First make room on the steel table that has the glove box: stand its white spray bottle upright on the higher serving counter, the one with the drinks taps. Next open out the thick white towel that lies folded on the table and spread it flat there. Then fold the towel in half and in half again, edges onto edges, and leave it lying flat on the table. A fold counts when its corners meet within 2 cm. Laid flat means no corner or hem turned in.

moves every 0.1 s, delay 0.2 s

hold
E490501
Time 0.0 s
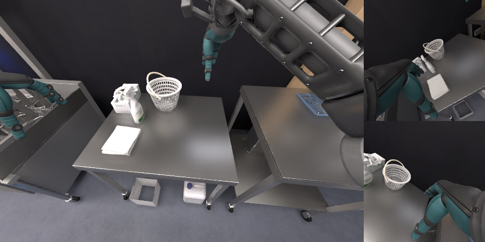C547 R520548349500600500509500600096t515488623i521606624m504606625r487607622e573538263 L413555300500600500491500400096t515512623i521394624m504394625r487393622e361541207 E505547

E468503
E443505
E432506
E444505
hold
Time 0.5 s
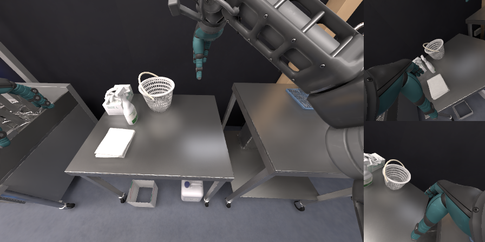C548 R508547350500600500499500600096t515488623i521606624m504606625r487607622e569538270 L406555292500600500501500400096t515512623i521394624m504394625r487393622e363541194 E500548

hold
hold
hold
hold
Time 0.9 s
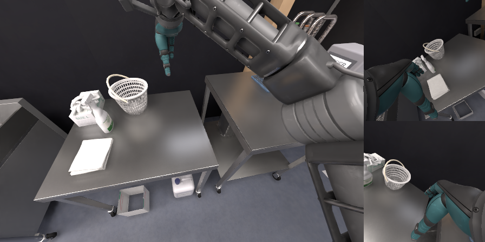C549 R485547350500600500480500598096t515488623i521606624m504606625r487607622e560538282 L395555273500600500519500402096t515512623i521394624m504394625r487393622e372540169 E489549

hold
hold
R500497500e500497500 L500497500e500497500
R500490500e500490500 L500490500e500490500
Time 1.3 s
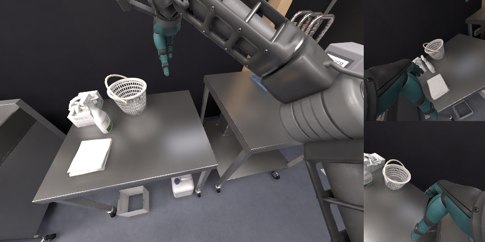C549 R484547350500600500480500598096t515488623i521606624m504606625r487607622e560538282 L395555273500600500520500402096t515512623i521394624m504394625r487393622e372540169 E489549

R500481500e500482500 L500481500e500481500
R500474500e499476499 L500474500e501475500
R500471500e497474498 L500471500e502473500
R500475500e498476499 L500475500e501476500
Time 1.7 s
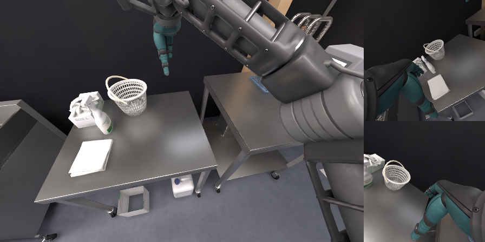C549 R484547350500600500480500598096t515488623i521606624m504606625r487607622e559538282 L395554273500600500520500402096t515512623i521394624m504394625r487393622e372540169 E489549

R499478500e499478500 L500478500e500478500
R500482500e501480501 L500481500e499480500
R500486500e503483502 L500486500e498484500
hold
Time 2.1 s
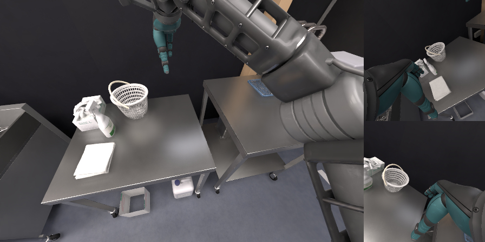C549 R484545350500600500480500598096t515488623i521606624m504606625r487607622e559536282 L395553273500600500520500402096t515512623i521394624m504394625r487393622e373538169 E489549

hold
hold
hold
hold
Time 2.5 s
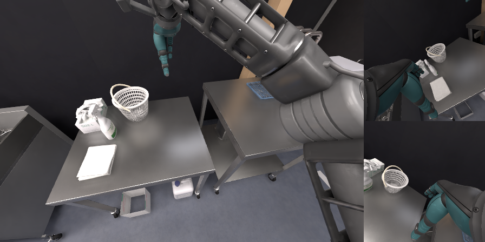C549 R484547350500600500480500598096t515488623i521606624m504606625r487607622e560538283 L395555273500600500520500402096t515512623i521394624m504394625r487393622e372540169 E489549

hold
B503500505
B510500516
B519500530
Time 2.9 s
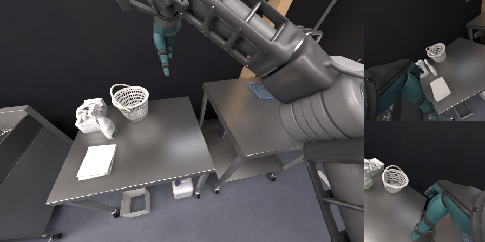C549 R484547350500600500480500598096t515488623i521606624m504606625r487607622e560538283 L395554273500600500520500402096t515512623i521394624m504394625r487393622e372540169 E489549

B528499544
B536498556
B542497566
B547494573
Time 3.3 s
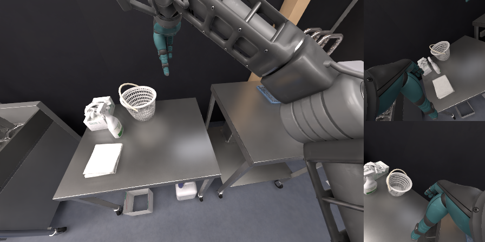C549 R484547350500600500480500598096t515488623i521606624m504606625r487607622e560538283 L395554273500600500520500402096t515512623i521394624m504394625r487393622e372540169 E489549

B550491578
B551488580
B550486580
B546484577
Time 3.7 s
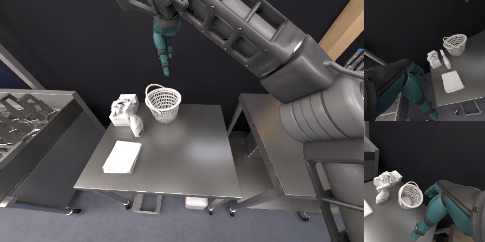C549 R484547350500600500480500598096t515488623i521606624m504606625r487607622e557538287 L395554273500600500520500402096t515512623i521394624m504394625r487393622e373540168 E489549

L500500500 B541483571
B535483562
B529484552
B521487540
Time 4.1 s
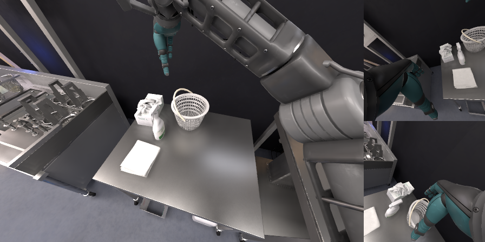C549 R484547350500600500480500598096t515488623i521606624m504606625r487607622e559538282 L395554273500600500520500402096t515512623i521394624m504394625r487393622e372540169 E489549

B514491526
B506496512
hold
hold
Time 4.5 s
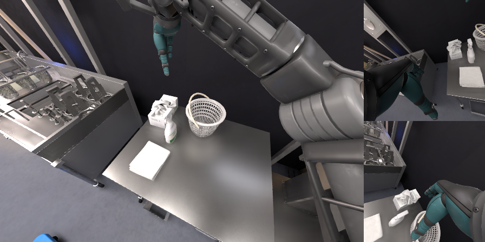C549 R484547350500600500480500598096t515488623i521606624m504606625r487607622e559538282 L395554273500600500520500402096t515512623i521394624m504394625r487393622e372540169 E489549

hold
hold
hold
hold
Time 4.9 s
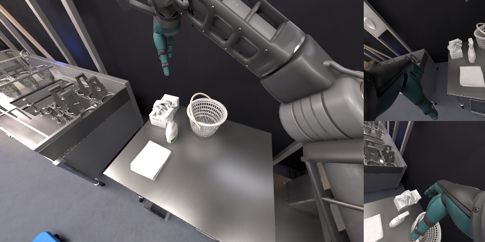C549 R484547350500600500480500598096t515488623i521606624m504606625r487607622e560538283 L395554273500600500520500402096t515512623i521394624m504394625r487393622e372540169 E489549

hold
R499501500500500501500
R496503499498500503500
R492507498496500505500
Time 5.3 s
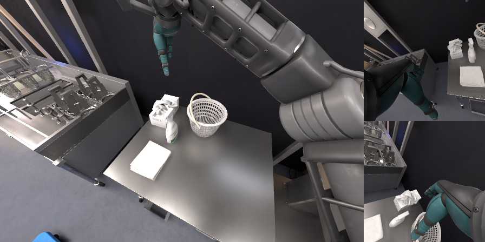C549 R484547350500600500480500598096t515488623i521606624m504606625r487607622e560538282 L395554273500600500520500402096t515512623i521394624m504394625r487393622e372540169 E489549

R488512497493501509500
R484516496491502512500
R480518494488502516500
R476519492485503519500e501516507
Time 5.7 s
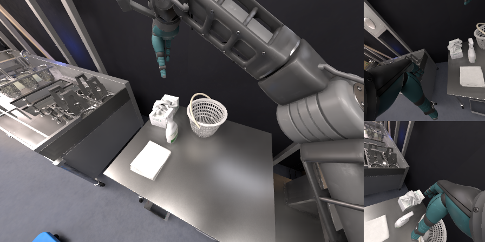C549 R481549349493600495480504598096t515488623i521606624m504606625r487607622e560540284 L395554273500600500520500402096t515512623i521394624m504394625r487393622e372540169 E489549

R474520490481504522500e502517508
R472519489477506524500e502521508
R471517488473507526500e502527509
R470514488469509528500e501531509
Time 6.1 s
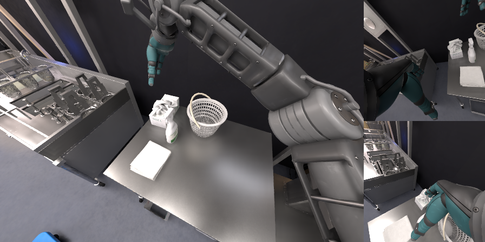C549 R471557345468592476481519596096t515488623i521606624m504606625r487607622e560546286 L395554273500600500520500402096t515512623i521394624m504394625r487393622e372540169 E489549

R472510489465511529500e503534508
R475506492460513530500e504536507
R479498495456513531500e504538506
R480485497456512532500e504533504
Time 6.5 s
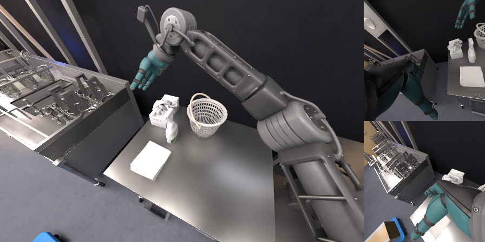C549 R458561339434556450479550584096t515488623i521606624m504606625r487607622e561558290 L395555273500600500520500402096t515512623i521394624m504394625r487393622e372540169 E489549

R479467496459509533500e500527502
R480451495462506533500e495521501
R484442497461505534500e494517500
R491441503459504534500e493518499
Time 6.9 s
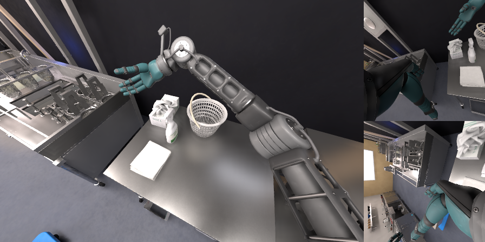C549 R448553337415489449461579548096t515488623i521606624m504606625r487607622e562571291 L395555273500600500520500402096t515512623i521394624m504394625r487393622e372540169 E489549

R500444511456503533500e493517499
R507451521452502531500e491517499
R513459529449500530500e493516498
R517474536446498529500e491519498
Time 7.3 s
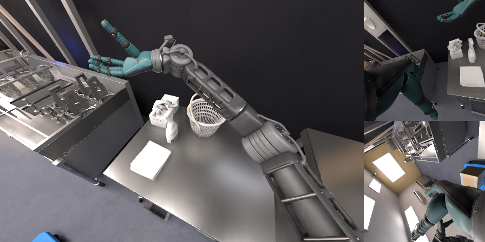C549 R445527340432430478427568507096t515488623i521606624m504606625r487607622e559578291 L395554273500600500520500402096t515512623i521394624m504394625r487393622e372540169 E489549

R519487541444496527500e492519497
R517501542443494526500e492519496
R513516541442491524500e492518496
R508530536441489522500e492518496
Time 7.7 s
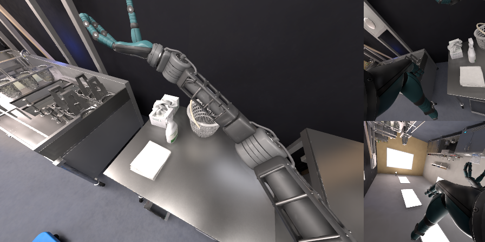C549 R453515356465415540408523469096t515488623i521606624m504606625r487607622e556585290 L395554273500600500520500402096t515512623i521394624m504394625r487393622e372540169 E489549

R503540530441487521500
R496548520442485519500
R491552510443483518500e492518494
R486554497444481516500e492519493
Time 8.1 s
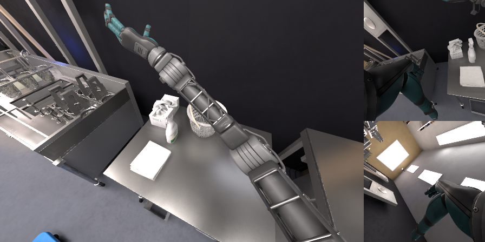C549 R457527373475463590416463461096t515488623i521606624m504606625r487607622e553592289 L395554273500600500520500402096t515512623i521394624m504394625r487393622e372540169 E489549

R482554485445479514500e492518493
R482550476447479512500e494515494
R487547477452482506500e495510496
R498545489463489495500e496501499
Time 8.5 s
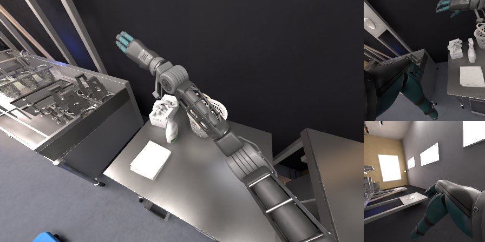C549 R451551373453528584436424489096t515488623i521606624m504606625r487607622e550599286 L395554273500600500520500402096t515512623i521394624m504394625r487393622e372540169 E489549

R511543503474495485500e497492502
R521540511482499479500e498487504
R526539513485501478500e499487504
R528536509485501479500e498487504
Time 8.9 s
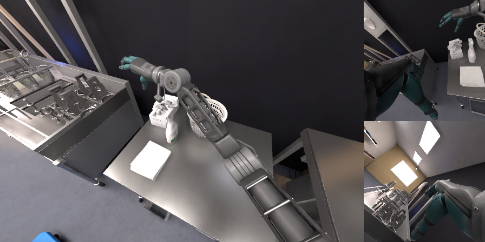C549 R449571367443567548433428521096t515488623i521606624m504606625r487607622e548601285 L395554273500600500520500402096t515512623i521394624m504394625r487393622e372540169 E489549

R528532505485501481500e498488503
R528528502486500482500e500487503
R527525499487500483500e499488503
R526520497487500485500e498490501
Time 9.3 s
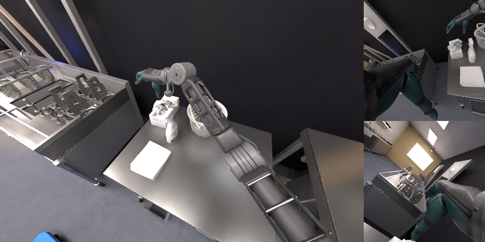C549 R461587370466589532417456534096t515488623i521606624m504606625r487607622e548596287 L395554273500600500520500402096t515512623i521394624m504394625r487393622e372540169 E489549

R523517495488500488500
R521514495489500489500
R519511495491500490500
R516508495492500492500
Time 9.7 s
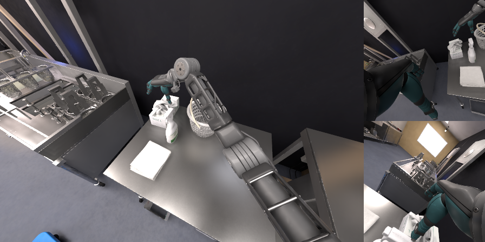C549 R471595369484597516410478539096t515488623i521606624m504606625r487607622e547592288 L395554273500600500520500402096t515512623i521394624m504394625r487393622e372540169 E489549

R513507495494500494500e498498500
R510505496495500495500
R506503497497499497500
R503501499498500498500
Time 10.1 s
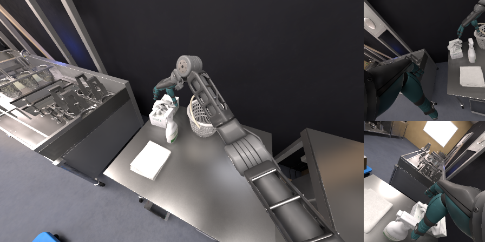C549 R479600366497600503409496541096t515488623i521606624m504606625r487607622e548589288 L395554273500600500520500402096t515512623i521394624m504394625r487393622e372540169 E489549

hold
hold
R500501500
hold
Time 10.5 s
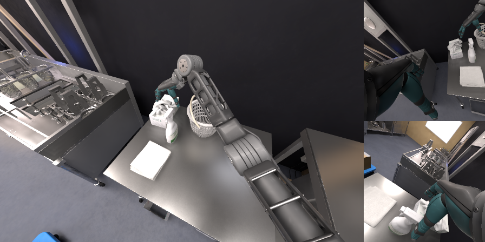C549 R481601365500600500409500541096t515488623i521606624m504606625r487607622e547588288 L395554273500600500520500402096t515512623i521394624m504394625r487393622e372540169 E489549

hold
hold
R500507500t500508501i500493501m500492500r500492500
R500517499t500511501i500488501m500488500r500488500
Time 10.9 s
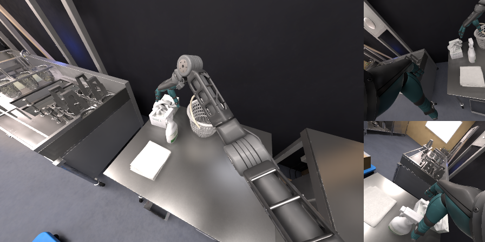C549 R481601365500600500409500541096t515488623i521606624m504606625r487607622e547589288 L395554273500600500520500402096t515512623i521394624m504394625r487393622e372540169 E489549

R501529499t500513501i500487501m500488500r500488500
R501535499500499501500t500505500i500495500m500495500r500495500
R501535500t500504500i500497500m500495500r500496500
R500529500t500509500i500496500m500497500r500497500
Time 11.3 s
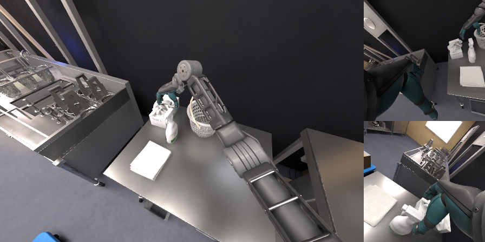C549 R481607365500600500409500540081t515499624i521594625m504595625r488596622e548593287 L395554273500600500520500402096t515512623i521394624m504394625r487393622e372540169 E489549

R499519500t500502500i500498500
R500512500
R500505500
hold
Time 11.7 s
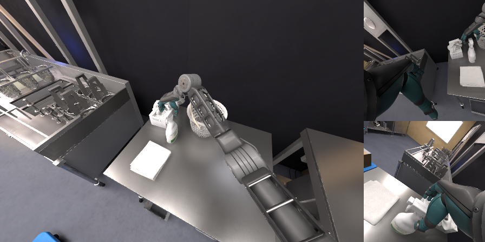C549 R481619365499600500408499540070t515505624i521590626m504591625r488592622e549600286 L395554273500600500520500402096t515512623i521394624m504394625r487393622e372540169 E489549

hold
Rt500505500i500496500m500495500r500495500
hold
Ri500496500m500495500r500495500
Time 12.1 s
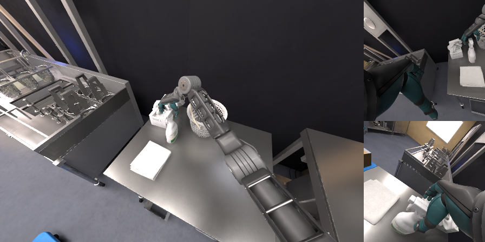C549 R481621365499600500408499540072t515503624i521590626m504591625r488591622e549601286 L395554273500600500520500402096t515512623i521394624m504394625r487393622e372540169 E489549

Rt500504500i500496500m500495500r500495500
Rt500504500i500496500m500495500r500495500
Rt500504500i500496500m500495500r500495500
Rt500504500i500496500m500495500r500495500
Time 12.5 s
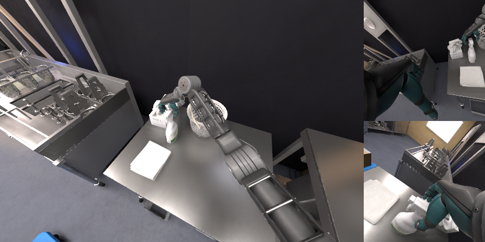C549 R481621365499600500408499540062t515508624i521585626m504585625r488585622e549601286 L395554273500600500520500402096t515512623i521394624m504394625r487393622e372540169 E489549

Rt500504500i500495500m500495500r500495500
Rt500504500i500495500m500495500r500495500
Rt500504500i500495500m500495500r500495500
Rt500504500i500495500m500495500r500495500
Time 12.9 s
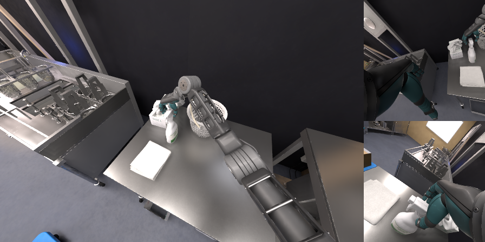C549 R481621365499600500408499540051t515513624i521580626m504579625r488579622e549601286 L395554273500600500520500402096t515512623i521394624m504394625r487393622e372540169 E489549

Rt500504500i500495500m500495500r500495500
Rt500504500i500494500m500495500r500495500
Rt500504500i500494500m500495500r500495500
Rt500504500i500494500m500495500r500495500
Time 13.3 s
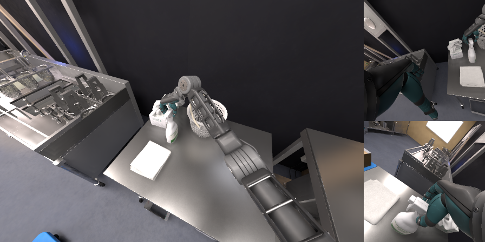C549 R481621365499600500408499540040t515518624i521574626m504572625r488573622e549601286 L395554273500600500520500402096t515512623i521394624m504394625r487393622e372540169 E489549

Rt500505500i500494500m500495500r500495500
Rt500505500i500494500m500495500r500495500
Rt500505500i500494500m500495500r500495500
Rt500505500i500494500m500495500r500495500
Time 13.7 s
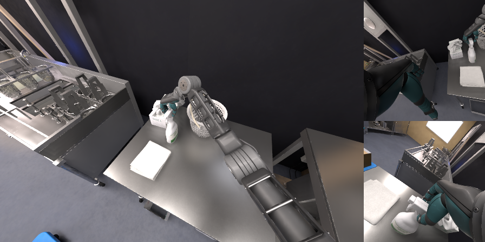C549 R481621365499600500408499540029t515523624i521566626m504566625r488566622e549601286 L395554273500600500520500402096t515512623i521394624m504394625r487393622e372540169 E489549

R500501500t500505500i500499500m500495500r500495500
Rt500510498i500494498m500498499r500494500
Rt502528490i499485494m500494496r500496498
Rt505542480i499476489m500489494r501493497
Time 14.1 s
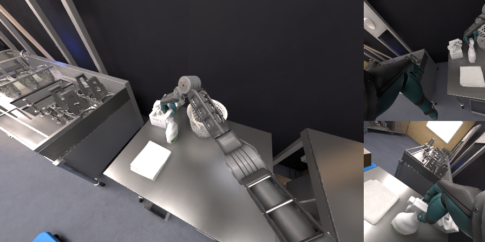C549 R481620365499600500408499540021t515526625i521562626m504562626r488561622e549600286 L395554273500600500520500402096t515512623i521394624m504394625r487393622e372540169 E489549

Rt505545477i499474488m500487494r501492497
Rt505545477i500471487m501486494r501493498
R500500500t504544477i500470486
hold
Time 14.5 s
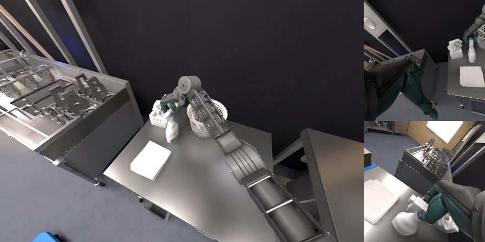C549 R481621365499600500408499540017t516529624i519562626m503561625r488559622e549601286 L395554273500600500520500402096t515512623i521394624m504394625r487393622e372540169 E489549

hold
R500495498
R500487497
R500475494
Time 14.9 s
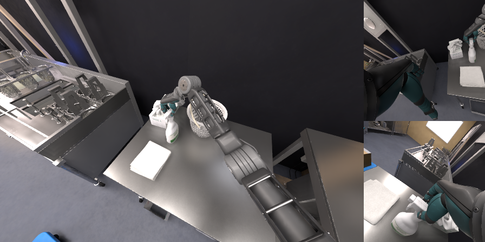C549 R481621365499600500408499540017t517529624i522561626m504560625r488559622e549600286 L395554273500600500520500402096t515512623i521394624m504394625r487393622e372540169 E489549

R501463492501501500500
R507457485501503500500
R514458478500505500500e524500503
R522460469500507499500e540500504
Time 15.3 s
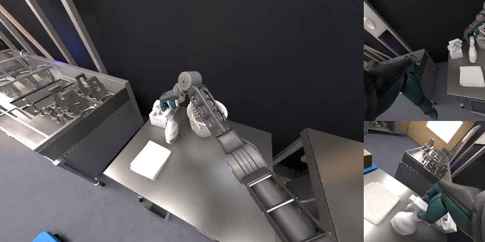C549 R481613362499600500408500540017t517529624i522561626m505560625r488559622e550599286 L395554273500600500520500402096t515512623i521394624m504394625r487393622e372540169 E489549

R526463464500508499500e548495505
R528465461499509499500t502545476i498472486r500493497e543498501
R530468461499509500500e534501499
R534472464499509500500
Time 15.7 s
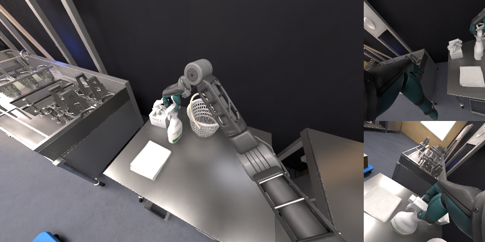C549 R489598351500600501412499548017t517528625i522561626m505560625r488559622e563599288 L395554273500600500520500402096t515512623i521394624m504394625r487393622e372540169 E489549

R538477467499510500500
R542482468499511499500e543497493
R544485468499511499500e555488491
R546485468500511499500e560484487
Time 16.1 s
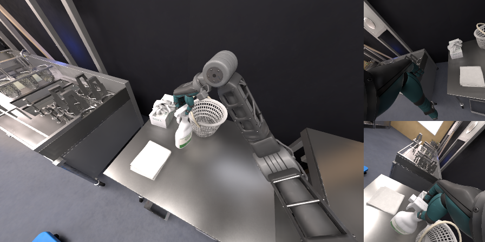C549 R503587336500600501420500559017t517529624i520561626m504560625r487558622e577601286 L395554273500600500520500402096t515512623i521394624m504394625r487393622e372540169 E489549

R544485467499511500500t501544476i500471486e560479483
R541485468499510500500e553477481
R538486471499509500500e547479479
R530488478499507500500e535482482
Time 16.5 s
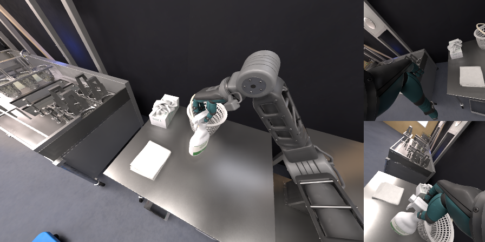C549 R518583324501600501428500570017t517529624i520561626m504560625r487558621e599596281 L395554273500600500520500402096t515512623i521394624m504394625r487393622e372540169 E489549

R520491485500506500500e523486487
R510494493e510493494
Rt500544477e504497498
hold
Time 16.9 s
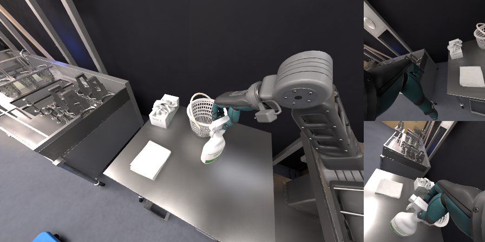C549 R532579312501600500437500578017t517529624i519561626m504560625r487558621e614589274 L395555273500600500520500402096t515512623i521394624m504394625r487393622e372540169 E489549

hold
hold
R500497501 B499501496
B496503485
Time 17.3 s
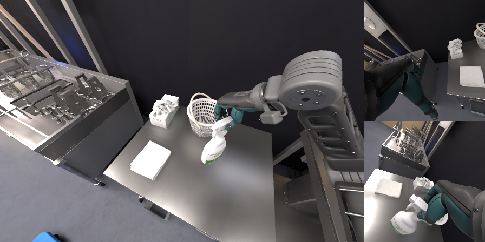C549 R533579311500600501438500579017t516529624i519561626m504560625r487558622e616588273 L395554273500600500520500402096t515512623i521394624m504394625r487393622e372540169 E489549

B491506470
B487509454
Rt499544476i500471486 B483512441
B480513431
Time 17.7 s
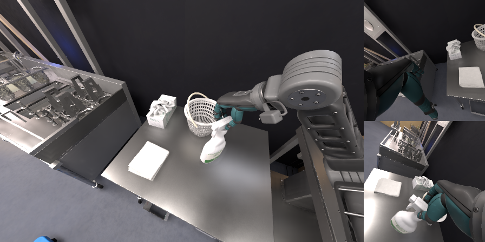C549 R533579311500600501438500579017t516529624i519561626m504560625r487558622e617588271 L395554273500600500520500402096t515512623i521394624m504394625r487393622e372540170 E489549

B477513426
B476512424
B476510426
B478508432
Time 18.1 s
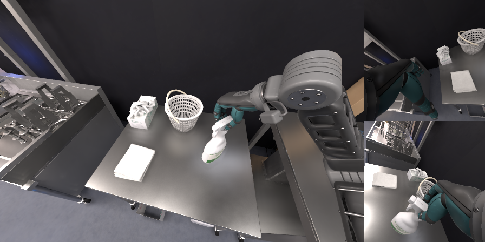C549 R533579311500600501438500579017t515528624i521561626m504560625r487559622e616588273 L395554273500600500520500402096t515512623i521394624m504394625r487393622e373540169 E489549

B481506442
B485503456
B490501471
B496501487
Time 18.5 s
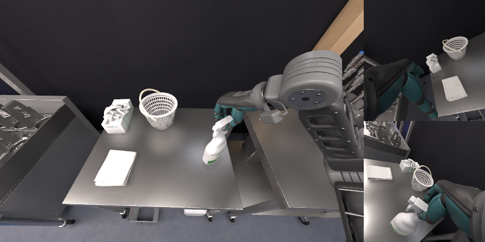C549 R533579311500600500438500579017t514528624i521561626m504561625r487560622e616588273 L395554273500600500520500402096t515512623i521394624m504394625r487393622e372540169 E489549

hold
hold
hold
Rt502545477i499473487m500487494r502491496
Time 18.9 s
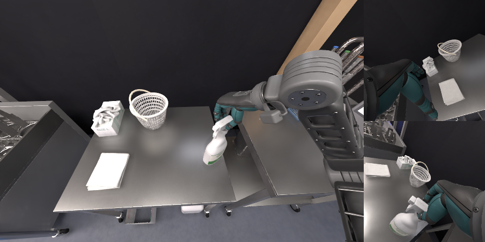C549 R533579311500600500438500579017t514528624i521560626m504561625r487560622e616588273 L395554273500600500520500402096t515512623i521394624m504394625r487393622e373540169 E489549

hold
hold
hold
R507497502t503545477r501493497
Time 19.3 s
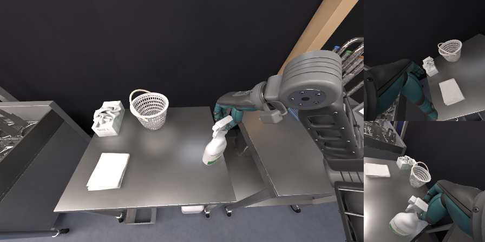C549 R533579311500600500438500579017t514528624i520561626m504561625r488560622e616588273 L395554273500600500520500402096t515512623i521394624m504394625r487393622e372540169 E489549

R517497503500501500500
R532497507500503500500
R543497511500504500500
R551498514500504499500
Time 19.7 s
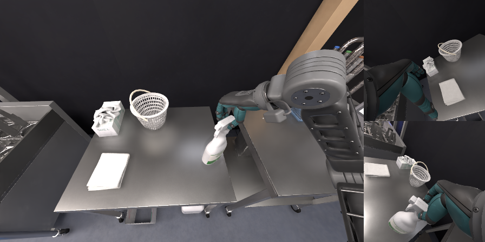C549 R535579312500600500438500579017t514528624i520561626m503561625r488560622e618588272 L395554273500600500520500402096t515512623i521394624m504394625r487393622e372540169 E489549

R554498516500504499500
R555498515500504500500
R555499514500504500500
R555499513500504499500
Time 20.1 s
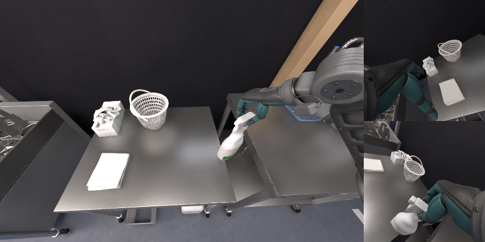C549 R555579317500600500443500582017t514528624i520561626m503561625r488560621e629587260 L395554273500600500520500402096t515512623i521394624m504394625r487393622e372540169 E489549

R554498514500504499500
R554496515500504500500
R554497515500504500500
R554497514501504500500
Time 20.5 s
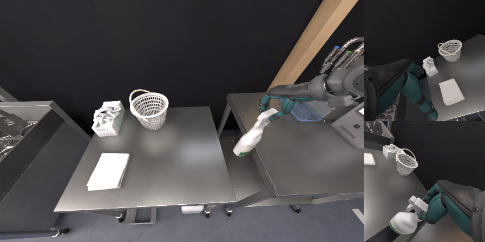C549 R574579322500600500447500585017t514528624i520561626m503561625r488560621e639582246 L395554273500600500520500402096t515512623i521394624m504394625r487393622e372540169 E489549

R553498513501504499500
R553498514500505499500
R553498515500505500500
R553498515500504500500
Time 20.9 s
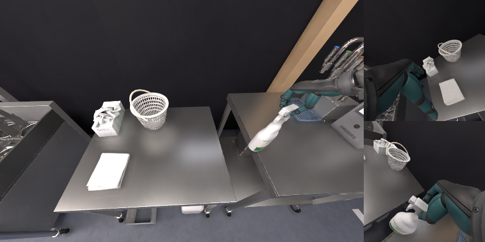C549 R599579328500600500452500588017t514528624i520561626m503561625r488560621e643574236 L395554273500600500520500402096t515512623i521394624m504394625r487393622e372540169 E489549

R552498514500504499500
R547502513500504499500
R540506511
R528513506500502499500
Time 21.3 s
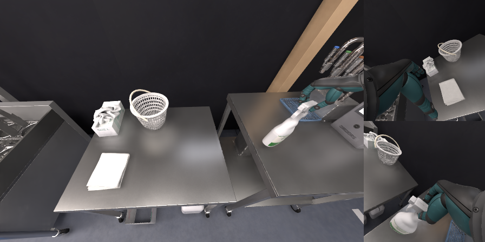C549 R618579334500600500457500590017t514528624i520561626m503561625r488560621e643574236 L395554273500600500520500402096t515512623i521394624m504394625r487393622e372540169 E489549

R516518503
R507519500
R502515500
R500508500
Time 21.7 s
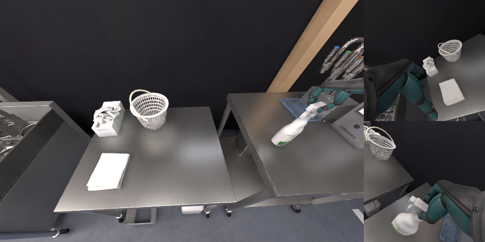C549 R633585337500600500461500592017t514528624i520561626m503561625r488560621e643574235 L395554273500600500520500402096t515512623i521394624m504394625r487393622e372540169 E489549

R500504500t504545477r500494498
hold
hold
hold
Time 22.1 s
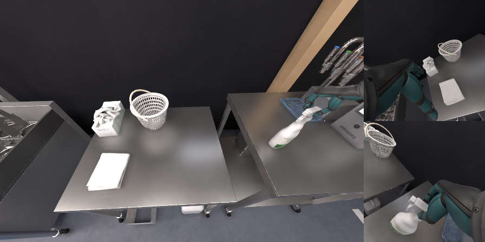C549 R633590337500600500461500592017t514528624i520561626m503561625r488560621e645568231 L395554273500600500520500402096t515512623i521394624m504394625r487393622e372540169 E489549

R500501500500500501500t501525492i500485495m501493497r501497499
Rt500499500i500499500m500499500r501500500
Rt500498500i500502500m500502500r500502500
Rt500497500i500504500m500504500r500505500
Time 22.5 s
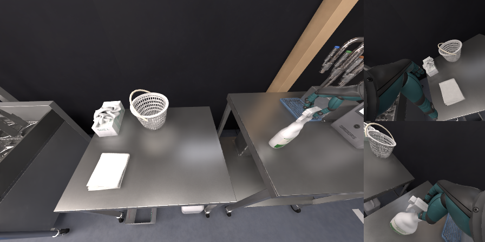C549 R633590337500600500460500592017t514528624i520561626m503561625r487560622e645568230 L395554273500600500520500402096t515512623i521394624m504394625r487393622e372540169 E489549

Rt500493499i500511499m500511499r499510500
Rt500481499i500522499m500522499r500517500
R500500500t500477500i501526500m500525500r500522501
Rt500484500i501518500m500519500
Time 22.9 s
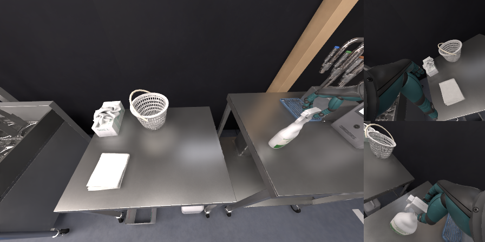C549 R633590337499600500461500592027t514523624i520566626m503565625r488565622e645567230 L395554273500600500520500402096t515512623i521394624m504394625r487393622e372540169 E489549

Rr500513500
Rr500507499
Rr500504499
Rm501500500
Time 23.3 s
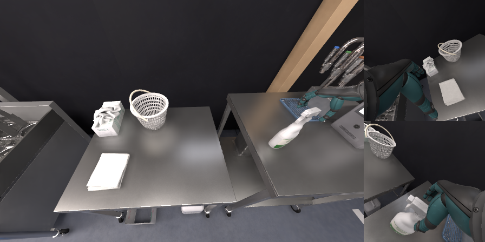C549 R633590337499600500461500592072t515503624i521590625m503590625r488587623e645568230 L395554273500600500520500402096t515512623i521394624m504394625r487393622e372540169 E489549

Rt501501500
hold
hold
R500492500
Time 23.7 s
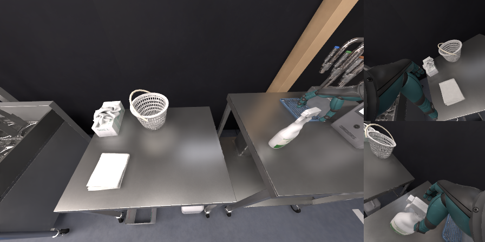C549 R633590337499600500461500592073t515502624i521591625m504591625r487591622e645568230 L395554273500600500520500402096t515512623i521394624m504394625r487393622e372540169 E489549

R500482501500500499500
R497472501e495529524
R490468500e491527530
R476474500500499499500
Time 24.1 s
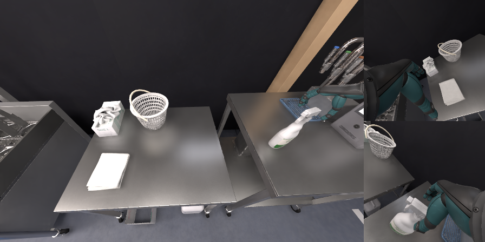C549 R633587337500600500460500592073t515503624i521591625m504591625r487591622e644571233 L395554273500600500520500402096t515512623i521394624m504394625r487393622e372540169 E489549

R462485501500498499500
R450497501500497500500
R443503501500497500500
R441506501500497500500
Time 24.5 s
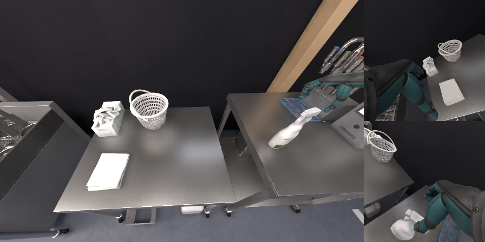C549 R624577337501600501459500591073t515503624i521591625m504591625r487591622e641579242 L395554273500600500520500402096t515512623i521394624m504394625r487393622e372540169 E489549

R441506500500497500500
R443508498499497501500
R447512496499497501500
R455520492500495500500
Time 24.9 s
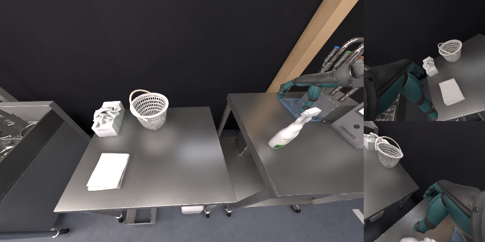C549 R604579338501600501456500590073t515503624i521591625m504591625r487591622e637583249 L395554273500600500520500402096t515512623i521394624m504394625r487393622e372540169 E489549

R463528488500492500500
R474538482500490501500
R481546478500488501500e519491466
R487550476500487500500e521479461
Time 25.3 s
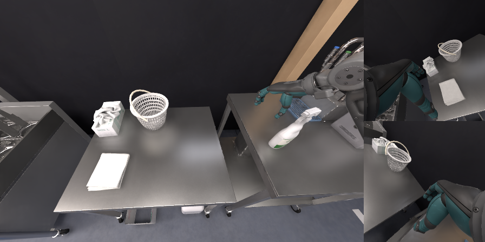C549 R582586335501600500450500586073t515503624i521591625m504591625r487591622e635588251 L395554273500600500520500402096t515512623i521394624m504394625r487393622e372540169 E489549

R488551476500487500500e519463462
R488552476500487501500e514450468
R489552476499488501500e507452477
R489551477500488501500
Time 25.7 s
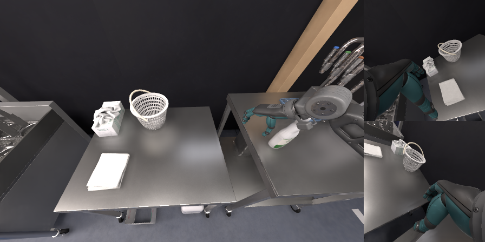C549 R575606326501600500435500576073t515503624i521591625m504591625r488591622e642580238 L395555273500600500520500402096t515512623i521394624m504394625r487393622e372540169 E489549

R488551478500488501500
R488549478500488500500
R489545478500489500500
R491535482500491500500
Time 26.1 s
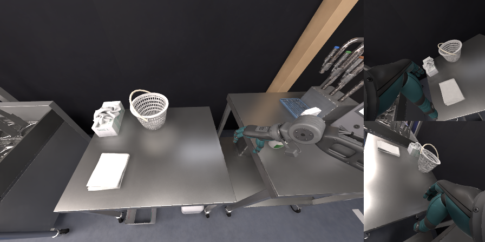C549 R571627316500600500423500564073t515503624i521591625m504591625r487591622e644567231 L395554273500600500520500402096t515512623i521394624m504394625r487393622e372540169 E489549

R494523489500494500500
R497512495500497500500
hold
hold
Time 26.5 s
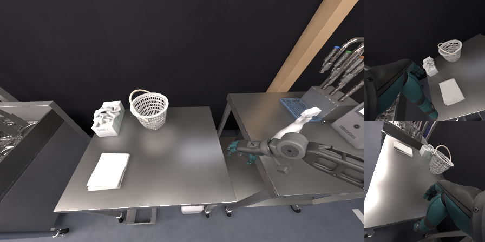C549 R567641309501600500416500554073t515503624i521591625m504591625r487591622e644569232 L395554273500600500520500402096t515512623i521394624m504394625r487393622e372540169 E489549

hold
hold
L497501500
L492502501500502500500
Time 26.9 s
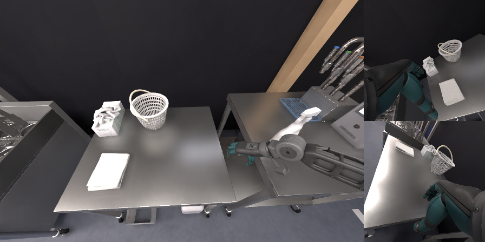C549 R567643308501600500415500553073t515503624i521591625m504591625r487591622e644570232 L395554273500600500520500402096t515512623i521394624m504394625r487393622e372540169 E489549

L486503501500503500500
L480505502501504500500
L475509502501505500500
L471513503501507499500
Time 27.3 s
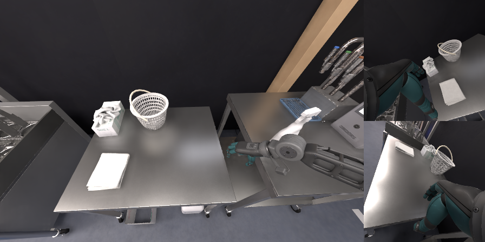C549 R567643308501600500415500553073t515503624i521591625m504591625r487591622e644570232 L392555273500600500518500402096t515512623i521394624m504394625r487393622e371542169 E489549

L467517504500508500500
L464524505500509500500
L463530506500510500500
L464537508500511500500
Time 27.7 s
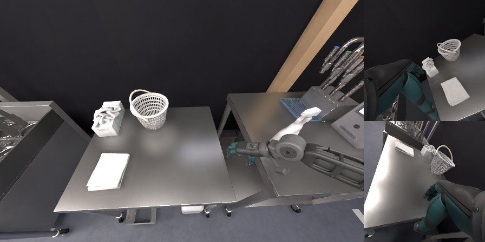C549 R567643308501600500415500553073t515503624i521591625m504591625r487591622e644570232 L383559274501600501510501401096t515512623i521394624m504394625r487393622e367553170 E489549

L467544510499513500500
L471552513499515500500
L476558515498516500500e501549520
L483563517498517500500e504550525
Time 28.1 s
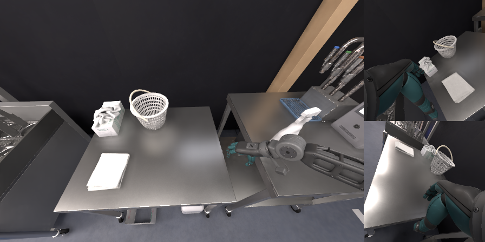C549 R567643308501600500415500553073t515503624i521591625m504591625r487591622e644570232 L366574277502600501493501400096t515512623i521394624m504394625r487393622e363572176 E489549

L492566520499519500500e508550527
R500500500 L500569522499520500500e512549528
L509569523499521500500e516547530
L518568524499522500500e519543531
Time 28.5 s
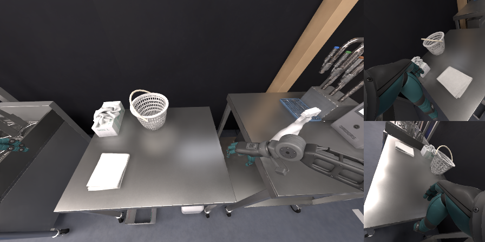C549 R567643308501600500415500553073t515503624i521591625m504591625r487591622e644570232 L359599284503600498469499405096t515512623i521394624m504394625r487393622e365593185 E489549

L525564525500523500500e521538531
L531560524501523500500e523534530
L535554523502523500500e524531529
L537548521502522500500e525527527
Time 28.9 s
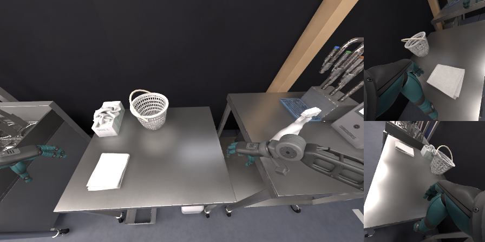C549 R567643308501600500415500553073t515503624i521591625m504591625r487591622e644570232 L364624292503600497445499416096t515512623i521394624m504394625r487393622e372610198 E489549

L538542520502520500500e524522525
L537535517502518500500e522518522
L534529514502516499500e520515519
L529523511502513499500e518512515
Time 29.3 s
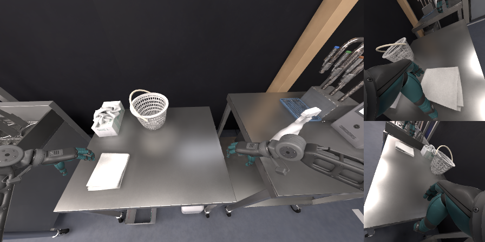C549 R567642308501600500415501553073t515503624i521591625m504591625r487591622e644570232 L380647302502600499420501440096t515512623i521394624m504394625r487393622e382621209 E489549

L524517509502510500500e514508512
L517512506501507500500e510505508
L510507504501505500500
hold
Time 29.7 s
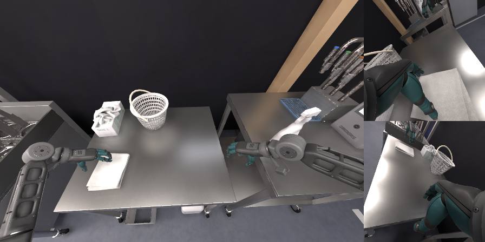C549 R567642308501600500415500553073t515503624i521591625m504591625r487591622e644570232 L392657307503600501410503457096t515512623i521394624m504394625r487393622e389626216 E489549

hold
hold
hold
L500508499
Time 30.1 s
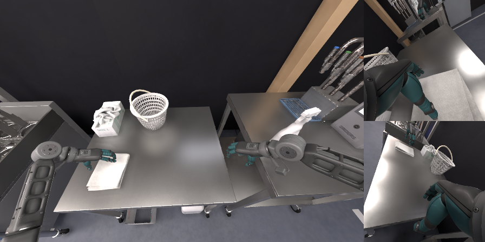C549 R567643308501600500415500553073t515503624i521591625m504591625r487591622e644570232 L395659309503600502408503461096t515512623i521394624m504394625r487393622e391627217 E489549

L500517499
L501529499
L501536500500499499500
L501536499
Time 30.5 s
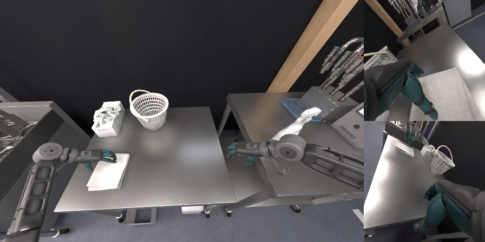C549 R567643308501600500415500553073t515503624i521591625m504591625r487591622e644570232 L395662308503600501408503461096t515512623i521394624m504394625r487393622e391628217 E489549

L502530499500499500500
L504519500500498501500
L509511500500495500500
L521505499500490500500
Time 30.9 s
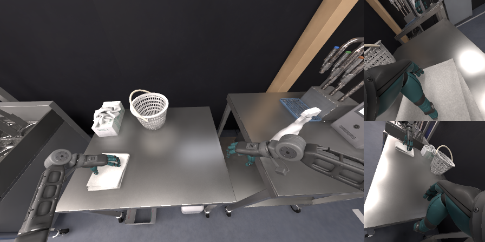C549 R567643308501600500415500553073t515503624i521591625m504591625r487591622e644570232 L395676308504600501408504460096t515512623i521394624m504394625r487393622e394631216 E489549

L533503496500485500500
L543502494500481500500
L546501493500478500500
L548501494500477500500
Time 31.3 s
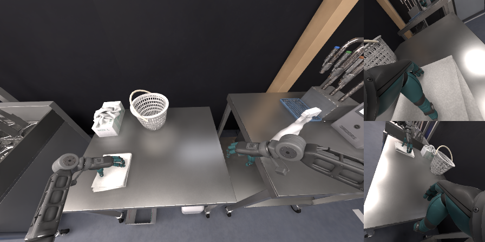C549 R566643308501600500415500553073t515503624i521591625m504591625r487591622e644570232 L401678308503600501413503452096t515513623i521394624m504394625r487393622e396635211 E489549

L549501494500477499500
L550501495500477499500t501498501e527520480
L551501495500477499500e532520483
L551501495500477500500t502498501m500499500e535519486
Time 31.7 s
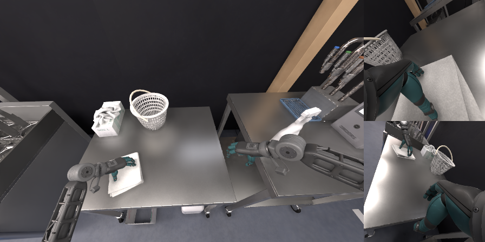C549 R567643308501600500415500553073t515503624i521591625m504591625r487591622e644570232 L421678306502600502434503425096t514513623i521394624m504394625r487393622e402643200 E489549

L549501495500477500500e538518488
L548501495500477500500
L548501495500477500500
L549500495500477500500e532508498
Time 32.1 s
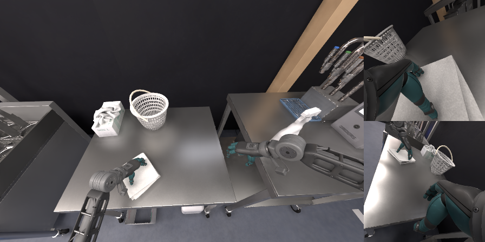C549 R567643308501600500415500553073t515503624i521591625m504591625r487591622e644570232 L441678304501600503461503408096t515512623i521394624m504394625r487393622e416651194 E489549

L550500495500477500500e517503504
L549500495500477500500t501500500e510501511
L549501494500477500500e511500517
L550502494500477500500e513499523
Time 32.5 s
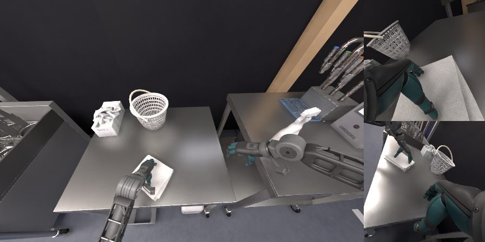C549 R567643308501600500415501553073t515503624i521591625m504591625r487591622e644570232 L457678302501600503488503401096t515512623i521394624m504393625r487393622e429654194 E489549

L550501495500477500500e516497528
L547501496500478500500e520495530
L542500496500480500500t502500500m501501500e527496525
L532496496500485500500
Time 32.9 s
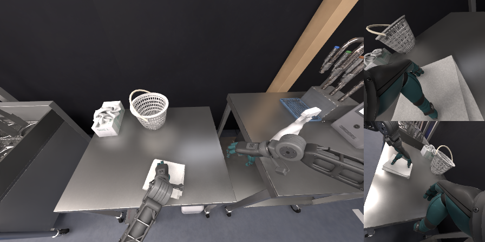C549 R567642308501600500415500553073t515503624i521591625m504591625r487591622e644570232 L480678300499600503524503403096t515512623i521394624m504393625r487393622e434654202 E489549

L521490497500491500500
L510480499500497500500
L503472500500503500500m499500500
L502473501500510500500t499500500
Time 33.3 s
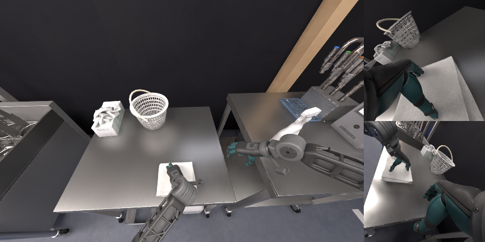C549 R567642308501600500415501553073t515503624i521591625m504591625r487591622e644570232 L493676298498600503545503411096t516512623i521394624m505394625r487393622e444652210 E489549

L503481500499516500500
L505490500499520500500
L507495500500523500500
L507499500500525500500e478497504
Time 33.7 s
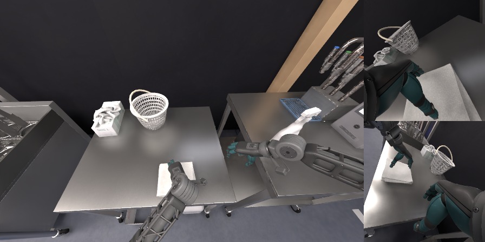C549 R567642308501600500415500553073t515503624i521591625m504591625r487591622e644570232 L495667298499600503534503406096t516512623i521394624m504394625r487393622e444652212 E489549

L508500500500525500500e471493510
L507499500499525500500e468490515
L507499500499525500500e473490513
L507499500499525499500e480492509
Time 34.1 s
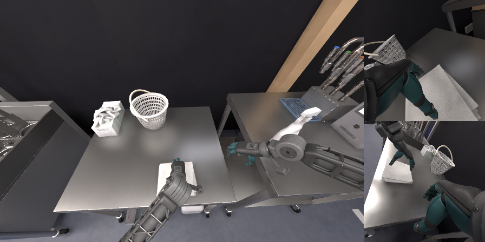C549 R567642308501600500415500553073t515503624i521591625m504591625r487591622e644570232 L498666298499600503501503400096t516512623i521394624m504394625r487393622e435650214 E489549

L508499499499524499500e484493507
L508499499499524500500
L507499500500525500500
L508499500500525500500
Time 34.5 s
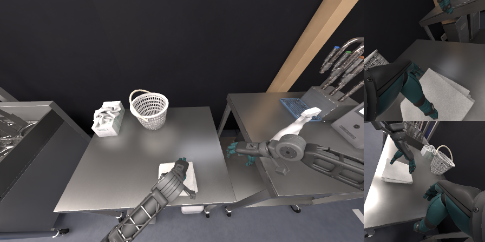C549 R567642308501600500415500553073t515503624i521591625m504591625r487591622e644570232 L500665298500600502471502404096t516512623i521394624m504394625r487393622e426647219 E489549

L507499500499524500500
L508499500499524500500
L507500501499525499500
L508500500499525499500
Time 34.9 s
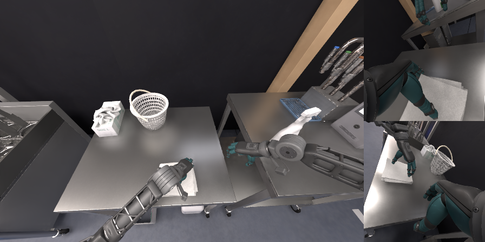C549 R567643308501600500415500553073t515503624i521591625m504591625r487591622e644570232 L504665298500600502437501423096t516512623i521394624m504394625r487393622e422643224 E489549

L507500501500524500500
L508500501500524500500
L508500501499525500500
L508500500499524500500
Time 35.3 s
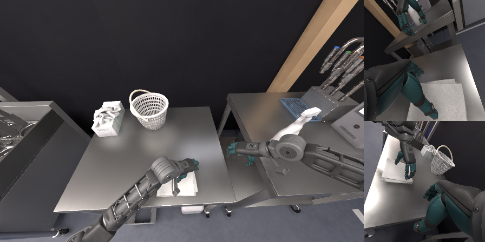C549 R567643308501600500415500553073t515503624i521591625m504591625r487591622e644570232 L507665298500600501416501446096t516512623i521394624m504394625r487393622e420639229 E489549

L507499500500522500500
L505499500500517500500
L503499500500511500500
L501500500500505500500
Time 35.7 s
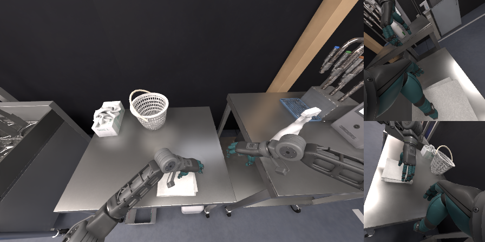C549 R567642308501600500415500553073t515503624i521591625m504591625r487591622e644570232 L510665298500600500402500480096t516512623i521394624m504394625r487393622e422634236 E489549

hold
hold
hold
L501503500500501500500t499484501i500512501m500512500r500512500
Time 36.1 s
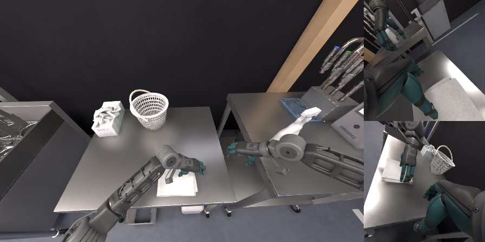C549 R567643308501600500415500553073t515503624i521591625m504591625r487591622e644570232 L511664298500600500400500491096t516512623i521394624m504394625r487393622e423633238 E489549

L502507500
L504513501499502500500t499486500i500513500m500512500r500512500
L505517502499502500500t500488500i500511500m500512500r500512500
L505519502500502500500t500493500i500513500m500512500r500512500
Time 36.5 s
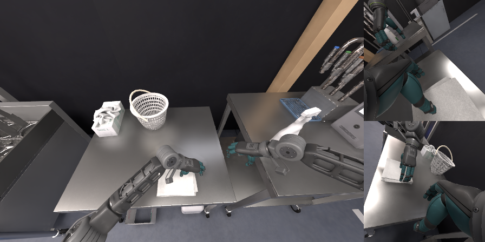C549 R567643308501600500415500553073t515503624i521591625m504591625r487591622e644570232 L511666298500600500400500491081t515500624i521404626m504403625r488403622e424633238 E489549

L503519501500502500500t500493500i500511500m500512500r500512500
L501517500t500495500i500505500m500505500r500505500
L500515500i500503500m500504500r500504500
L500511500t500496500i500503500m500501500
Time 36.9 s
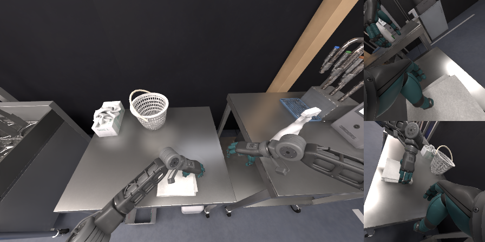C549 R567642308501600500415500553073t515503624i521591625m504591625r487591622e644570232 L513673299500600499400500494056t515489624i521419625m504417625r488417622e426634238 E489549

L500508500t501488499i500508499m500504499r500507500
Lt500496500i500503500m500502500
Lt500502500i500498500m500501500r500499500
hold
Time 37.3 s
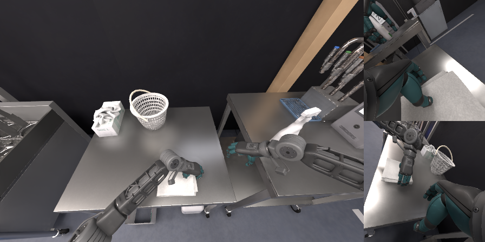C549 R567643308501600500415500553073t515503624i521591625m504591625r487591622e644570232 L513678299500600499400500495046t515484624i521424625m504421625r488421622e427635237 E489549

Lt500506500m500499500
Lt500505500r500499500
Lt500497500i500505500m500505500r500505500
L499500500t500495500i500505500m500505500
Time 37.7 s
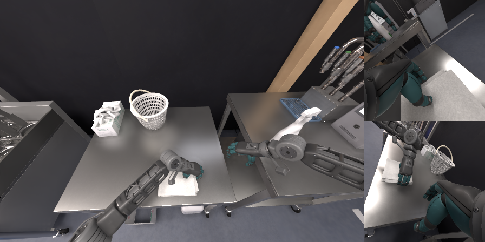C549 R567643308501600500415500553073t515503624i521591625m504591625r487591622e644570232 L513678299500600499400500495047t515484624i521422625m504422625r488421622e427635237 E489549

L498500499m500505500r500505500
L496500499t500496500i500504500m500505500r500505500
L494501500t500496500i500504500m500505500r500505500
L493501500i500504500m500505500r500505500
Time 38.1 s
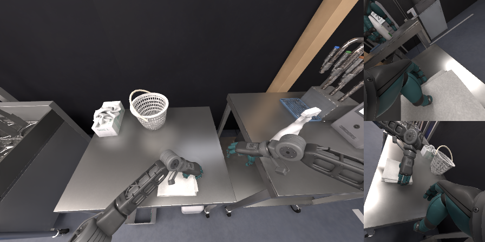C549 R567643308501600500415500553073t515503624i521591625m504591625r487591622e644570232 L513678299500600499400500495042t515482624i521426625m504426625r488425622e427635237 E489549

L493501500t500497500i500504500m500505500r500505500
L494501500t500497500i500504500m500505500r500505500
L494500500t500497500i500504500m500505500r500505500
L493500500t500497500i500504500m500505500r500505500
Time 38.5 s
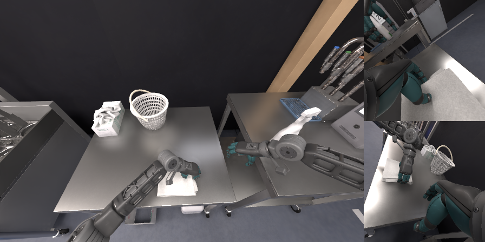C549 R567642308501600500415500553073t515503624i521591625m504591625r487591622e644570232 L510678299500600499400500495031t515477624i521431625m504432625r488432622e425636236 E489549

L493501500t500497500i500504500m500505500r500505500
L494501499i500504500m500505500r500506500
Lt500497501i500505500m500505500r500506500
L498500500i500505500m500505500r500506500
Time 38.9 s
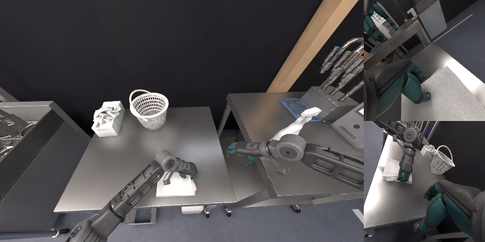C549 R567643308501600500415500553073t515503624i521591625m504591625r487591622e644570232 L508678299500600499400500495020t515472624i521436625m504438625r488438622e423636235 E489549

Lt500497501i500505500m500505500r500506500
Lt500495500i500505500m500505500r500506500
L500501500t500494500i500505500m500506500r500506500
Lt500493500i500506500m500506500r500506499
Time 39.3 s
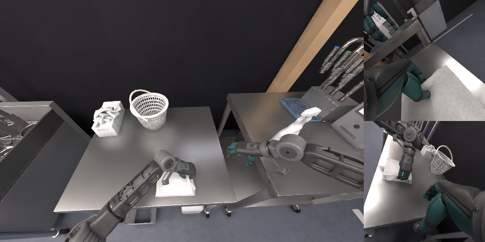C549 R567643308501600500415500553073t515503624i521591625m504591625r487591622e644570232 L507678299500600499400500495012t515469625i521441625m504444626r488445622e423636235 E489549

Lt500492499i500506499m500507499
L499499500t500496499i500507499
L497496500i500507498r500502500
L494490500501500499500t500494498m501504498
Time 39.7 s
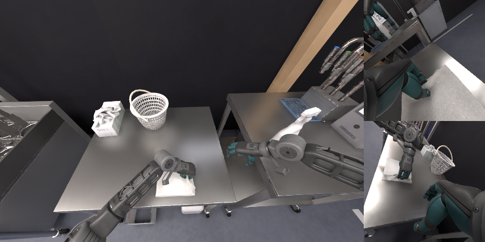C549 R567643308501600500415500553073t515503624i521591625m504591625r487591622e644570232 L507678299500600499400500495006t515468626i521446626m503448627r487451622e423636235 E489549

L492484499501500498500t502477493i499510496m501507496
L490480499t504462484i498517491m502512493
L488479499500500497500t506453475i497524487m502515491
L490480500
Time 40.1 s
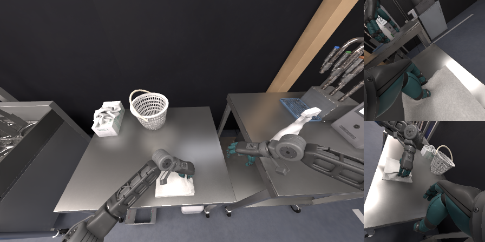C549 R567642308501600500415500553073t515503624i521591625m504591625r487591622e644570232 L505675299501600500400501495005t515469626i521449626m504450627r487453622e420635234 E489549

L492486499500501498500
L496491500
L498496500
hold
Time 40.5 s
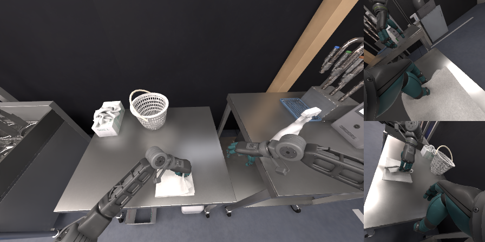C549 R567643308501600500415500553073t515503624i521591625m504591625r487591622e644570232 L501667298504600500400504495000t515464625i521448626m502450626r487453622e417634234 E489549

hold
hold
hold
hold
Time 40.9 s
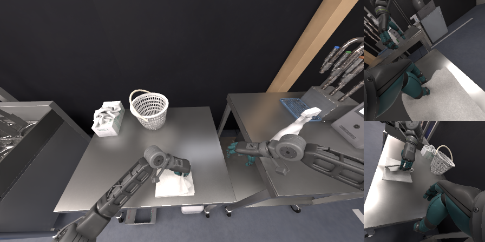C549 R567642308501600500415500553073t515503624i521591625m504591625r487591622e644570232 L500666298505600500400505495000t516464625i521447626m503450626r487453622e416634234 E489549

hold
hold
hold
hold
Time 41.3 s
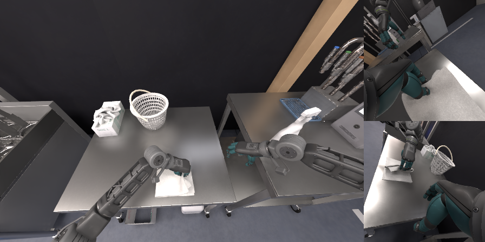C549 R567643308501600500415500553073t515503624i521591625m504591625r487591622e644570232 L500666298505600500400505495000t516464625i521447626m503450626r487453622e416634234 E489549

L494497500500499499500
L486492499500499498500
L473485498500500496500
L465480497500500495500
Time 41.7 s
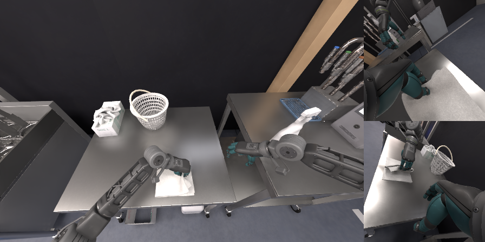C549 R567643308501600500415500553073t515503624i521591625m504591625r487591622e644570232 L500666298505600500400505495000t516464625i521447626m503450626r487453622e415634234 E489549

L458477497500500494500
L456476498500500493500
L454477499500500493500
L454481500500500493500
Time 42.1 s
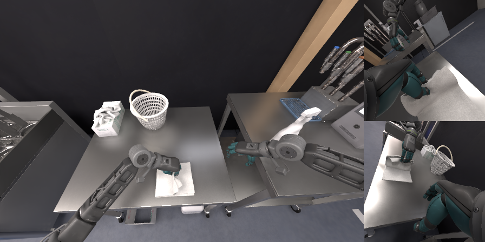C549 R567642308500600500415500553073t515503624i521591625m504591625r487591622e644570232 L487658297512599501401512495000t516464625i521447626m503450626r487453622e406632228 E489549

L453489499500500492500
L451497498500500492500
L449506498500500492500
L449511498500500492500
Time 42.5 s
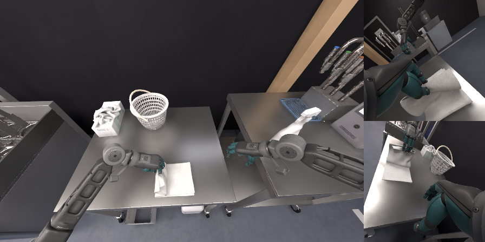C549 R567643308500600500415500553073t515503624i521591625m504591625r487591622e644570232 L471650297521598502402521495000t516464625i521447626m502450626r487453622e396630221 E489549

L450515498500500492500
L451516498500500492500
L456517498500500493500
L463517497500500493500
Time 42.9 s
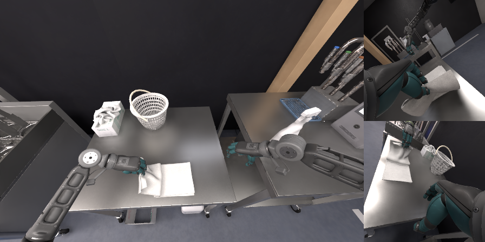C549 R567642308500600500415500553073t515503624i521591625m504591625r487591622e644570232 L449653296534594502406534495000t516463625i521447626m502450626r487453622e390629212 E489549

L471519497500500495500
L476521498500500496500i497527486
L479522498500500497500
L481521499501500496500
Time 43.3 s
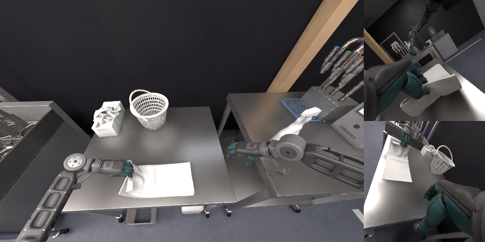C549 R567643308501600500415500553073t515503624i521591625m504591625r487591622e644570232 L433660295543590502410543495000t516463624i521447626m502450627r487453622e388629208 E489549

L482521499500500497500
L483520499500500497500
L486515499500500498500
L490510500
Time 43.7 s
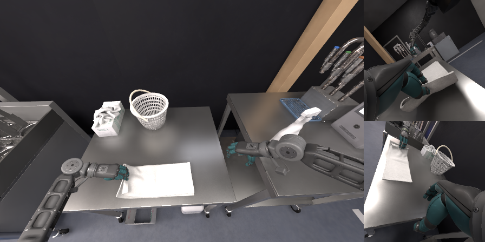C549 R567643308501600500415500553073t515503624i521591625m504591625r487591622e644570232 L425669294548588503412548495000t516463624i521446626m502450627r487453622e389630208 E489549

L495505500500500500500
hold
hold
hold
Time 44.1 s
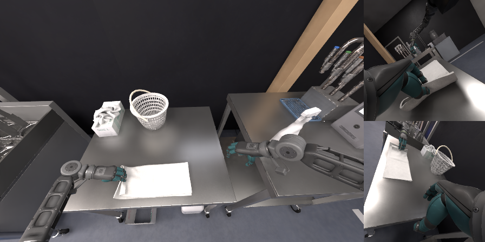C549 R567643308501600500415500553073t515503624i521591625m504591625r487591622e644570232 L421674294550587503413550495000t516463624i521446626m502450627r487453622e390631209 E489549

hold
Lt505459478i497526487r500499500
Lt503473487i498514493m502505495r499492501
Lt500499498i500491500m501488499r499483501
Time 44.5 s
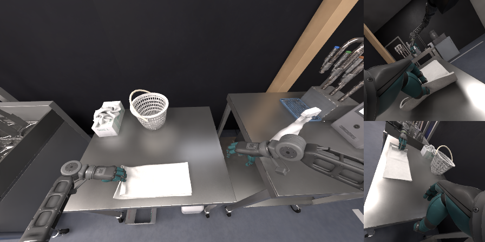C549 R567643308501600500415500553073t515503624i521591625m504591625r487591622e644570232 L421674294549587503413550495000t516463624i521446626m502450627r487453622e390631209 E489549

Lt499517500i500481499m501479499r499477500
Lt500521501i501481499m501482499r500483499
Lt500520501i500485499m501484499r501490499
Lt500507500i500495500m501494500r501494500
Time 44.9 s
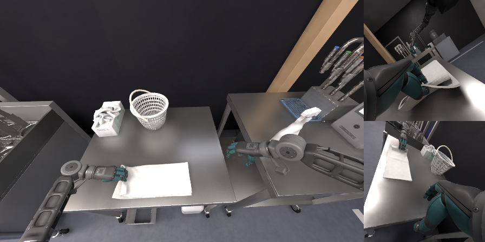C549 R567643308501600500415500553073t515503624i521591625m504591625r487591622e644570232 L421674294549587503413550495005t515462623i521441626m503443626r486442623e390631209 E489549

Lm500498500r501496500
Lt500498500i500502500
hold
hold
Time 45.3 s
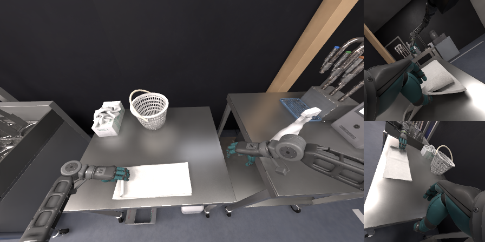C549 R567643308501600500415500553073t515503624i521591625m504591625r487591622e644570232 L421674294549587503413550495042t515482624i521425626m504425625r487426622e390631209 E489549

hold
R494502499500503500500 L497496500
R486506498500508500500 L493491501
R474511494500513500500 L487484501500498500500
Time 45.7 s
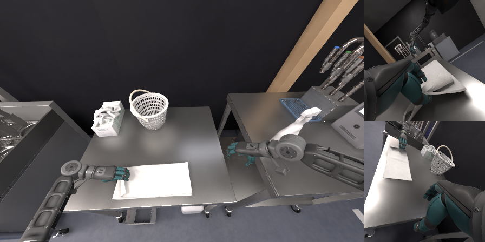C549 R567643308501600500415500553073t515503624i521591625m504591625r487591622e644570232 L421674294549587503413550495040t515480624i521426625m504426625r487425622e390631209 E489549

R466513492500517500500 L483481499499496501500
R462513489500518501500 L485483495498492503500e485491482
R462513489500517501500 L490488492497487506500
R464513489501514500500 L496493490496482508500
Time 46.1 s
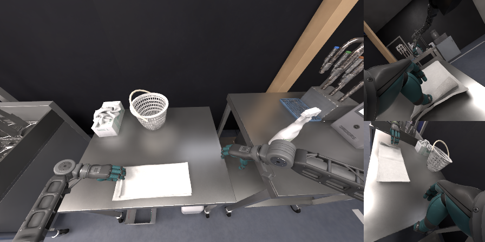C549 R558646306501600500425501566073t515503624i521591625m504591625r488591622e644580234 L417668294549587504413549493040t515480624i521426625m504426625r487425622e388629208 E489549

R466513489501512500500 L499496488496478509500
R466513488500511500500 L500498487496476509500
R465514487500511500500 L500498487496476509500
R465514487500511500500 L501498488496477509500
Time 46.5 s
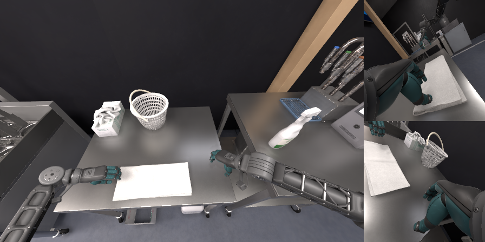C549 R543651302500600500440500580073t515503624i521591625m504591625r488591622e638601238 L414665291538592509413539470040t515480624i521426625m504426625r488425622e381625194 E489549

R467514487500510499500 L502498489496477509500
R469512487500510499500 L504499490495476508500
R471511488500511500500 L505500490495476507500e485468482
R475510489500511500500 L506501492495476506500
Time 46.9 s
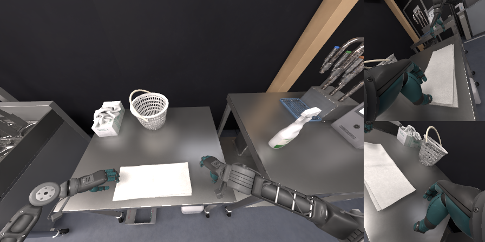C549 R529657297500600500453500588073t515503624i521591625m504591625r488591622e625621241 L413664286521597513424525440040t515480624i521426625m504426625r488425622e375617179 E489549

R478510489500511500500 L507502494495476504500
R480509488501511499500 L510503495495475502500
R481509488500511500500 L510504495495475501500
R481508488500511500500 L510504495494475501500
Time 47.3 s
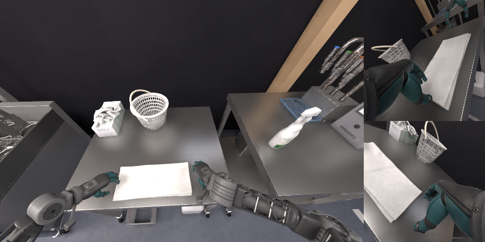C549 R520661292500600500465500594073t515503624i521591625m504591625r488591622e612633242 L415665283509599512443515419040t515480624i521426625m504426625r488425622e370607173 E489549

R481508488500511500500 L509504496494475502500
R482508488500510500500 L508503497495475502500
R483508489500509500500 L507503496496477502500
R487507491500507500500 L506502497497482502500
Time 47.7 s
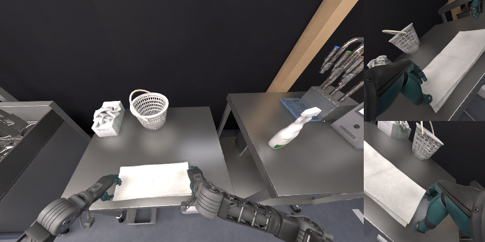C549 R512664287500600500481500598073t515503624i521591625m504591625r488591622e601641241 L419666280504600506474507404040t515480624i521426625m504426625r488425622e375615171 E489549

R491505494500505500500 L504502498497488501500
R496502497 L502501500498494501500
hold
hold
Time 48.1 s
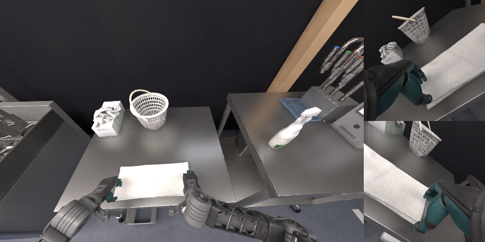C549 R505667283500600500493500600073t515503624i521591625m504591625r488591622e593646239 L421667279501600501504501400040t515480624i521426625m504426625r488425622e381625172 E489549

R500500500
hold
R500502501t500513500i500488500m500488500r500488500 L499501500
R499505501e500499502 L499504499
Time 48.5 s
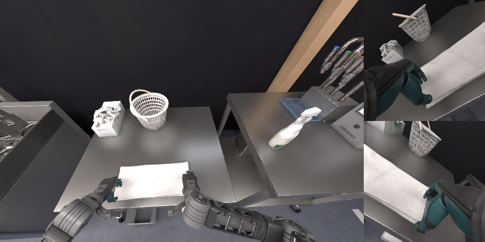C549 R505667283500600500494500600073t515503624i521591625m504591625r488591622e592646239 L421668279500600500506500400040t515480624i521426625m504426625r488425622e382625173 E489549

R498509500t500512500i500488500m500488500r500488500e500499501 L497508498
R497513499t500503500i500498500m500499500e499500499 L495513498
R497516499t501518497i500490499m500495499r500495500 L494516498501499500500
R497517499t500502500i500496500m500496500 L496517499
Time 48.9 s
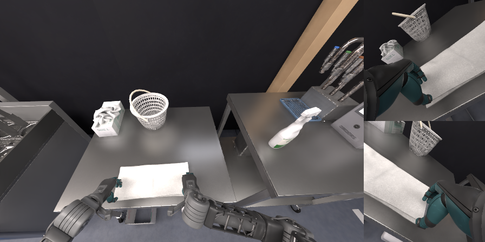C549 R504669283500600500494500600049t515515624i521579625m504579625r488580622e592646239 L421669278500600500505500400040t515480624i521426625m504426625r488425622e382625172 E489549

R498515500t499501500 L498516499
R499514501t500508499i500494499m500497500 L500514499
R500512501t500498500i500501500m500499500 L500511500
R500509500 L500508500
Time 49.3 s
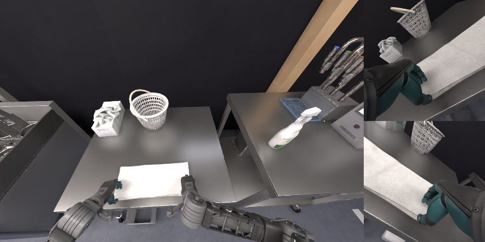C549 R503676283500600500494500600037t515521624i521573625m504575625r488575622e592647238 L419676278500600501506501400040t515480624i521426625m504426625r488425622e383626170 E489549

R500505499 L500505500
Rt500497501
hold
Ri500502500
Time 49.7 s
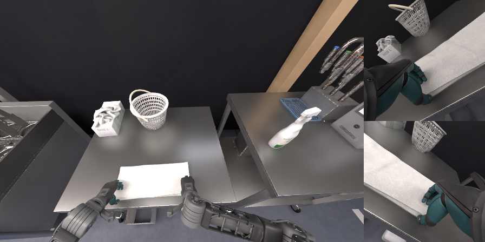C549 R503679283500600500494500600037t515521624i521573625m504574625r488575622e593647237 L419679278500600501506501400040t515480624i521426625m504426625r488425622e384627169 E489549

Rm499500501
Rt500506500i500496501m499496501r500495500 Lt500495500i500505500m500505500r500505500
R500500501i500496500 L500500501
R500500503i500495500m500494500r500495500 L500500502t500495500i500505500r500505500
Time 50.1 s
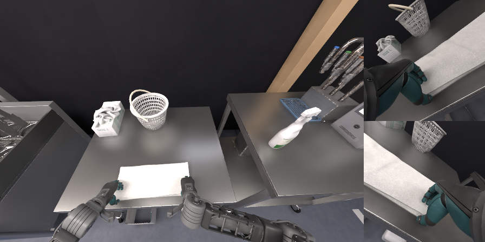C549 R503679283500600500494500600039t515520625i521574625m504574625r488575622e593647237 L419679278500600501506501400039t515480624i521426625m504426625r488425622e384627169 E489549

R500501505t500505500i500494500m500494500r500495500 L500501504t500496500i500505500m500505500r500505500
R500501506m500494500r500495500 L500501505t499496500i500505500r500505500
R500500507t500504500i500495500m500494500r500495500 L499500506t499496500i500505500m500504500r500505500
R500500507t500505500i500495500m500494500r500495500 L499500507t500495500i500505500m500504500r500505500
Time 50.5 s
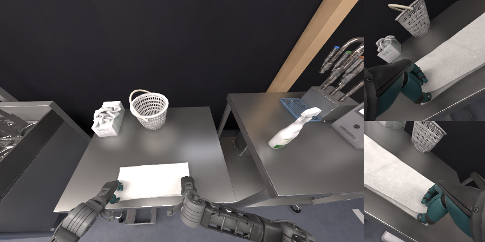C549 R503679284500600500494500600027t515526625i521567625m504568626r488569622e593647237 L419679279500600501506501400028t516475624i521432625m504432625r488431622e384628170 E489549

R500500507i500495500m500495500r500495500 L500500508t500495500i500505500m500504501r500505500
R500501507t499505500i500496500m500495500r500495500 L500500507t500495500i500505500m500504501r500505500
R499501505t499505500i501496500m500495500r500495500 L500501505t500495500i500505500m500504500r500505500
R499501503t500505500i501496500m500495500r500495500 L500501503t500495500i500505500m500505500r500505500
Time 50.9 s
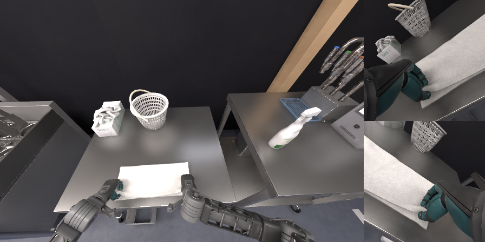C549 R503679286500600500494500600015t516530625i521561625m504561625r488563622e592646238 L419679281500600501506501400018t515470625i521438625m504437625r488437622e385629172 E489549

Rt500506499i500496500m500495500r500495500 Lt500495500i500505500m500505500r500505500
Rt500507499i500496500m500495500r500495500 L500500500t500495500i500505500r500505500
Ri500496500m500495500r500495500 Lt500494500i500505500m500505500r500506500
Rt500504500i500495500m500494500r500495500 Lt500493499i500506499m500505500r500506500
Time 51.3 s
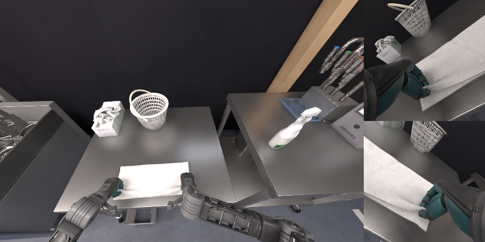C549 R503679288500600500494500600005t515535625i521555625m504555625r488556622e592646239 L419679283500600501506501400006t515465625i521445626m504444625r488444622e385630174 E489549

Rt500503499i500494499m500494499r500495500 Lt500491499i500507498m500505500r500506500
Rt500506499m500497499r500496500 Lt500495499i500504499m500506500
R500499501t502524492i499489496m501493497 L500499501499500500500t500492498i499504499m500502499
R500496503t504539483i498481491m501490494 L499496503t502475491i498514495m501507496
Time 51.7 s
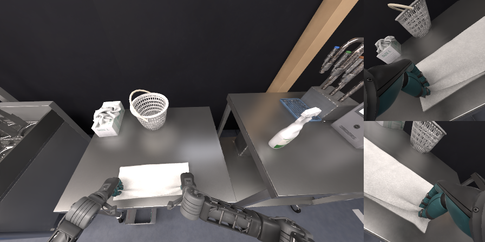C549 R503679288500600500494500600003t515533626i521552626m504550626r487550622e592646239 L419679283500600501506501400002t515464626i522447626m504448626r487451622e385630174 E489549

R499490507499500499500t506548474i497475487m502486492 L499490507498500500500t504460481i497522490m501511494
R499483511498500499500e494496513 L498483512498500500500t506453473i497527486m501513492
R498478514497500500500t506547474i498474486 L498479515497500500500t506453473m501513492
R499477514497500500500m503487493 L498478515497500500500
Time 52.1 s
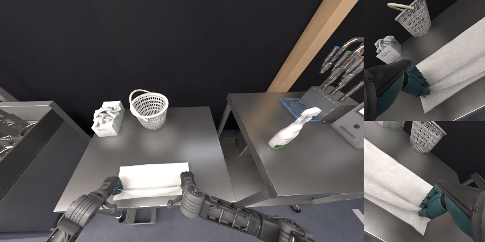C549 R503678289500600499494501600000t515536626i520551626m502549625r488547622e591646240 L419677284500600499506499400000t515463626i521448626m504449626r487453622e385630176 E489549

R500481511i497473486 L499482511497500500500
R500486508498500499500m503486492 L499487507i496527486
R500492505 L500493503499500500500m503511494
L500497501
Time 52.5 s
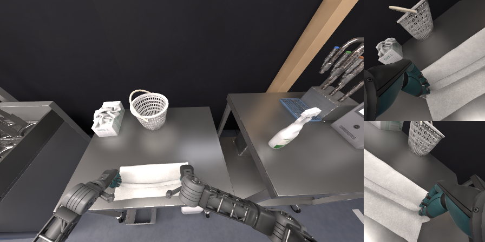C549 R502669294501600496494504600000t516537626i521552626m503549626r488547622e588645245 L418669289500600495506495400000t516462626i522448626m502451625r487453622e384630183 E489549

R500500500
hold
hold
hold
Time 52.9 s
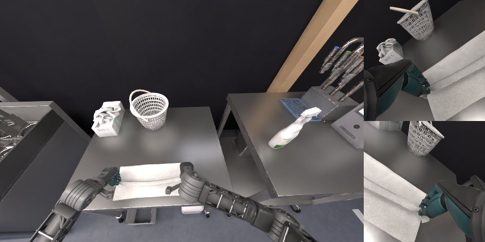C549 R502667296501600495494506600000t516537626i522552626m503549626r488547622e587644247 L418668290500600494506494400000t516462626i522448626m503451625r487453622e384630185 E489549

hold
hold
hold
hold
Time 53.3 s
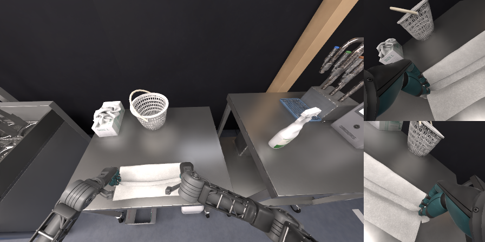C549 R502667296501600495494505600000t516537626i522552626m503549626r488547622e587644247 L418668290500600495506495400000t516462626i522448626m503451625r487453622e384630185 E489549

hold
R500497505 L500497506
R499492512 L499492513499500500500
R499486523499500501500 L499485525
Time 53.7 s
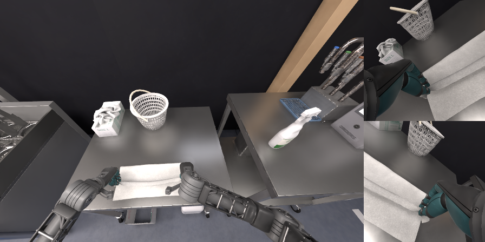C549 R502667296501600495494505600000t516537626i522552626m503549626r488547622e587644247 L418668290500600495506495400000t516462626i522448626m503451625r487453622e384630185 E489549

R498482532498500501500 L498481534498500500500
R498480538 L498481540
R497481541498500500500 L498483543498500500500
R497488543497500500500e486486524 L497490543497500500500
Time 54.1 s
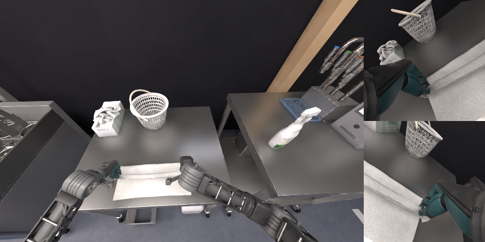C549 R502663304501600493494507600000t516537626i522552626m503549626r488547622e584643251 L417663299500600493506493400000t516462626i522448626m503451625r487453622e386631195 E489549

R497496544496500500500e486486523 L497496544496500499500m502511494
R498503546496500500500 L497504546496500499500
R497508545496500500500 L497509546496500500500
R498512542497500500500 L497512541497500501500
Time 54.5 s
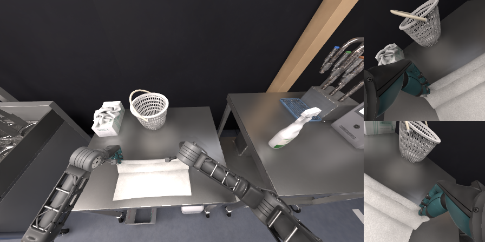C549 R501658318501599490494510599000t516537626i522551626m503549626r488547622e578637261 L416658314501599489506489401000t516462626i522448626m503451625r487453622e392630213 E489549

R498515537497500500500 L498514535498500500500
R499517530 L499516528498500500500
R499518524499500500500 L499518524
R499518521499500500500 L499519522499500500500
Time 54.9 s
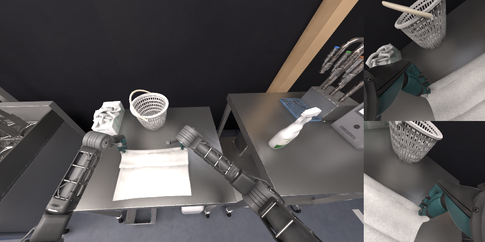C549 R500662338501599483494517598000t516537626i522551626m503549626r488547622e571633267 L415662333501599483506483402000t517462626i523448626m508451625r487453622e400627229 E489549

R499518520 L499520520499500500500
R499518520499500501500 L499518519499500500500
R498517518499500500500 L499516517499500501500
R498513513499500500500 L499512513
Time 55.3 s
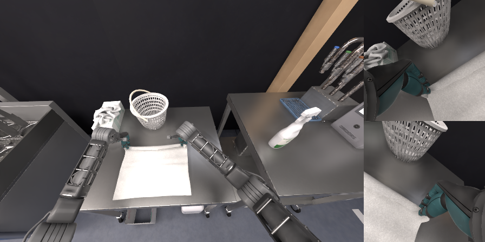C549 R499669347501598481494519598000t516537626i522551626m503549626r488547622e566630270 L415670342502598480506480402000t517462626i523448626m508451625r487453622e406624238 E489549

R498508508 L499508509
R500504504 L499504504500500500500
hold
hold
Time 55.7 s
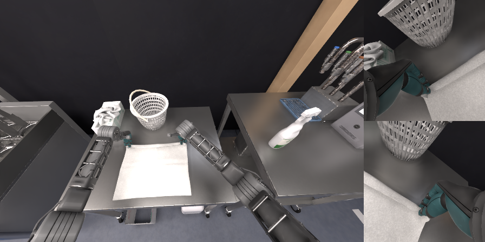C549 R498674353501598479494521598000t516537626i522551626m503549626r488547622e562628272 L414675348501598479506479402000t517462626i523448626m508451625r487453622e411621244 E489549

hold
hold
hold
Lt504454474
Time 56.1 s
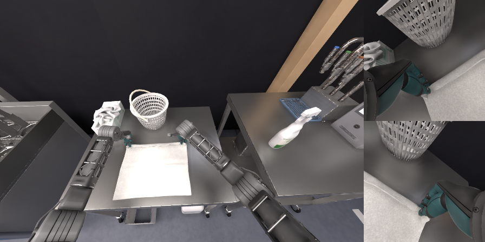C549 R498675353501598480494520598000t516537626i522551626m503549626r488547622e562628272 L414675348501598479506479402000t517462626i523448626m508451625r487453622e412620244 E489549

Rt504538481i497481491m502492495r499504500 Lt502463481i496519490m497507495r499496500
Rt501512494i499502499m501508499r499512501 Lt499488494i498498499m497494499r499486501
Rt499489499i499517500m500519500r500522501 Lt498512498i498483499m498483500r499474502
Rt498483499i499520500m500518500r500518500 Lt498518499i499480500m499479501r500483500
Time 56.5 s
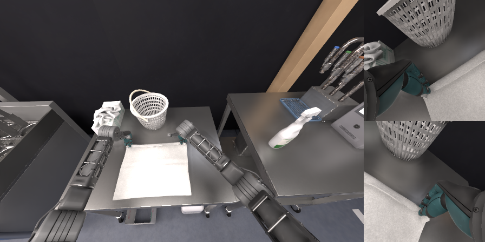C549 R498675353501598480494520598000t516537626i522551626m503549626r487548622e562628272 L414675348501598479506479402000t517462626i523448626m507451625r487452622e412620244 E489549

Rt499479500i499520498m500519500r501509499 Lt498522499i499481498m499479500r501491498
Rt500489500i500509499m500509500r501507499 Lt499511500i499492499m499490500r501495498
Rt500498500i500502500m500504500 Lt500503500i499499499m500498500
Rr500504500 Lt500499501i500502501
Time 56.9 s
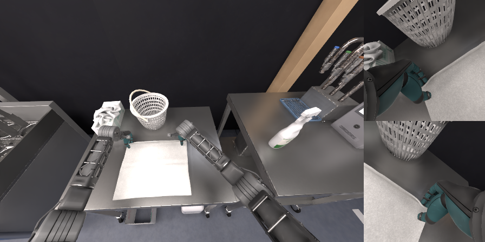C549 R499675353501598480494520598032t515523625i521571626m504569625r487568622e562628272 L414675348501598479506479402033t515476624i522428626m504429625r487431622e412620244 E489549

Ri500498500 Lr500499500
hold
hold
R500502501503500500500 L500502501504499500500
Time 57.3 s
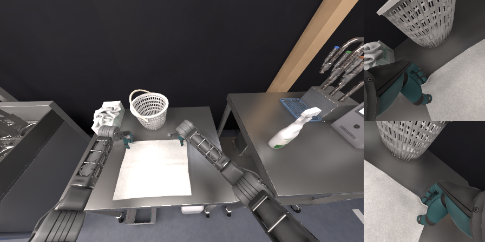C549 R499675353501598480494520598037t515521624i521573626m504573625r488573622e562628272 L414675348501598479506479402038t515480624i521427626m504427625r487427621e412620244 E489549

R500505502507500500500 L500504503508499500500
R501509504512500501500 L500508504511500501500
R500509508514500501500 L500508508513500501500
R499507515511500501500 L500506514511500501500
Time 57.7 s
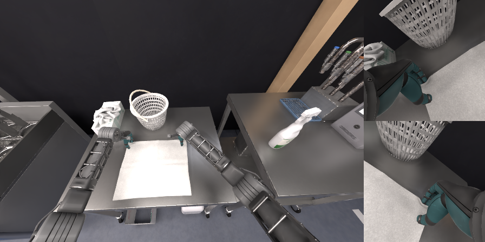C549 R498675353501598482494518598036t515521625i521572625m504573625r488573622e563629271 L414676349501598483507483402037t515479625i521427626m504427625r487427621e411622242 E489549

R497503520507500500500 L499502520507500500500
R498496523 L498495524504500500500
R498488521 L498489522
R500478512e499488510 L499479512
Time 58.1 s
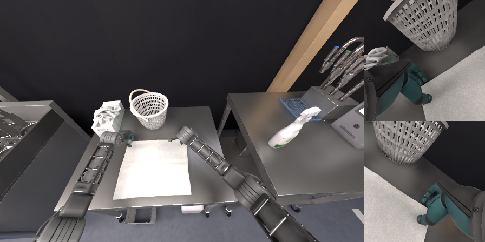C549 R498678358500600498494502600036t515521625i521572625m504573625r488573622e563630270 L414678353500600498506498400037t515479625i521427626m504427625r487427621e412624241 E489549

R499470500 L500472499
R501469484 L499470484
R502474473 L500475472
R503482471 L501482471
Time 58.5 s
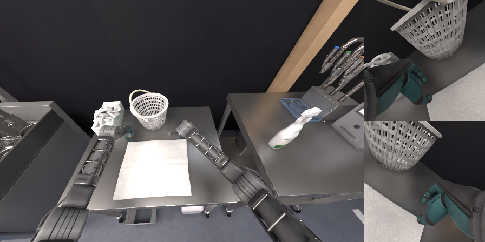C549 R498670364500600500494500600036t515521625i521572625m504573625r488573622e562626273 L414671360500600500507500400037t515479625i521427626m504427625r487427621e413620245 E489549

R503489478500500500500 L503489478
R502494489 L502494490
R501498497
hold
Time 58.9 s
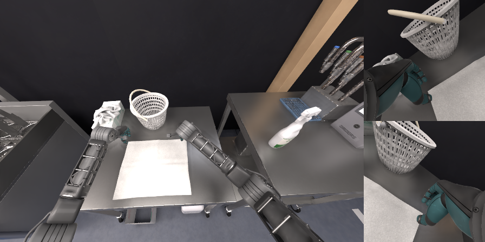C549 R498662355500600500494500600036t515521625i521572625m504573625r488573622e568629271 L414663350500600500507500400037t515479625i521427626m504427625r487427621e405625236 E489549

hold
hold
R500504501t500499500i500502500m500501500r500502500 L500504501t500501500i500499500m500499500r500499500
R500508502 L500507503
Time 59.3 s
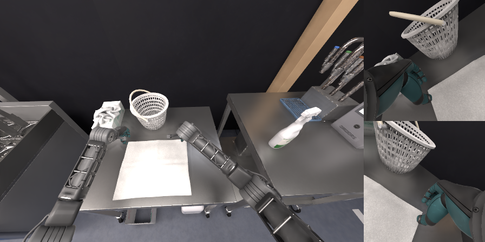C549 R499662354500600500494500600036t515521625i521572625m504573625r488573622e569630270 L414662349500600500507500400037t515479625i521427626m504427625r487427621e405625235 E489549

R500514503 L500513505
R500519504t500499500 L500517507
R500522506 L499521507500501500500
R501524507 L500521508
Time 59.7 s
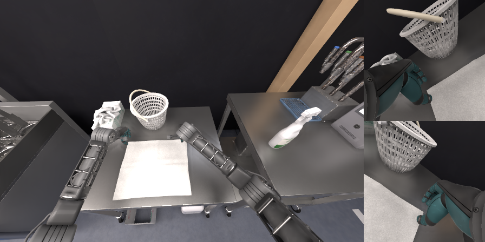C549 R499664354500600500494500600038t515520625i521574625m504574625r487575622e568630270 L414665350500600500507500400039t515480625i521427626m504426625r487426621e406625236 E489549

R501522506 L500520506
R500521504 L500519504
R499518501 L500517502
R499516500 L500515501
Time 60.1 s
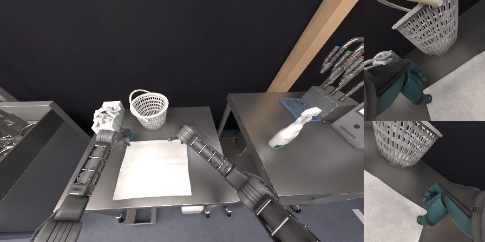C549 R499674357500600500494500600039t515520625i521574625m504574625r487575622e566631269 L414673353500600500506500400039t515480625i521426626m504426625r487426621e409625238 E489549

R501511500 L499511501
R501507501 L500508500
R501504501
L500501500
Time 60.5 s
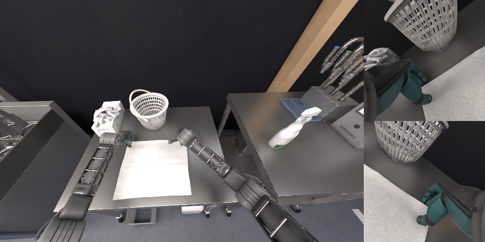C549 R499680357500600500494500600039t515520625i521574625m504574625r487575622e565632268 L414679353500600500506500400039t515480625i521426626m504426625r487426621e411626239 E489549

hold
hold
R501503498t500506500i500495500m500495500r500495500 L500501499t500494500i500506500m500505500r500505500
R501503497 L500501497
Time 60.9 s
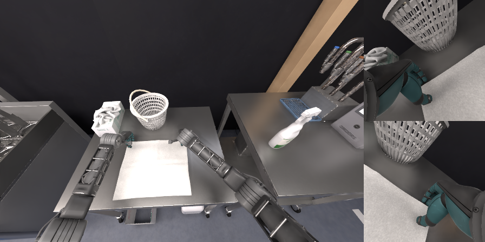C549 R499680358500600500494500600041t515518625i521574625m504574625r487575622e565632268 L414680354500600500506500400039t515480625i521426626m504426625r487426621e411626239 E489549

R501503495m500495500r500495500 L500501495i500507500m500505500r500505500
R501503494t501505500i500495500m500495500r500495500 L501501494t500495500i500507500m500505500r500505500
R502503493t501505500m500495500r500495500e506501498 L501502493t500495500i500507500m500505500r500505500
R501503492t501504500i500495500m500495500r500495500 L500501492t500496500i500507500m500505500r500505500
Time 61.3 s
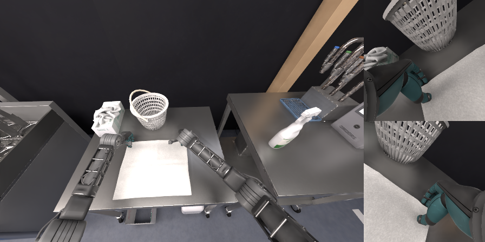C549 R499680357500600500493500600032t514522625i521570625m504569625r487570622e565632268 L414680353500600500506500400029t515475625i521432626m504431625r487431621e411627238 E489549

R501503491t500504500i500495500m500495500r500495500 L500501491t500496500i500507499m500505500r500505500
R500503491t500503500i500495500m500495500r500495500 L500502492t500496500i500507499m500505500r500505500
R501503493t500503501i500495500m500494500r500495500 L500502494t500496500i500507500m500505500r500505500
R501503495i500495500m500494500r500495500 L500501496t500496500i500505500m500505500r500505500
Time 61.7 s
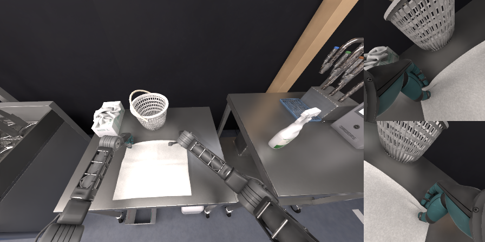C549 R499681354500600500494500600019t515530624i521564625m504563626r487564622e567633267 L414680350500600500506500400016t515470624i521441626m504437625r487437621e409628235 E489549

R501503496t500502501i500495500m500494500r500495500 L500501497t500496500i500506500m500505500r500505500
Rt500504500i500495500m500494500r500494500 Lt500496500i500507499m500505500r500505500
Rt500505500i500494500m500494500r500494500 Lt500495500i500507498m500505500r500505500
Rt500505500i500494500m500494499r500494500 Lt500494500m500506500r500505500
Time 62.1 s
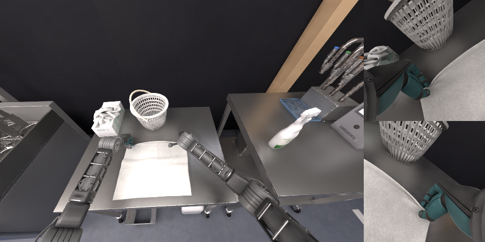C549 R499680353500600500494500600009t515534624i521559626m504557626r487558622e568634266 L414680349500600500506500400006t515466624i521446626m504442625r487442622e409629234 E489549

Rt500506500i500493499m500493499r500494500 Lt500498499i499503499m500506499r500505500
Rt500502499i500492498r500495500 Lt500498499i499502499m500507499r500505500
Rt501509498i499493498m500495498 Lt501483495i499508497m500505497r500504500
R502500495500501500500t503526490i498484494m501491495 L500498495501500500500t504467487i498517493m501508495
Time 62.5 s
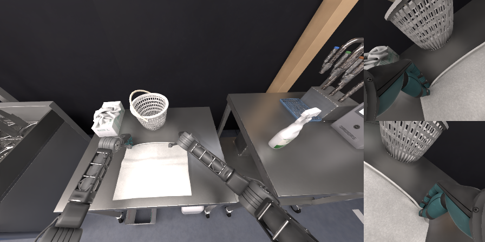C549 R499680353500600500493500600003t515535626i522555627m504552627r487550622e568634266 L414680349500600500506500400002t515465626i522449626m504447627r487449622e409629234 E489549

R502493491502501500500t505541480i497477489m502487492 L500491490502500500500t506455476i497524487m501512492
R503481484504500500500t506545474i497473486m502485491 L501480483504500500500t506457475i496525486e483505480
R502469479505500500500 L502469478505500501500t505458475i495526486
R502464473507500500500t506544475i497473486 L502466471507500501500
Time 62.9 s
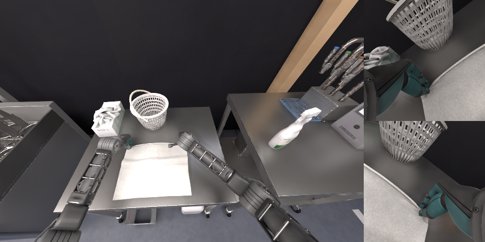C549 R499679351500600501494499600000t515536625i522552626m503550626r487547622e569635265 L414679347500600501506501400000t516461625i523449626m505449626r487453622e407630232 E489549

R502466466509500500500t506544475i497472486 L502467466509500500500
R503472458510500500500 L502473459510500500500
R503477454510500500500t506544475m502486492e522509483 L502477455510500500500
R503484452511500500500e522508481 L502484453511500501500
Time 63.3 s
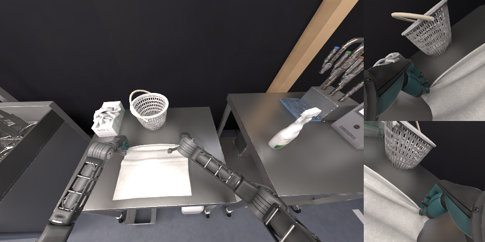C549 R500666341499599511494489599000t515538625i521553626m503549626r487547622e577637261 L415666336499599511506511401000t516460625i523449626m508449626r487453622e398633218 E489549

R504490452512500500500t506545475e522509478 L502490451512500501500
R504499450512500500500m501485492e520510474 L502499449513500500500
R502507449513500500500e518510472 L503505449513501500500
R501512451513500501500e516509471 L502511452513501501500
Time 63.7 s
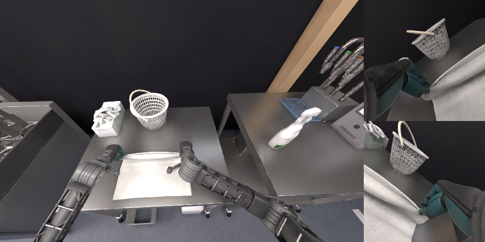C549 R501658323499596527494473596000t516538625i522552626m505550626r487547622e586641253 L416658318498596527506527404000t516460625i523449626m508449626r487453622e390635196 E489549

R502514455512500501500i496471485e514508473 L502514455512500501500
R503516462510500500500e512506477 L501516461510500500500t505459476
R503518468508500500500e509504480 L501517468508500500500
R501519474506500500500e506503483 L500518474506500500500
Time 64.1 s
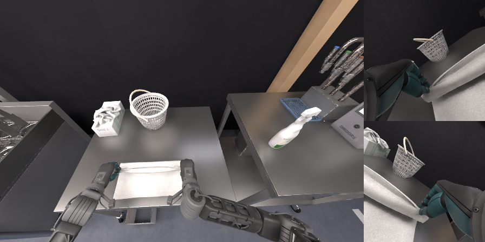C549 R502661304497590544495456590000t516539625i522553626m503550627r487547622e593645241 L417661299497590544505544410000t516460624i523449626m508449626r487453622e391634170 E489549

R501519477505500500500e504503485 L500519477505500501500
R501519479505500500500e503503486 L500519478505500501500
R501518480505500500500e503503487 L500519478505499500500
R501515483504500500500e502502490 L501515483504499500500
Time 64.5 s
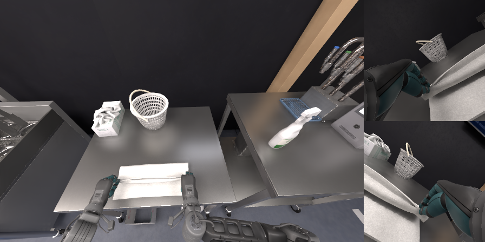C549 R503669292497585552495448585000t516539625i522553626m503550627r487547622e597646234 L417668288497585552504552415000t516460624i523449626m508449626r487453622e399635154 E489549

R501511489 L501511489
R501506495 L500505495501500501500
hold
R500500500 L500500500
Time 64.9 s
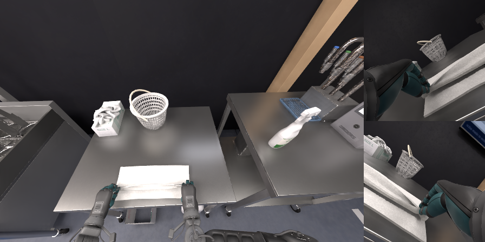C549 R503674286497582557495443582000t516539625i522553627m503550627r487547622e597647230 L418674281497582557505557418000t516460624i523449626m508449626r487453622e409636145 E489549

hold
hold
hold
hold
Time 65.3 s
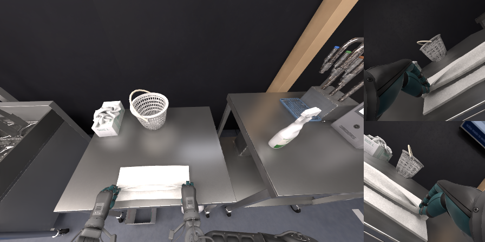C549 R503675285497582557495443582000t516539625i522553627m503550627r487547622e598647230 L418675280496582557505557418000t516460624i523449626m508449626r487453622e410636144 E489549

Rt504535482i497478490m501491494r500504500 Lt503468483i497519491m496509495r500496501
Rt501510495i499500499m500507498r499515501 Lt500492495i498499498m496494498r499485501
Rt499486499i499515500m501518499r499526502 Lt499515500i499483500m498484500r499475502
Rt499480499i499518498m501517499r500518500 Lt501521501i500480500m500480500r500482500
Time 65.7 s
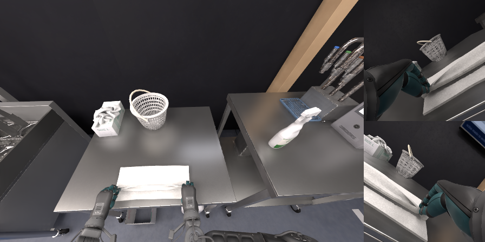C549 R503675285497582557495443582000t516539625i522554627m503550627r487548622e598647230 L418675280496582557505557418000t516460624i522448626m507448626r487452622e410636144 E489549

Rt499477500i499518497m502520499r501509498 Lt501525501i500480498m500483500r501491498
Rt500489501i500509499m501509500r501504498 Lt500512500i500491499m499492500r501495498
Rt500498500i500502500m500504500 Lt500503500i500499500m500498500
Ri500498501 Lm500501500
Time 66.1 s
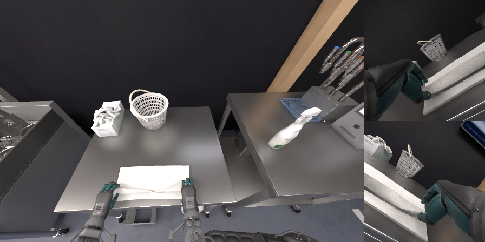C549 R503675285497582557495443582026t515526624i521568626m504566625r487570623e598647230 L418675280496582557505557418027t515473624i521431626m505431626r487431623e409636144 E489549

Lt500498500
Lt500499500
hold
hold
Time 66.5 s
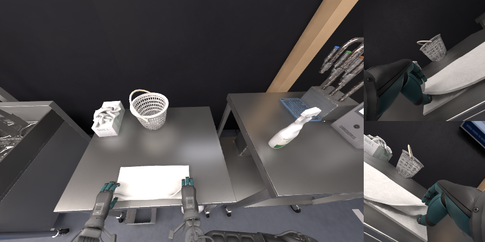C549 R503675285497582557495443582037t515521624i521573626m504573625r488573621e598647230 L418675280496582557505557418037t515480624i521427626m504427625r487427621e409636144 E489549

R500500499497500500500 L500500499497500499500
R500500498492500500500 L500500498492500499500
R499500497486501500500 L500500498485501499500
R499500496481501499500 L500501497480501499500
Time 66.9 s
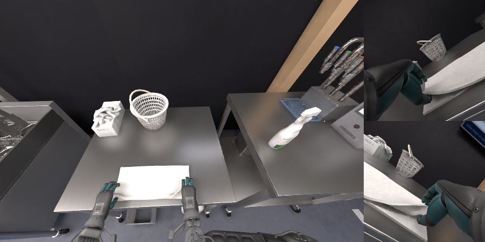C549 R503675285497582557495443582037t515521624i521572626m504573625r488573621e598647230 L418675280496582557505557418037t515479624i521428626m504427625r487427621e409635144 E489549

R500501493479500499500 L499501494479500499500
R502502489480499499500e498500502 L501502490480500498500
R504502483486500500500e500500499 L503501483486500499500
R503499480492500500500 L502499479492500500500
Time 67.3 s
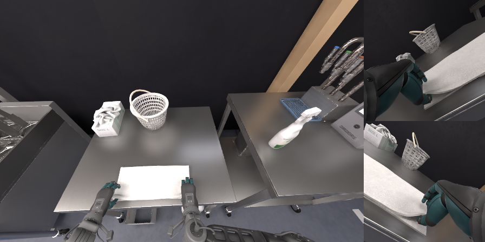C549 R503676283498594535495465594037t515521624i521572626m504573625r488573621e596648229 L418675278498594535505535406037t515479624i521428626m504428625r487427621e393628152 E489549

R502493478 L501493477496501500500
R503484482499499499500 L503486481
R507477496498497499500 L508478493500505500500
R515475511497494499500 L516476506500510500500
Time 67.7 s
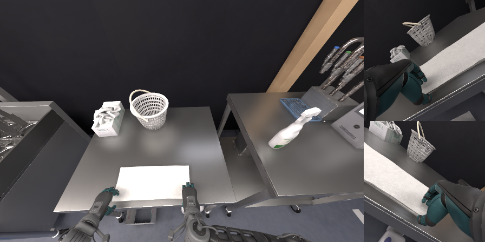C549 R504675275498598521494479598037t515521624i521572626m504573625r488573621e596648228 L418675270499598521505521402037t515479624i521428626m504428625r487427621e387621152 E489549

R525479527495491499500 L526479519499517500500
R531484537493489498500e538472523 L532485526499522500500
R536488542492487498500e542464524 L535489530499524500500e483500551
R537489542492486498500e542460521 L536491530499525500500e494511549
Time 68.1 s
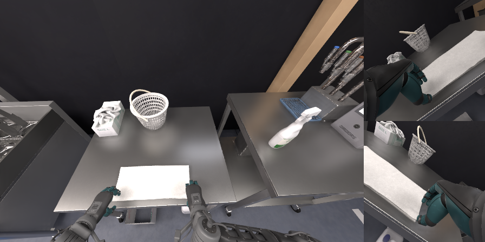C549 R510666277498599517487483598037t515521624i521572626m504573625r488573621e603645231 L425666270502598520492520402037t515479624i521428626m504428625r487427621e380615157 E489549

R538490538492486498500e540458515 L539492528498525500500
R537490534493487499500e537456511 L540493525498525501500
R536488527495487499500 L543497521498526502500
R535486520497486500500 L548501516498526502500
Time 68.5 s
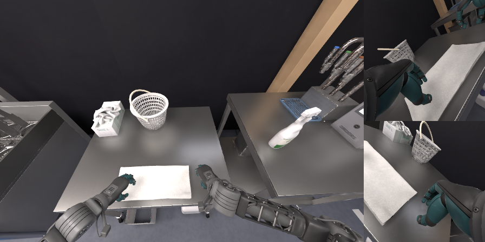C549 R525662293499600506468494595037t515521624i521572626m504573625r488573621e619629239 L439662282507598517460518410037t515479624i521428626m504428625r487427621e376618177 E489549

R535484512498486500500 L552503512498526503500
R534484508499486500500 L554504510498526504500
R533483507500486500500 L553504509498526504500
R532483509500486500500 L552504508498526504500
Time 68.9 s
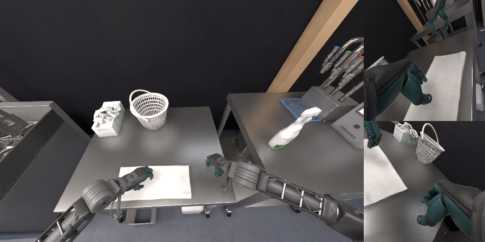C549 R537657301500600501452499588037t515521624i521572626m504573625r488573621e633610239 L456662288509599511433514427037t515479624i521428626m504428625r487427621e382626196 E489549

R533484508500486500500 L553504509498526504500
R533484508500486501500 L554504510497525504500
R533485507500486501500 L552504509497524504500
R530485507499488500500 L547503508498523504500
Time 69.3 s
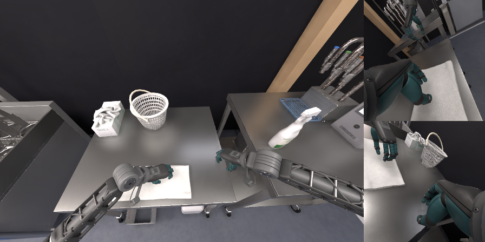C549 R552650305500600501434500575037t515521624i521572626m504573625r488573621e642588236 L480664292505600505408507460037t515479624i521428626m504428625r487427621e395632217 E489549

R523489505499491500500 L535502505499518503500
R515492503500493500500 L523502503499512501500
R507497501 L511502501
L504501500500502500500
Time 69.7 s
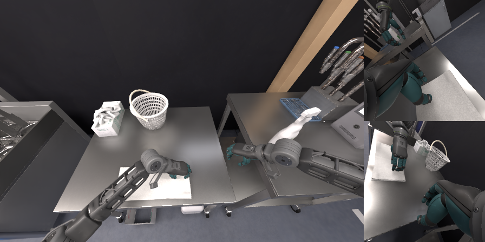C549 R564644308500600501422500563037t515521624i521572626m504573625r488573621e644570232 L498665295501600501400501491037t515479624i521428626m504427625r487427621e411631234 E489549

R500501499 L500500500
hold
hold
L501503499t500506500i500494499m500494500r500494500
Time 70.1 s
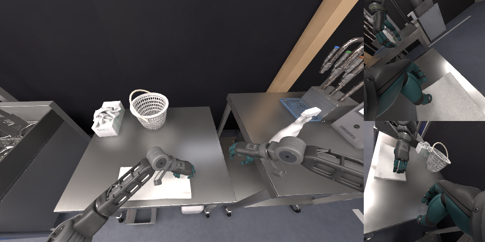C549 R566643308500600501420499560037t515521624i521572626m504573625r488573621e644568232 L501666296500600500400500496037t515479624i521428626m504428625r487427621e414631236 E489549

L502508498
L505514496i500495500
L507517494
L507519495
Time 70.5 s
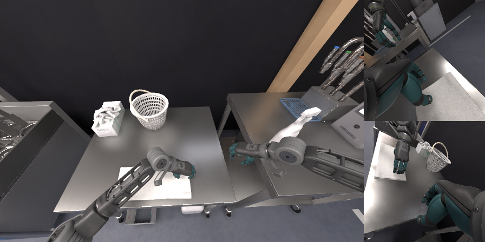C549 R566643308500600501420499560037t515521624i521572626m504573625r488573621e644567231 L502667295500600500400500496045t515483624i521423625m504423625r487422622e414631235 E489549

L506520496500500501500
L503519498
L502516499
L499512500
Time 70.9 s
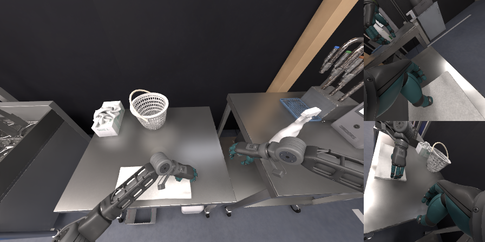C549 R566643308500600501420500560037t515521624i521572626m504573625r488573621e644567231 L504675293500600500400500496048t515485624i521422626m504422625r487421621e416634234 E489549

L500508500
L500504500
L500502500
hold
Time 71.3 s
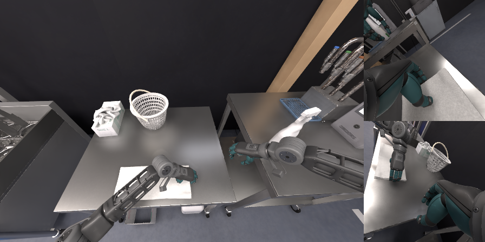C549 R566643308500600501420499560037t515521624i521572626m504573625r488573621e644567231 L505680293500600500400500496048t515485624i521422626m504422625r487421621e417635233 E489549

hold
L499502500t500495500i500505500m500505500r500505500
L498502500
L496501499i500505500m500505500r500505500
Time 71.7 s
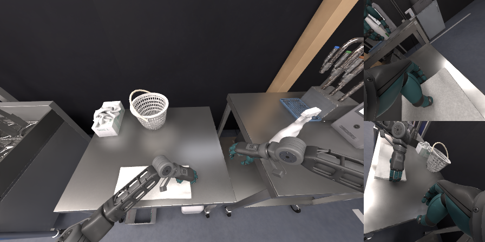C549 R566643308500600501420499560037t515521624i521572626m504573625r488573621e644567231 L505680293499600500400500496049t515485624i521422626m504422625r487421621e417635233 E489549

L494501499t499496500i500506500m500505500r500505500
L493502499t499496500i500506500m500505500r500505500
L493501499t500497500i500506500m500505500r500505500
L493501499t500497501i500506500m500505500r500505500
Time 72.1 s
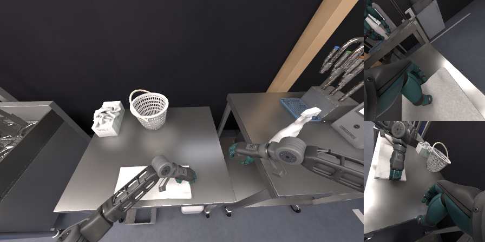C549 R566643308500600501420499560037t515521624i521572626m504573625r488573621e644567231 L504680293499600500400499496040t515481624i521427626m504427625r487426622e416635232 E489549

L493501499t500498501i500506500m500505500r500505500
L493502499t500497500i500506499m500505500r500505500
L493502499t500496500i500506500m500505500r500505500
L494502499t500496500i500506500m500505500r500505500
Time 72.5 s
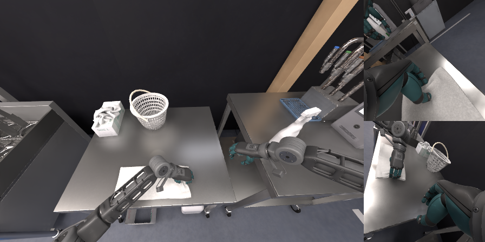C549 R566643308500600501420499560037t515521624i521572626m504573625r488573621e644567231 L501680293500600500400500496025t515475624i521435626m504434625r487433622e414635231 E489549

L496501499m500505500r500505500
Lt500497501i500506500m500505500r500505500
Lt500497501i500506500m500505500r500505500
Lt500496500i500507499m500505500r500505500
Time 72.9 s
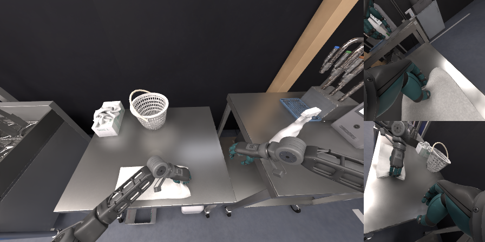C549 R566643308500600501420499560037t515521624i521572626m504573625r488573621e644567231 L499680293500600500400500496014t515469624i521441626m504440625r487439622e413634231 E489549

Lt500493500i500508499m500506500r500505500
Lt500492499i500508498m500506499r500505500
Lt500497499i500505499m500507499r500506500
L498502500i500502499m500507499r500506500
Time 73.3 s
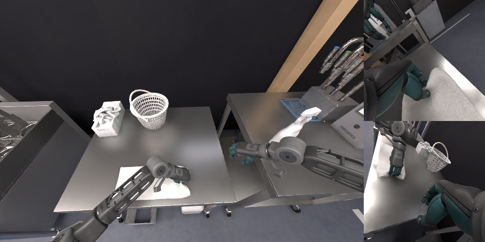C549 R566643308500600501420499560037t515521624i521572626m504573625r488573621e644567231 L499680293500600500400500496008t515468625i521446626m504444626r487445622e413634231 E489549

L496497499499500499500m500507499
L491490499499500498500t502479494i499511496m500505497
L484479500500500495500t504463486i498518492m501508494
L477469500500500493500t506452476i497525487m501511492
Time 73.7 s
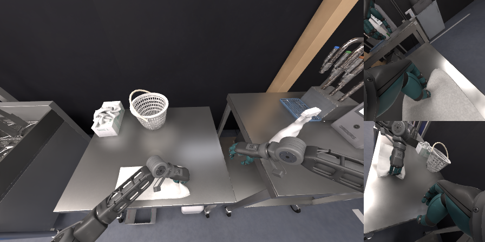C549 R566643308500600501420500560037t515521624i521572626m504573625r488573621e644567231 L499679293500600500400500496007t515470625i521449626m504449627r487451622e412634231 E489549

L469466499500501492500m501512492
L464467499500501491500t506456476m502513493
L460470499500500491500t506456476i496528486
L457473499500500491500
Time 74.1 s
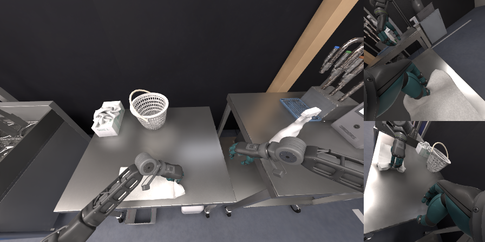C549 R566643308500600501420499560037t515521624i521572626m504573625r488573621e644567231 L490668292509600500400509496001t515465625i522448626m502450625r487452622e404632227 E489549

L454477499500500491500
L452481498500500490500t506456476
L451489498500500489500
R500500500 L451498498500500489500
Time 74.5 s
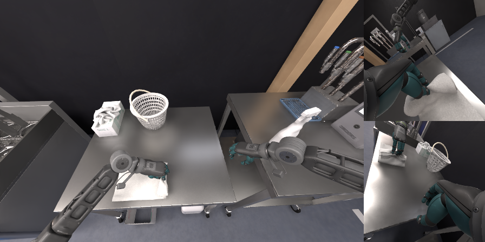C549 R566643308500600501420499560037t515521624i521572626m504573625r488573621e644567231 L474657292521598501402521497000t515464625i522448626m502450625r487453622e393628219 E489549

L451507498500500488500
L451512498500500488500
L452516498500500488500
L455516498500500489500
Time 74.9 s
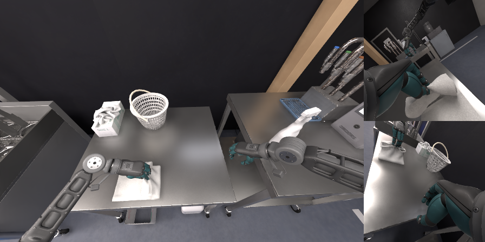C549 R566643308500600501420499560037t515521624i521572626m504573625r488573621e644567231 L457654291534594501406534497000t516463625i522447626m501450626r487453622e386627209 E489549

L461518499500500491500
L468518499500500492500
L474519499500500494500t506458476
L477519499500500494500
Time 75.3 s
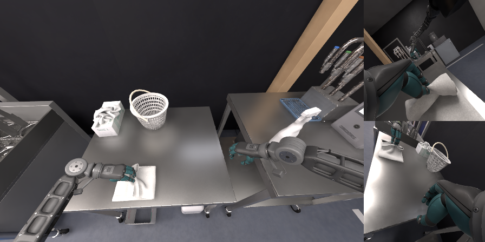C549 R566643308500600501420499560037t515521624i521572626m504573625r488573621e644567231 L436661290551586502414551497000t515462625i522447626m501450626r487453622e385628204 E489549

L478518499500500495500
L479517499500500495500
L483513500500500497500
L489509500500500498500
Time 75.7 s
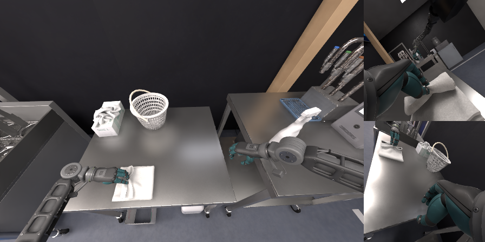C549 R566643308500600501420499560037t515521624i521572626m504573625r488573621e644567231 L428667290558581502419558497000t515462625i522447626m501449626r487453622e387629205 E489549

L495504501
hold
L500500500
hold
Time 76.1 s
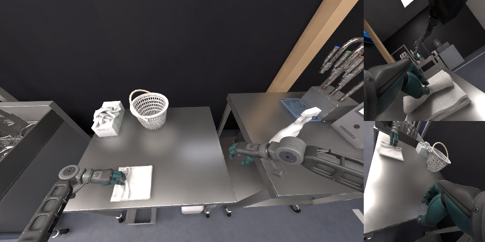C549 R566643308500600501420500560037t515521624i521572626m504573625r488573621e644567231 L422672290562579502421562497000t515462625i522447626m501449626r487452622e389630207 E489549

hold
hold
hold
Lt506459477
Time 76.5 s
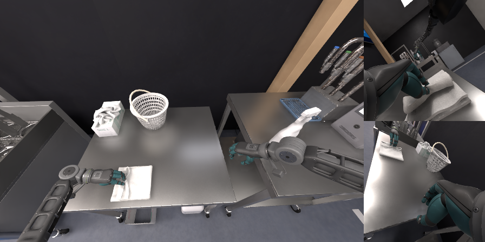C549 R566643308500600501420500560037t515521624i521572626m504573625r488573621e644567231 L422672290561579502421561497000t515462625i522447626m501449626r487452622e389630208 E489549

Lt504472487i497516493m503505496r499492501
Lt501501498i499491500m502485500r499482501
Lt500523500i499478500m501473500r499472501
Lt501528500i501475498m501478499r500476499
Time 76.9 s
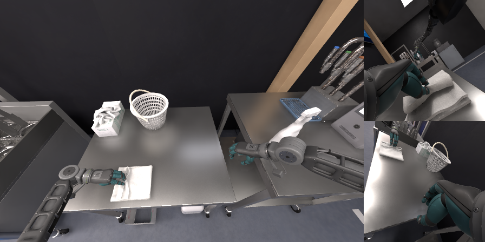C549 R566643308500600501420499560037t515521624i521572626m504573625r488573621e644567231 L422672290561579502421561497000t515462625i522447626m501449626r487452622e389630207 E489549

Lt500526500i500478498m502482499r502485499
Lt500510500i500490499m501493499r501492499
Lt500501500i500498500
hold
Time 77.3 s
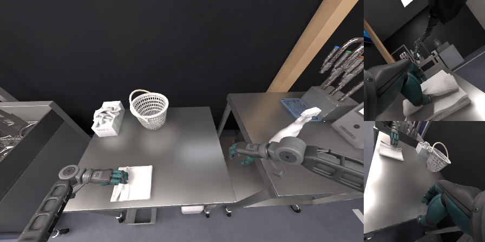C549 R566643308500600501420499560037t515521624i521572626m504573625r488573621e644567231 L422672290561579502421561497049t515486624i521421625m504423625r487423622e389630207 E489549

Lt500498500
hold
hold
L501498500500501502500
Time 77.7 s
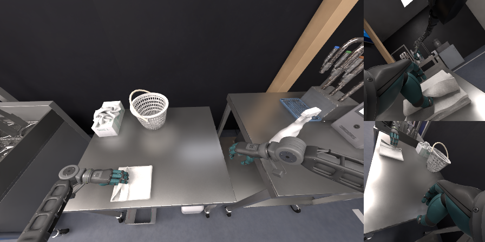C549 R566643308500600501420499560037t515521624i521572626m504573625r488573621e644567231 L422672290561579502421561497053t515487624i521419625m504419625r487419622e389630207 E489549

L502496500500501505500
L503493500500500509500e490491495
L503491500499500513500
L505490500499500515500
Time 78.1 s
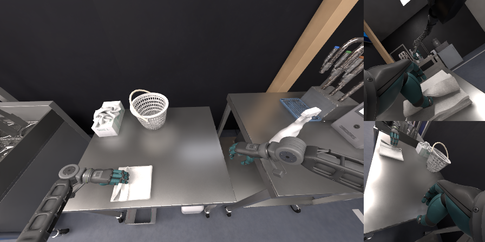C549 R566643308500600501420500560037t515521624i521572626m504573625r488573621e644567231 L422671290559581502419559498053t515487624i521419625m504419625r487419622e388629207 E489549

L507492500500500516500
L507495500500500516500
L507496500500500516500
L507496501499500515500
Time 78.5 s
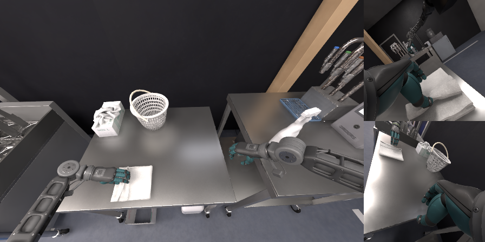C549 R566643308500600501420499560037t515521624i521572626m504573625r488573621e644568231 L423669290542591501409542497053t515487624i521419625m504419625r487419622e383625205 E489549

L506496501500500514500
L505497500500500511500
L503498500500500508500
hold
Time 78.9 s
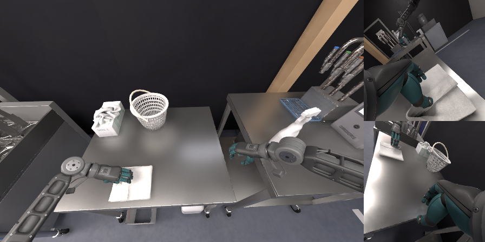C549 R566643308500600501420500560037t515521624i521572626m504573625r488573621e644568231 L425667290521598500402521497053t515487624i521419625m504419625r487419622e381622205 E489549

hold
hold
hold
hold
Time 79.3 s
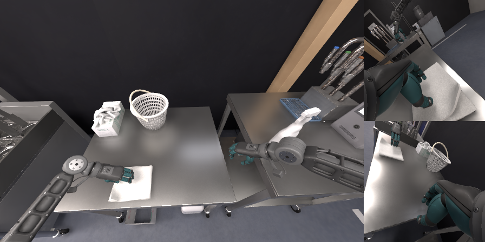C549 R566643308500600501420499560037t515521624i521572626m504573625r488573621e644568231 L426667290514599500401514497053t515487624i521419625m504419625r487419622e380621205 E489549

hold
L495495500500499501500
L488490501500497502500
L475482502500494502500
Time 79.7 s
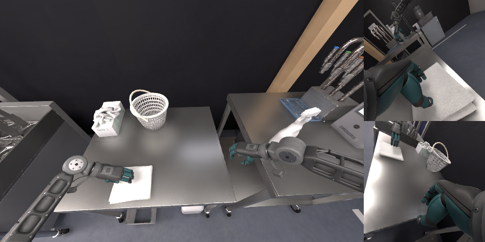C549 R566643308500600501420499560037t515521624i521572626m504573625r488573621e644568232 L426667290514599500401514497053t515487624i521419625m504419625r487419622e380621205 E489549

L465478503499490502500
L457476504499486502500
L455476505499484502500
L454476506500483501500
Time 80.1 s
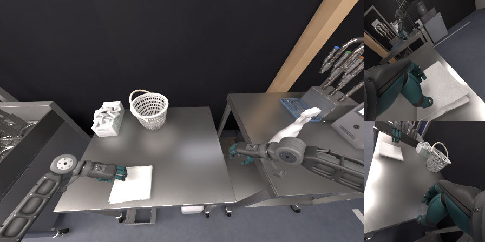C549 R566643308500600501420499560037t515521624i521572626m504573625r488573621e644568231 L417661291511599501401512489053t515487624i521419625m504419625r487419622e377617203 E489549

L454477508500483501500e488481490
L455479508500483501500
L458480508500484501500
L467484506500488500500
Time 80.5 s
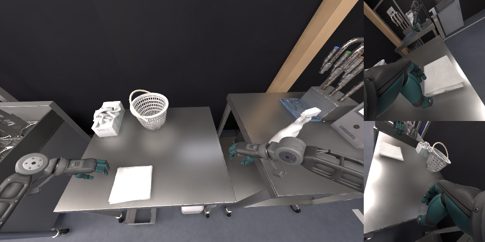C549 R566643308500600501420499560037t515521624i521572626m504573625r488573621e644568231 L398651293509600503406510466053t515487624i521419625m504419625r487419622e372610199 E489549

L477490504500492500500
L488496502
hold
L500500500
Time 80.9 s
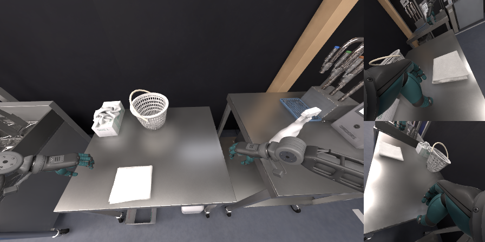C549 R566643308500600501420499560037t515521624i521572626m504573625r488573621e644567231 L384644296508600504414509450053t515487624i521419625m504419625r487419622e370605197 E489549

hold
hold
L500500500500499500500
hold
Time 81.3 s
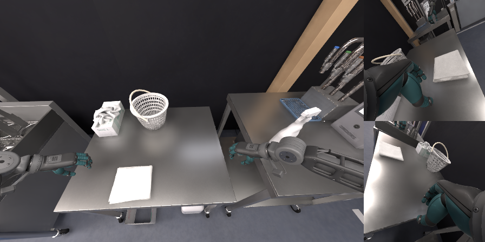C549 R566643308500600501420500560037t515521624i521572626m504573625r488573621e644567231 L383644296508600504414509449053t515487624i521419625m504419625r487419622e370605197 E489549

hold
hold
hold
hold
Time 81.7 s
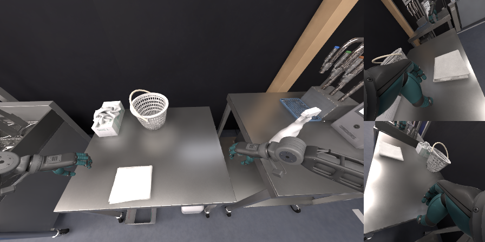C549 R566643308500600501420500560037t515521624i521572626m504573625r488573621e644567231 L383644296508600504415509449053t515487624i521419625m504419625r487419622e370605197 E489549

hold
hold
hold
hold
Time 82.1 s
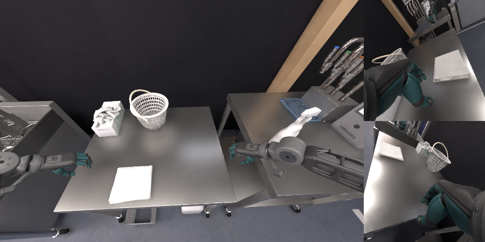C549 R566643308500600501420499560037t515521624i521572626m504573625r488573621e644567231 L383644296508600504415509449053t515487624i521419625m504419625r487419622e370605197 E489549

hold
hold
hold
hold
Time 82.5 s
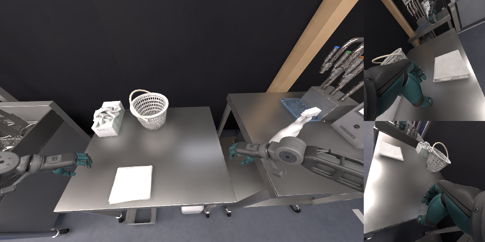C549 R566643308500600501420499560037t515521624i521572626m504573625r488573621e644567231 L383644296508600504415509449053t515487624i521419625m504419625r487419622e370605197 E489549

done
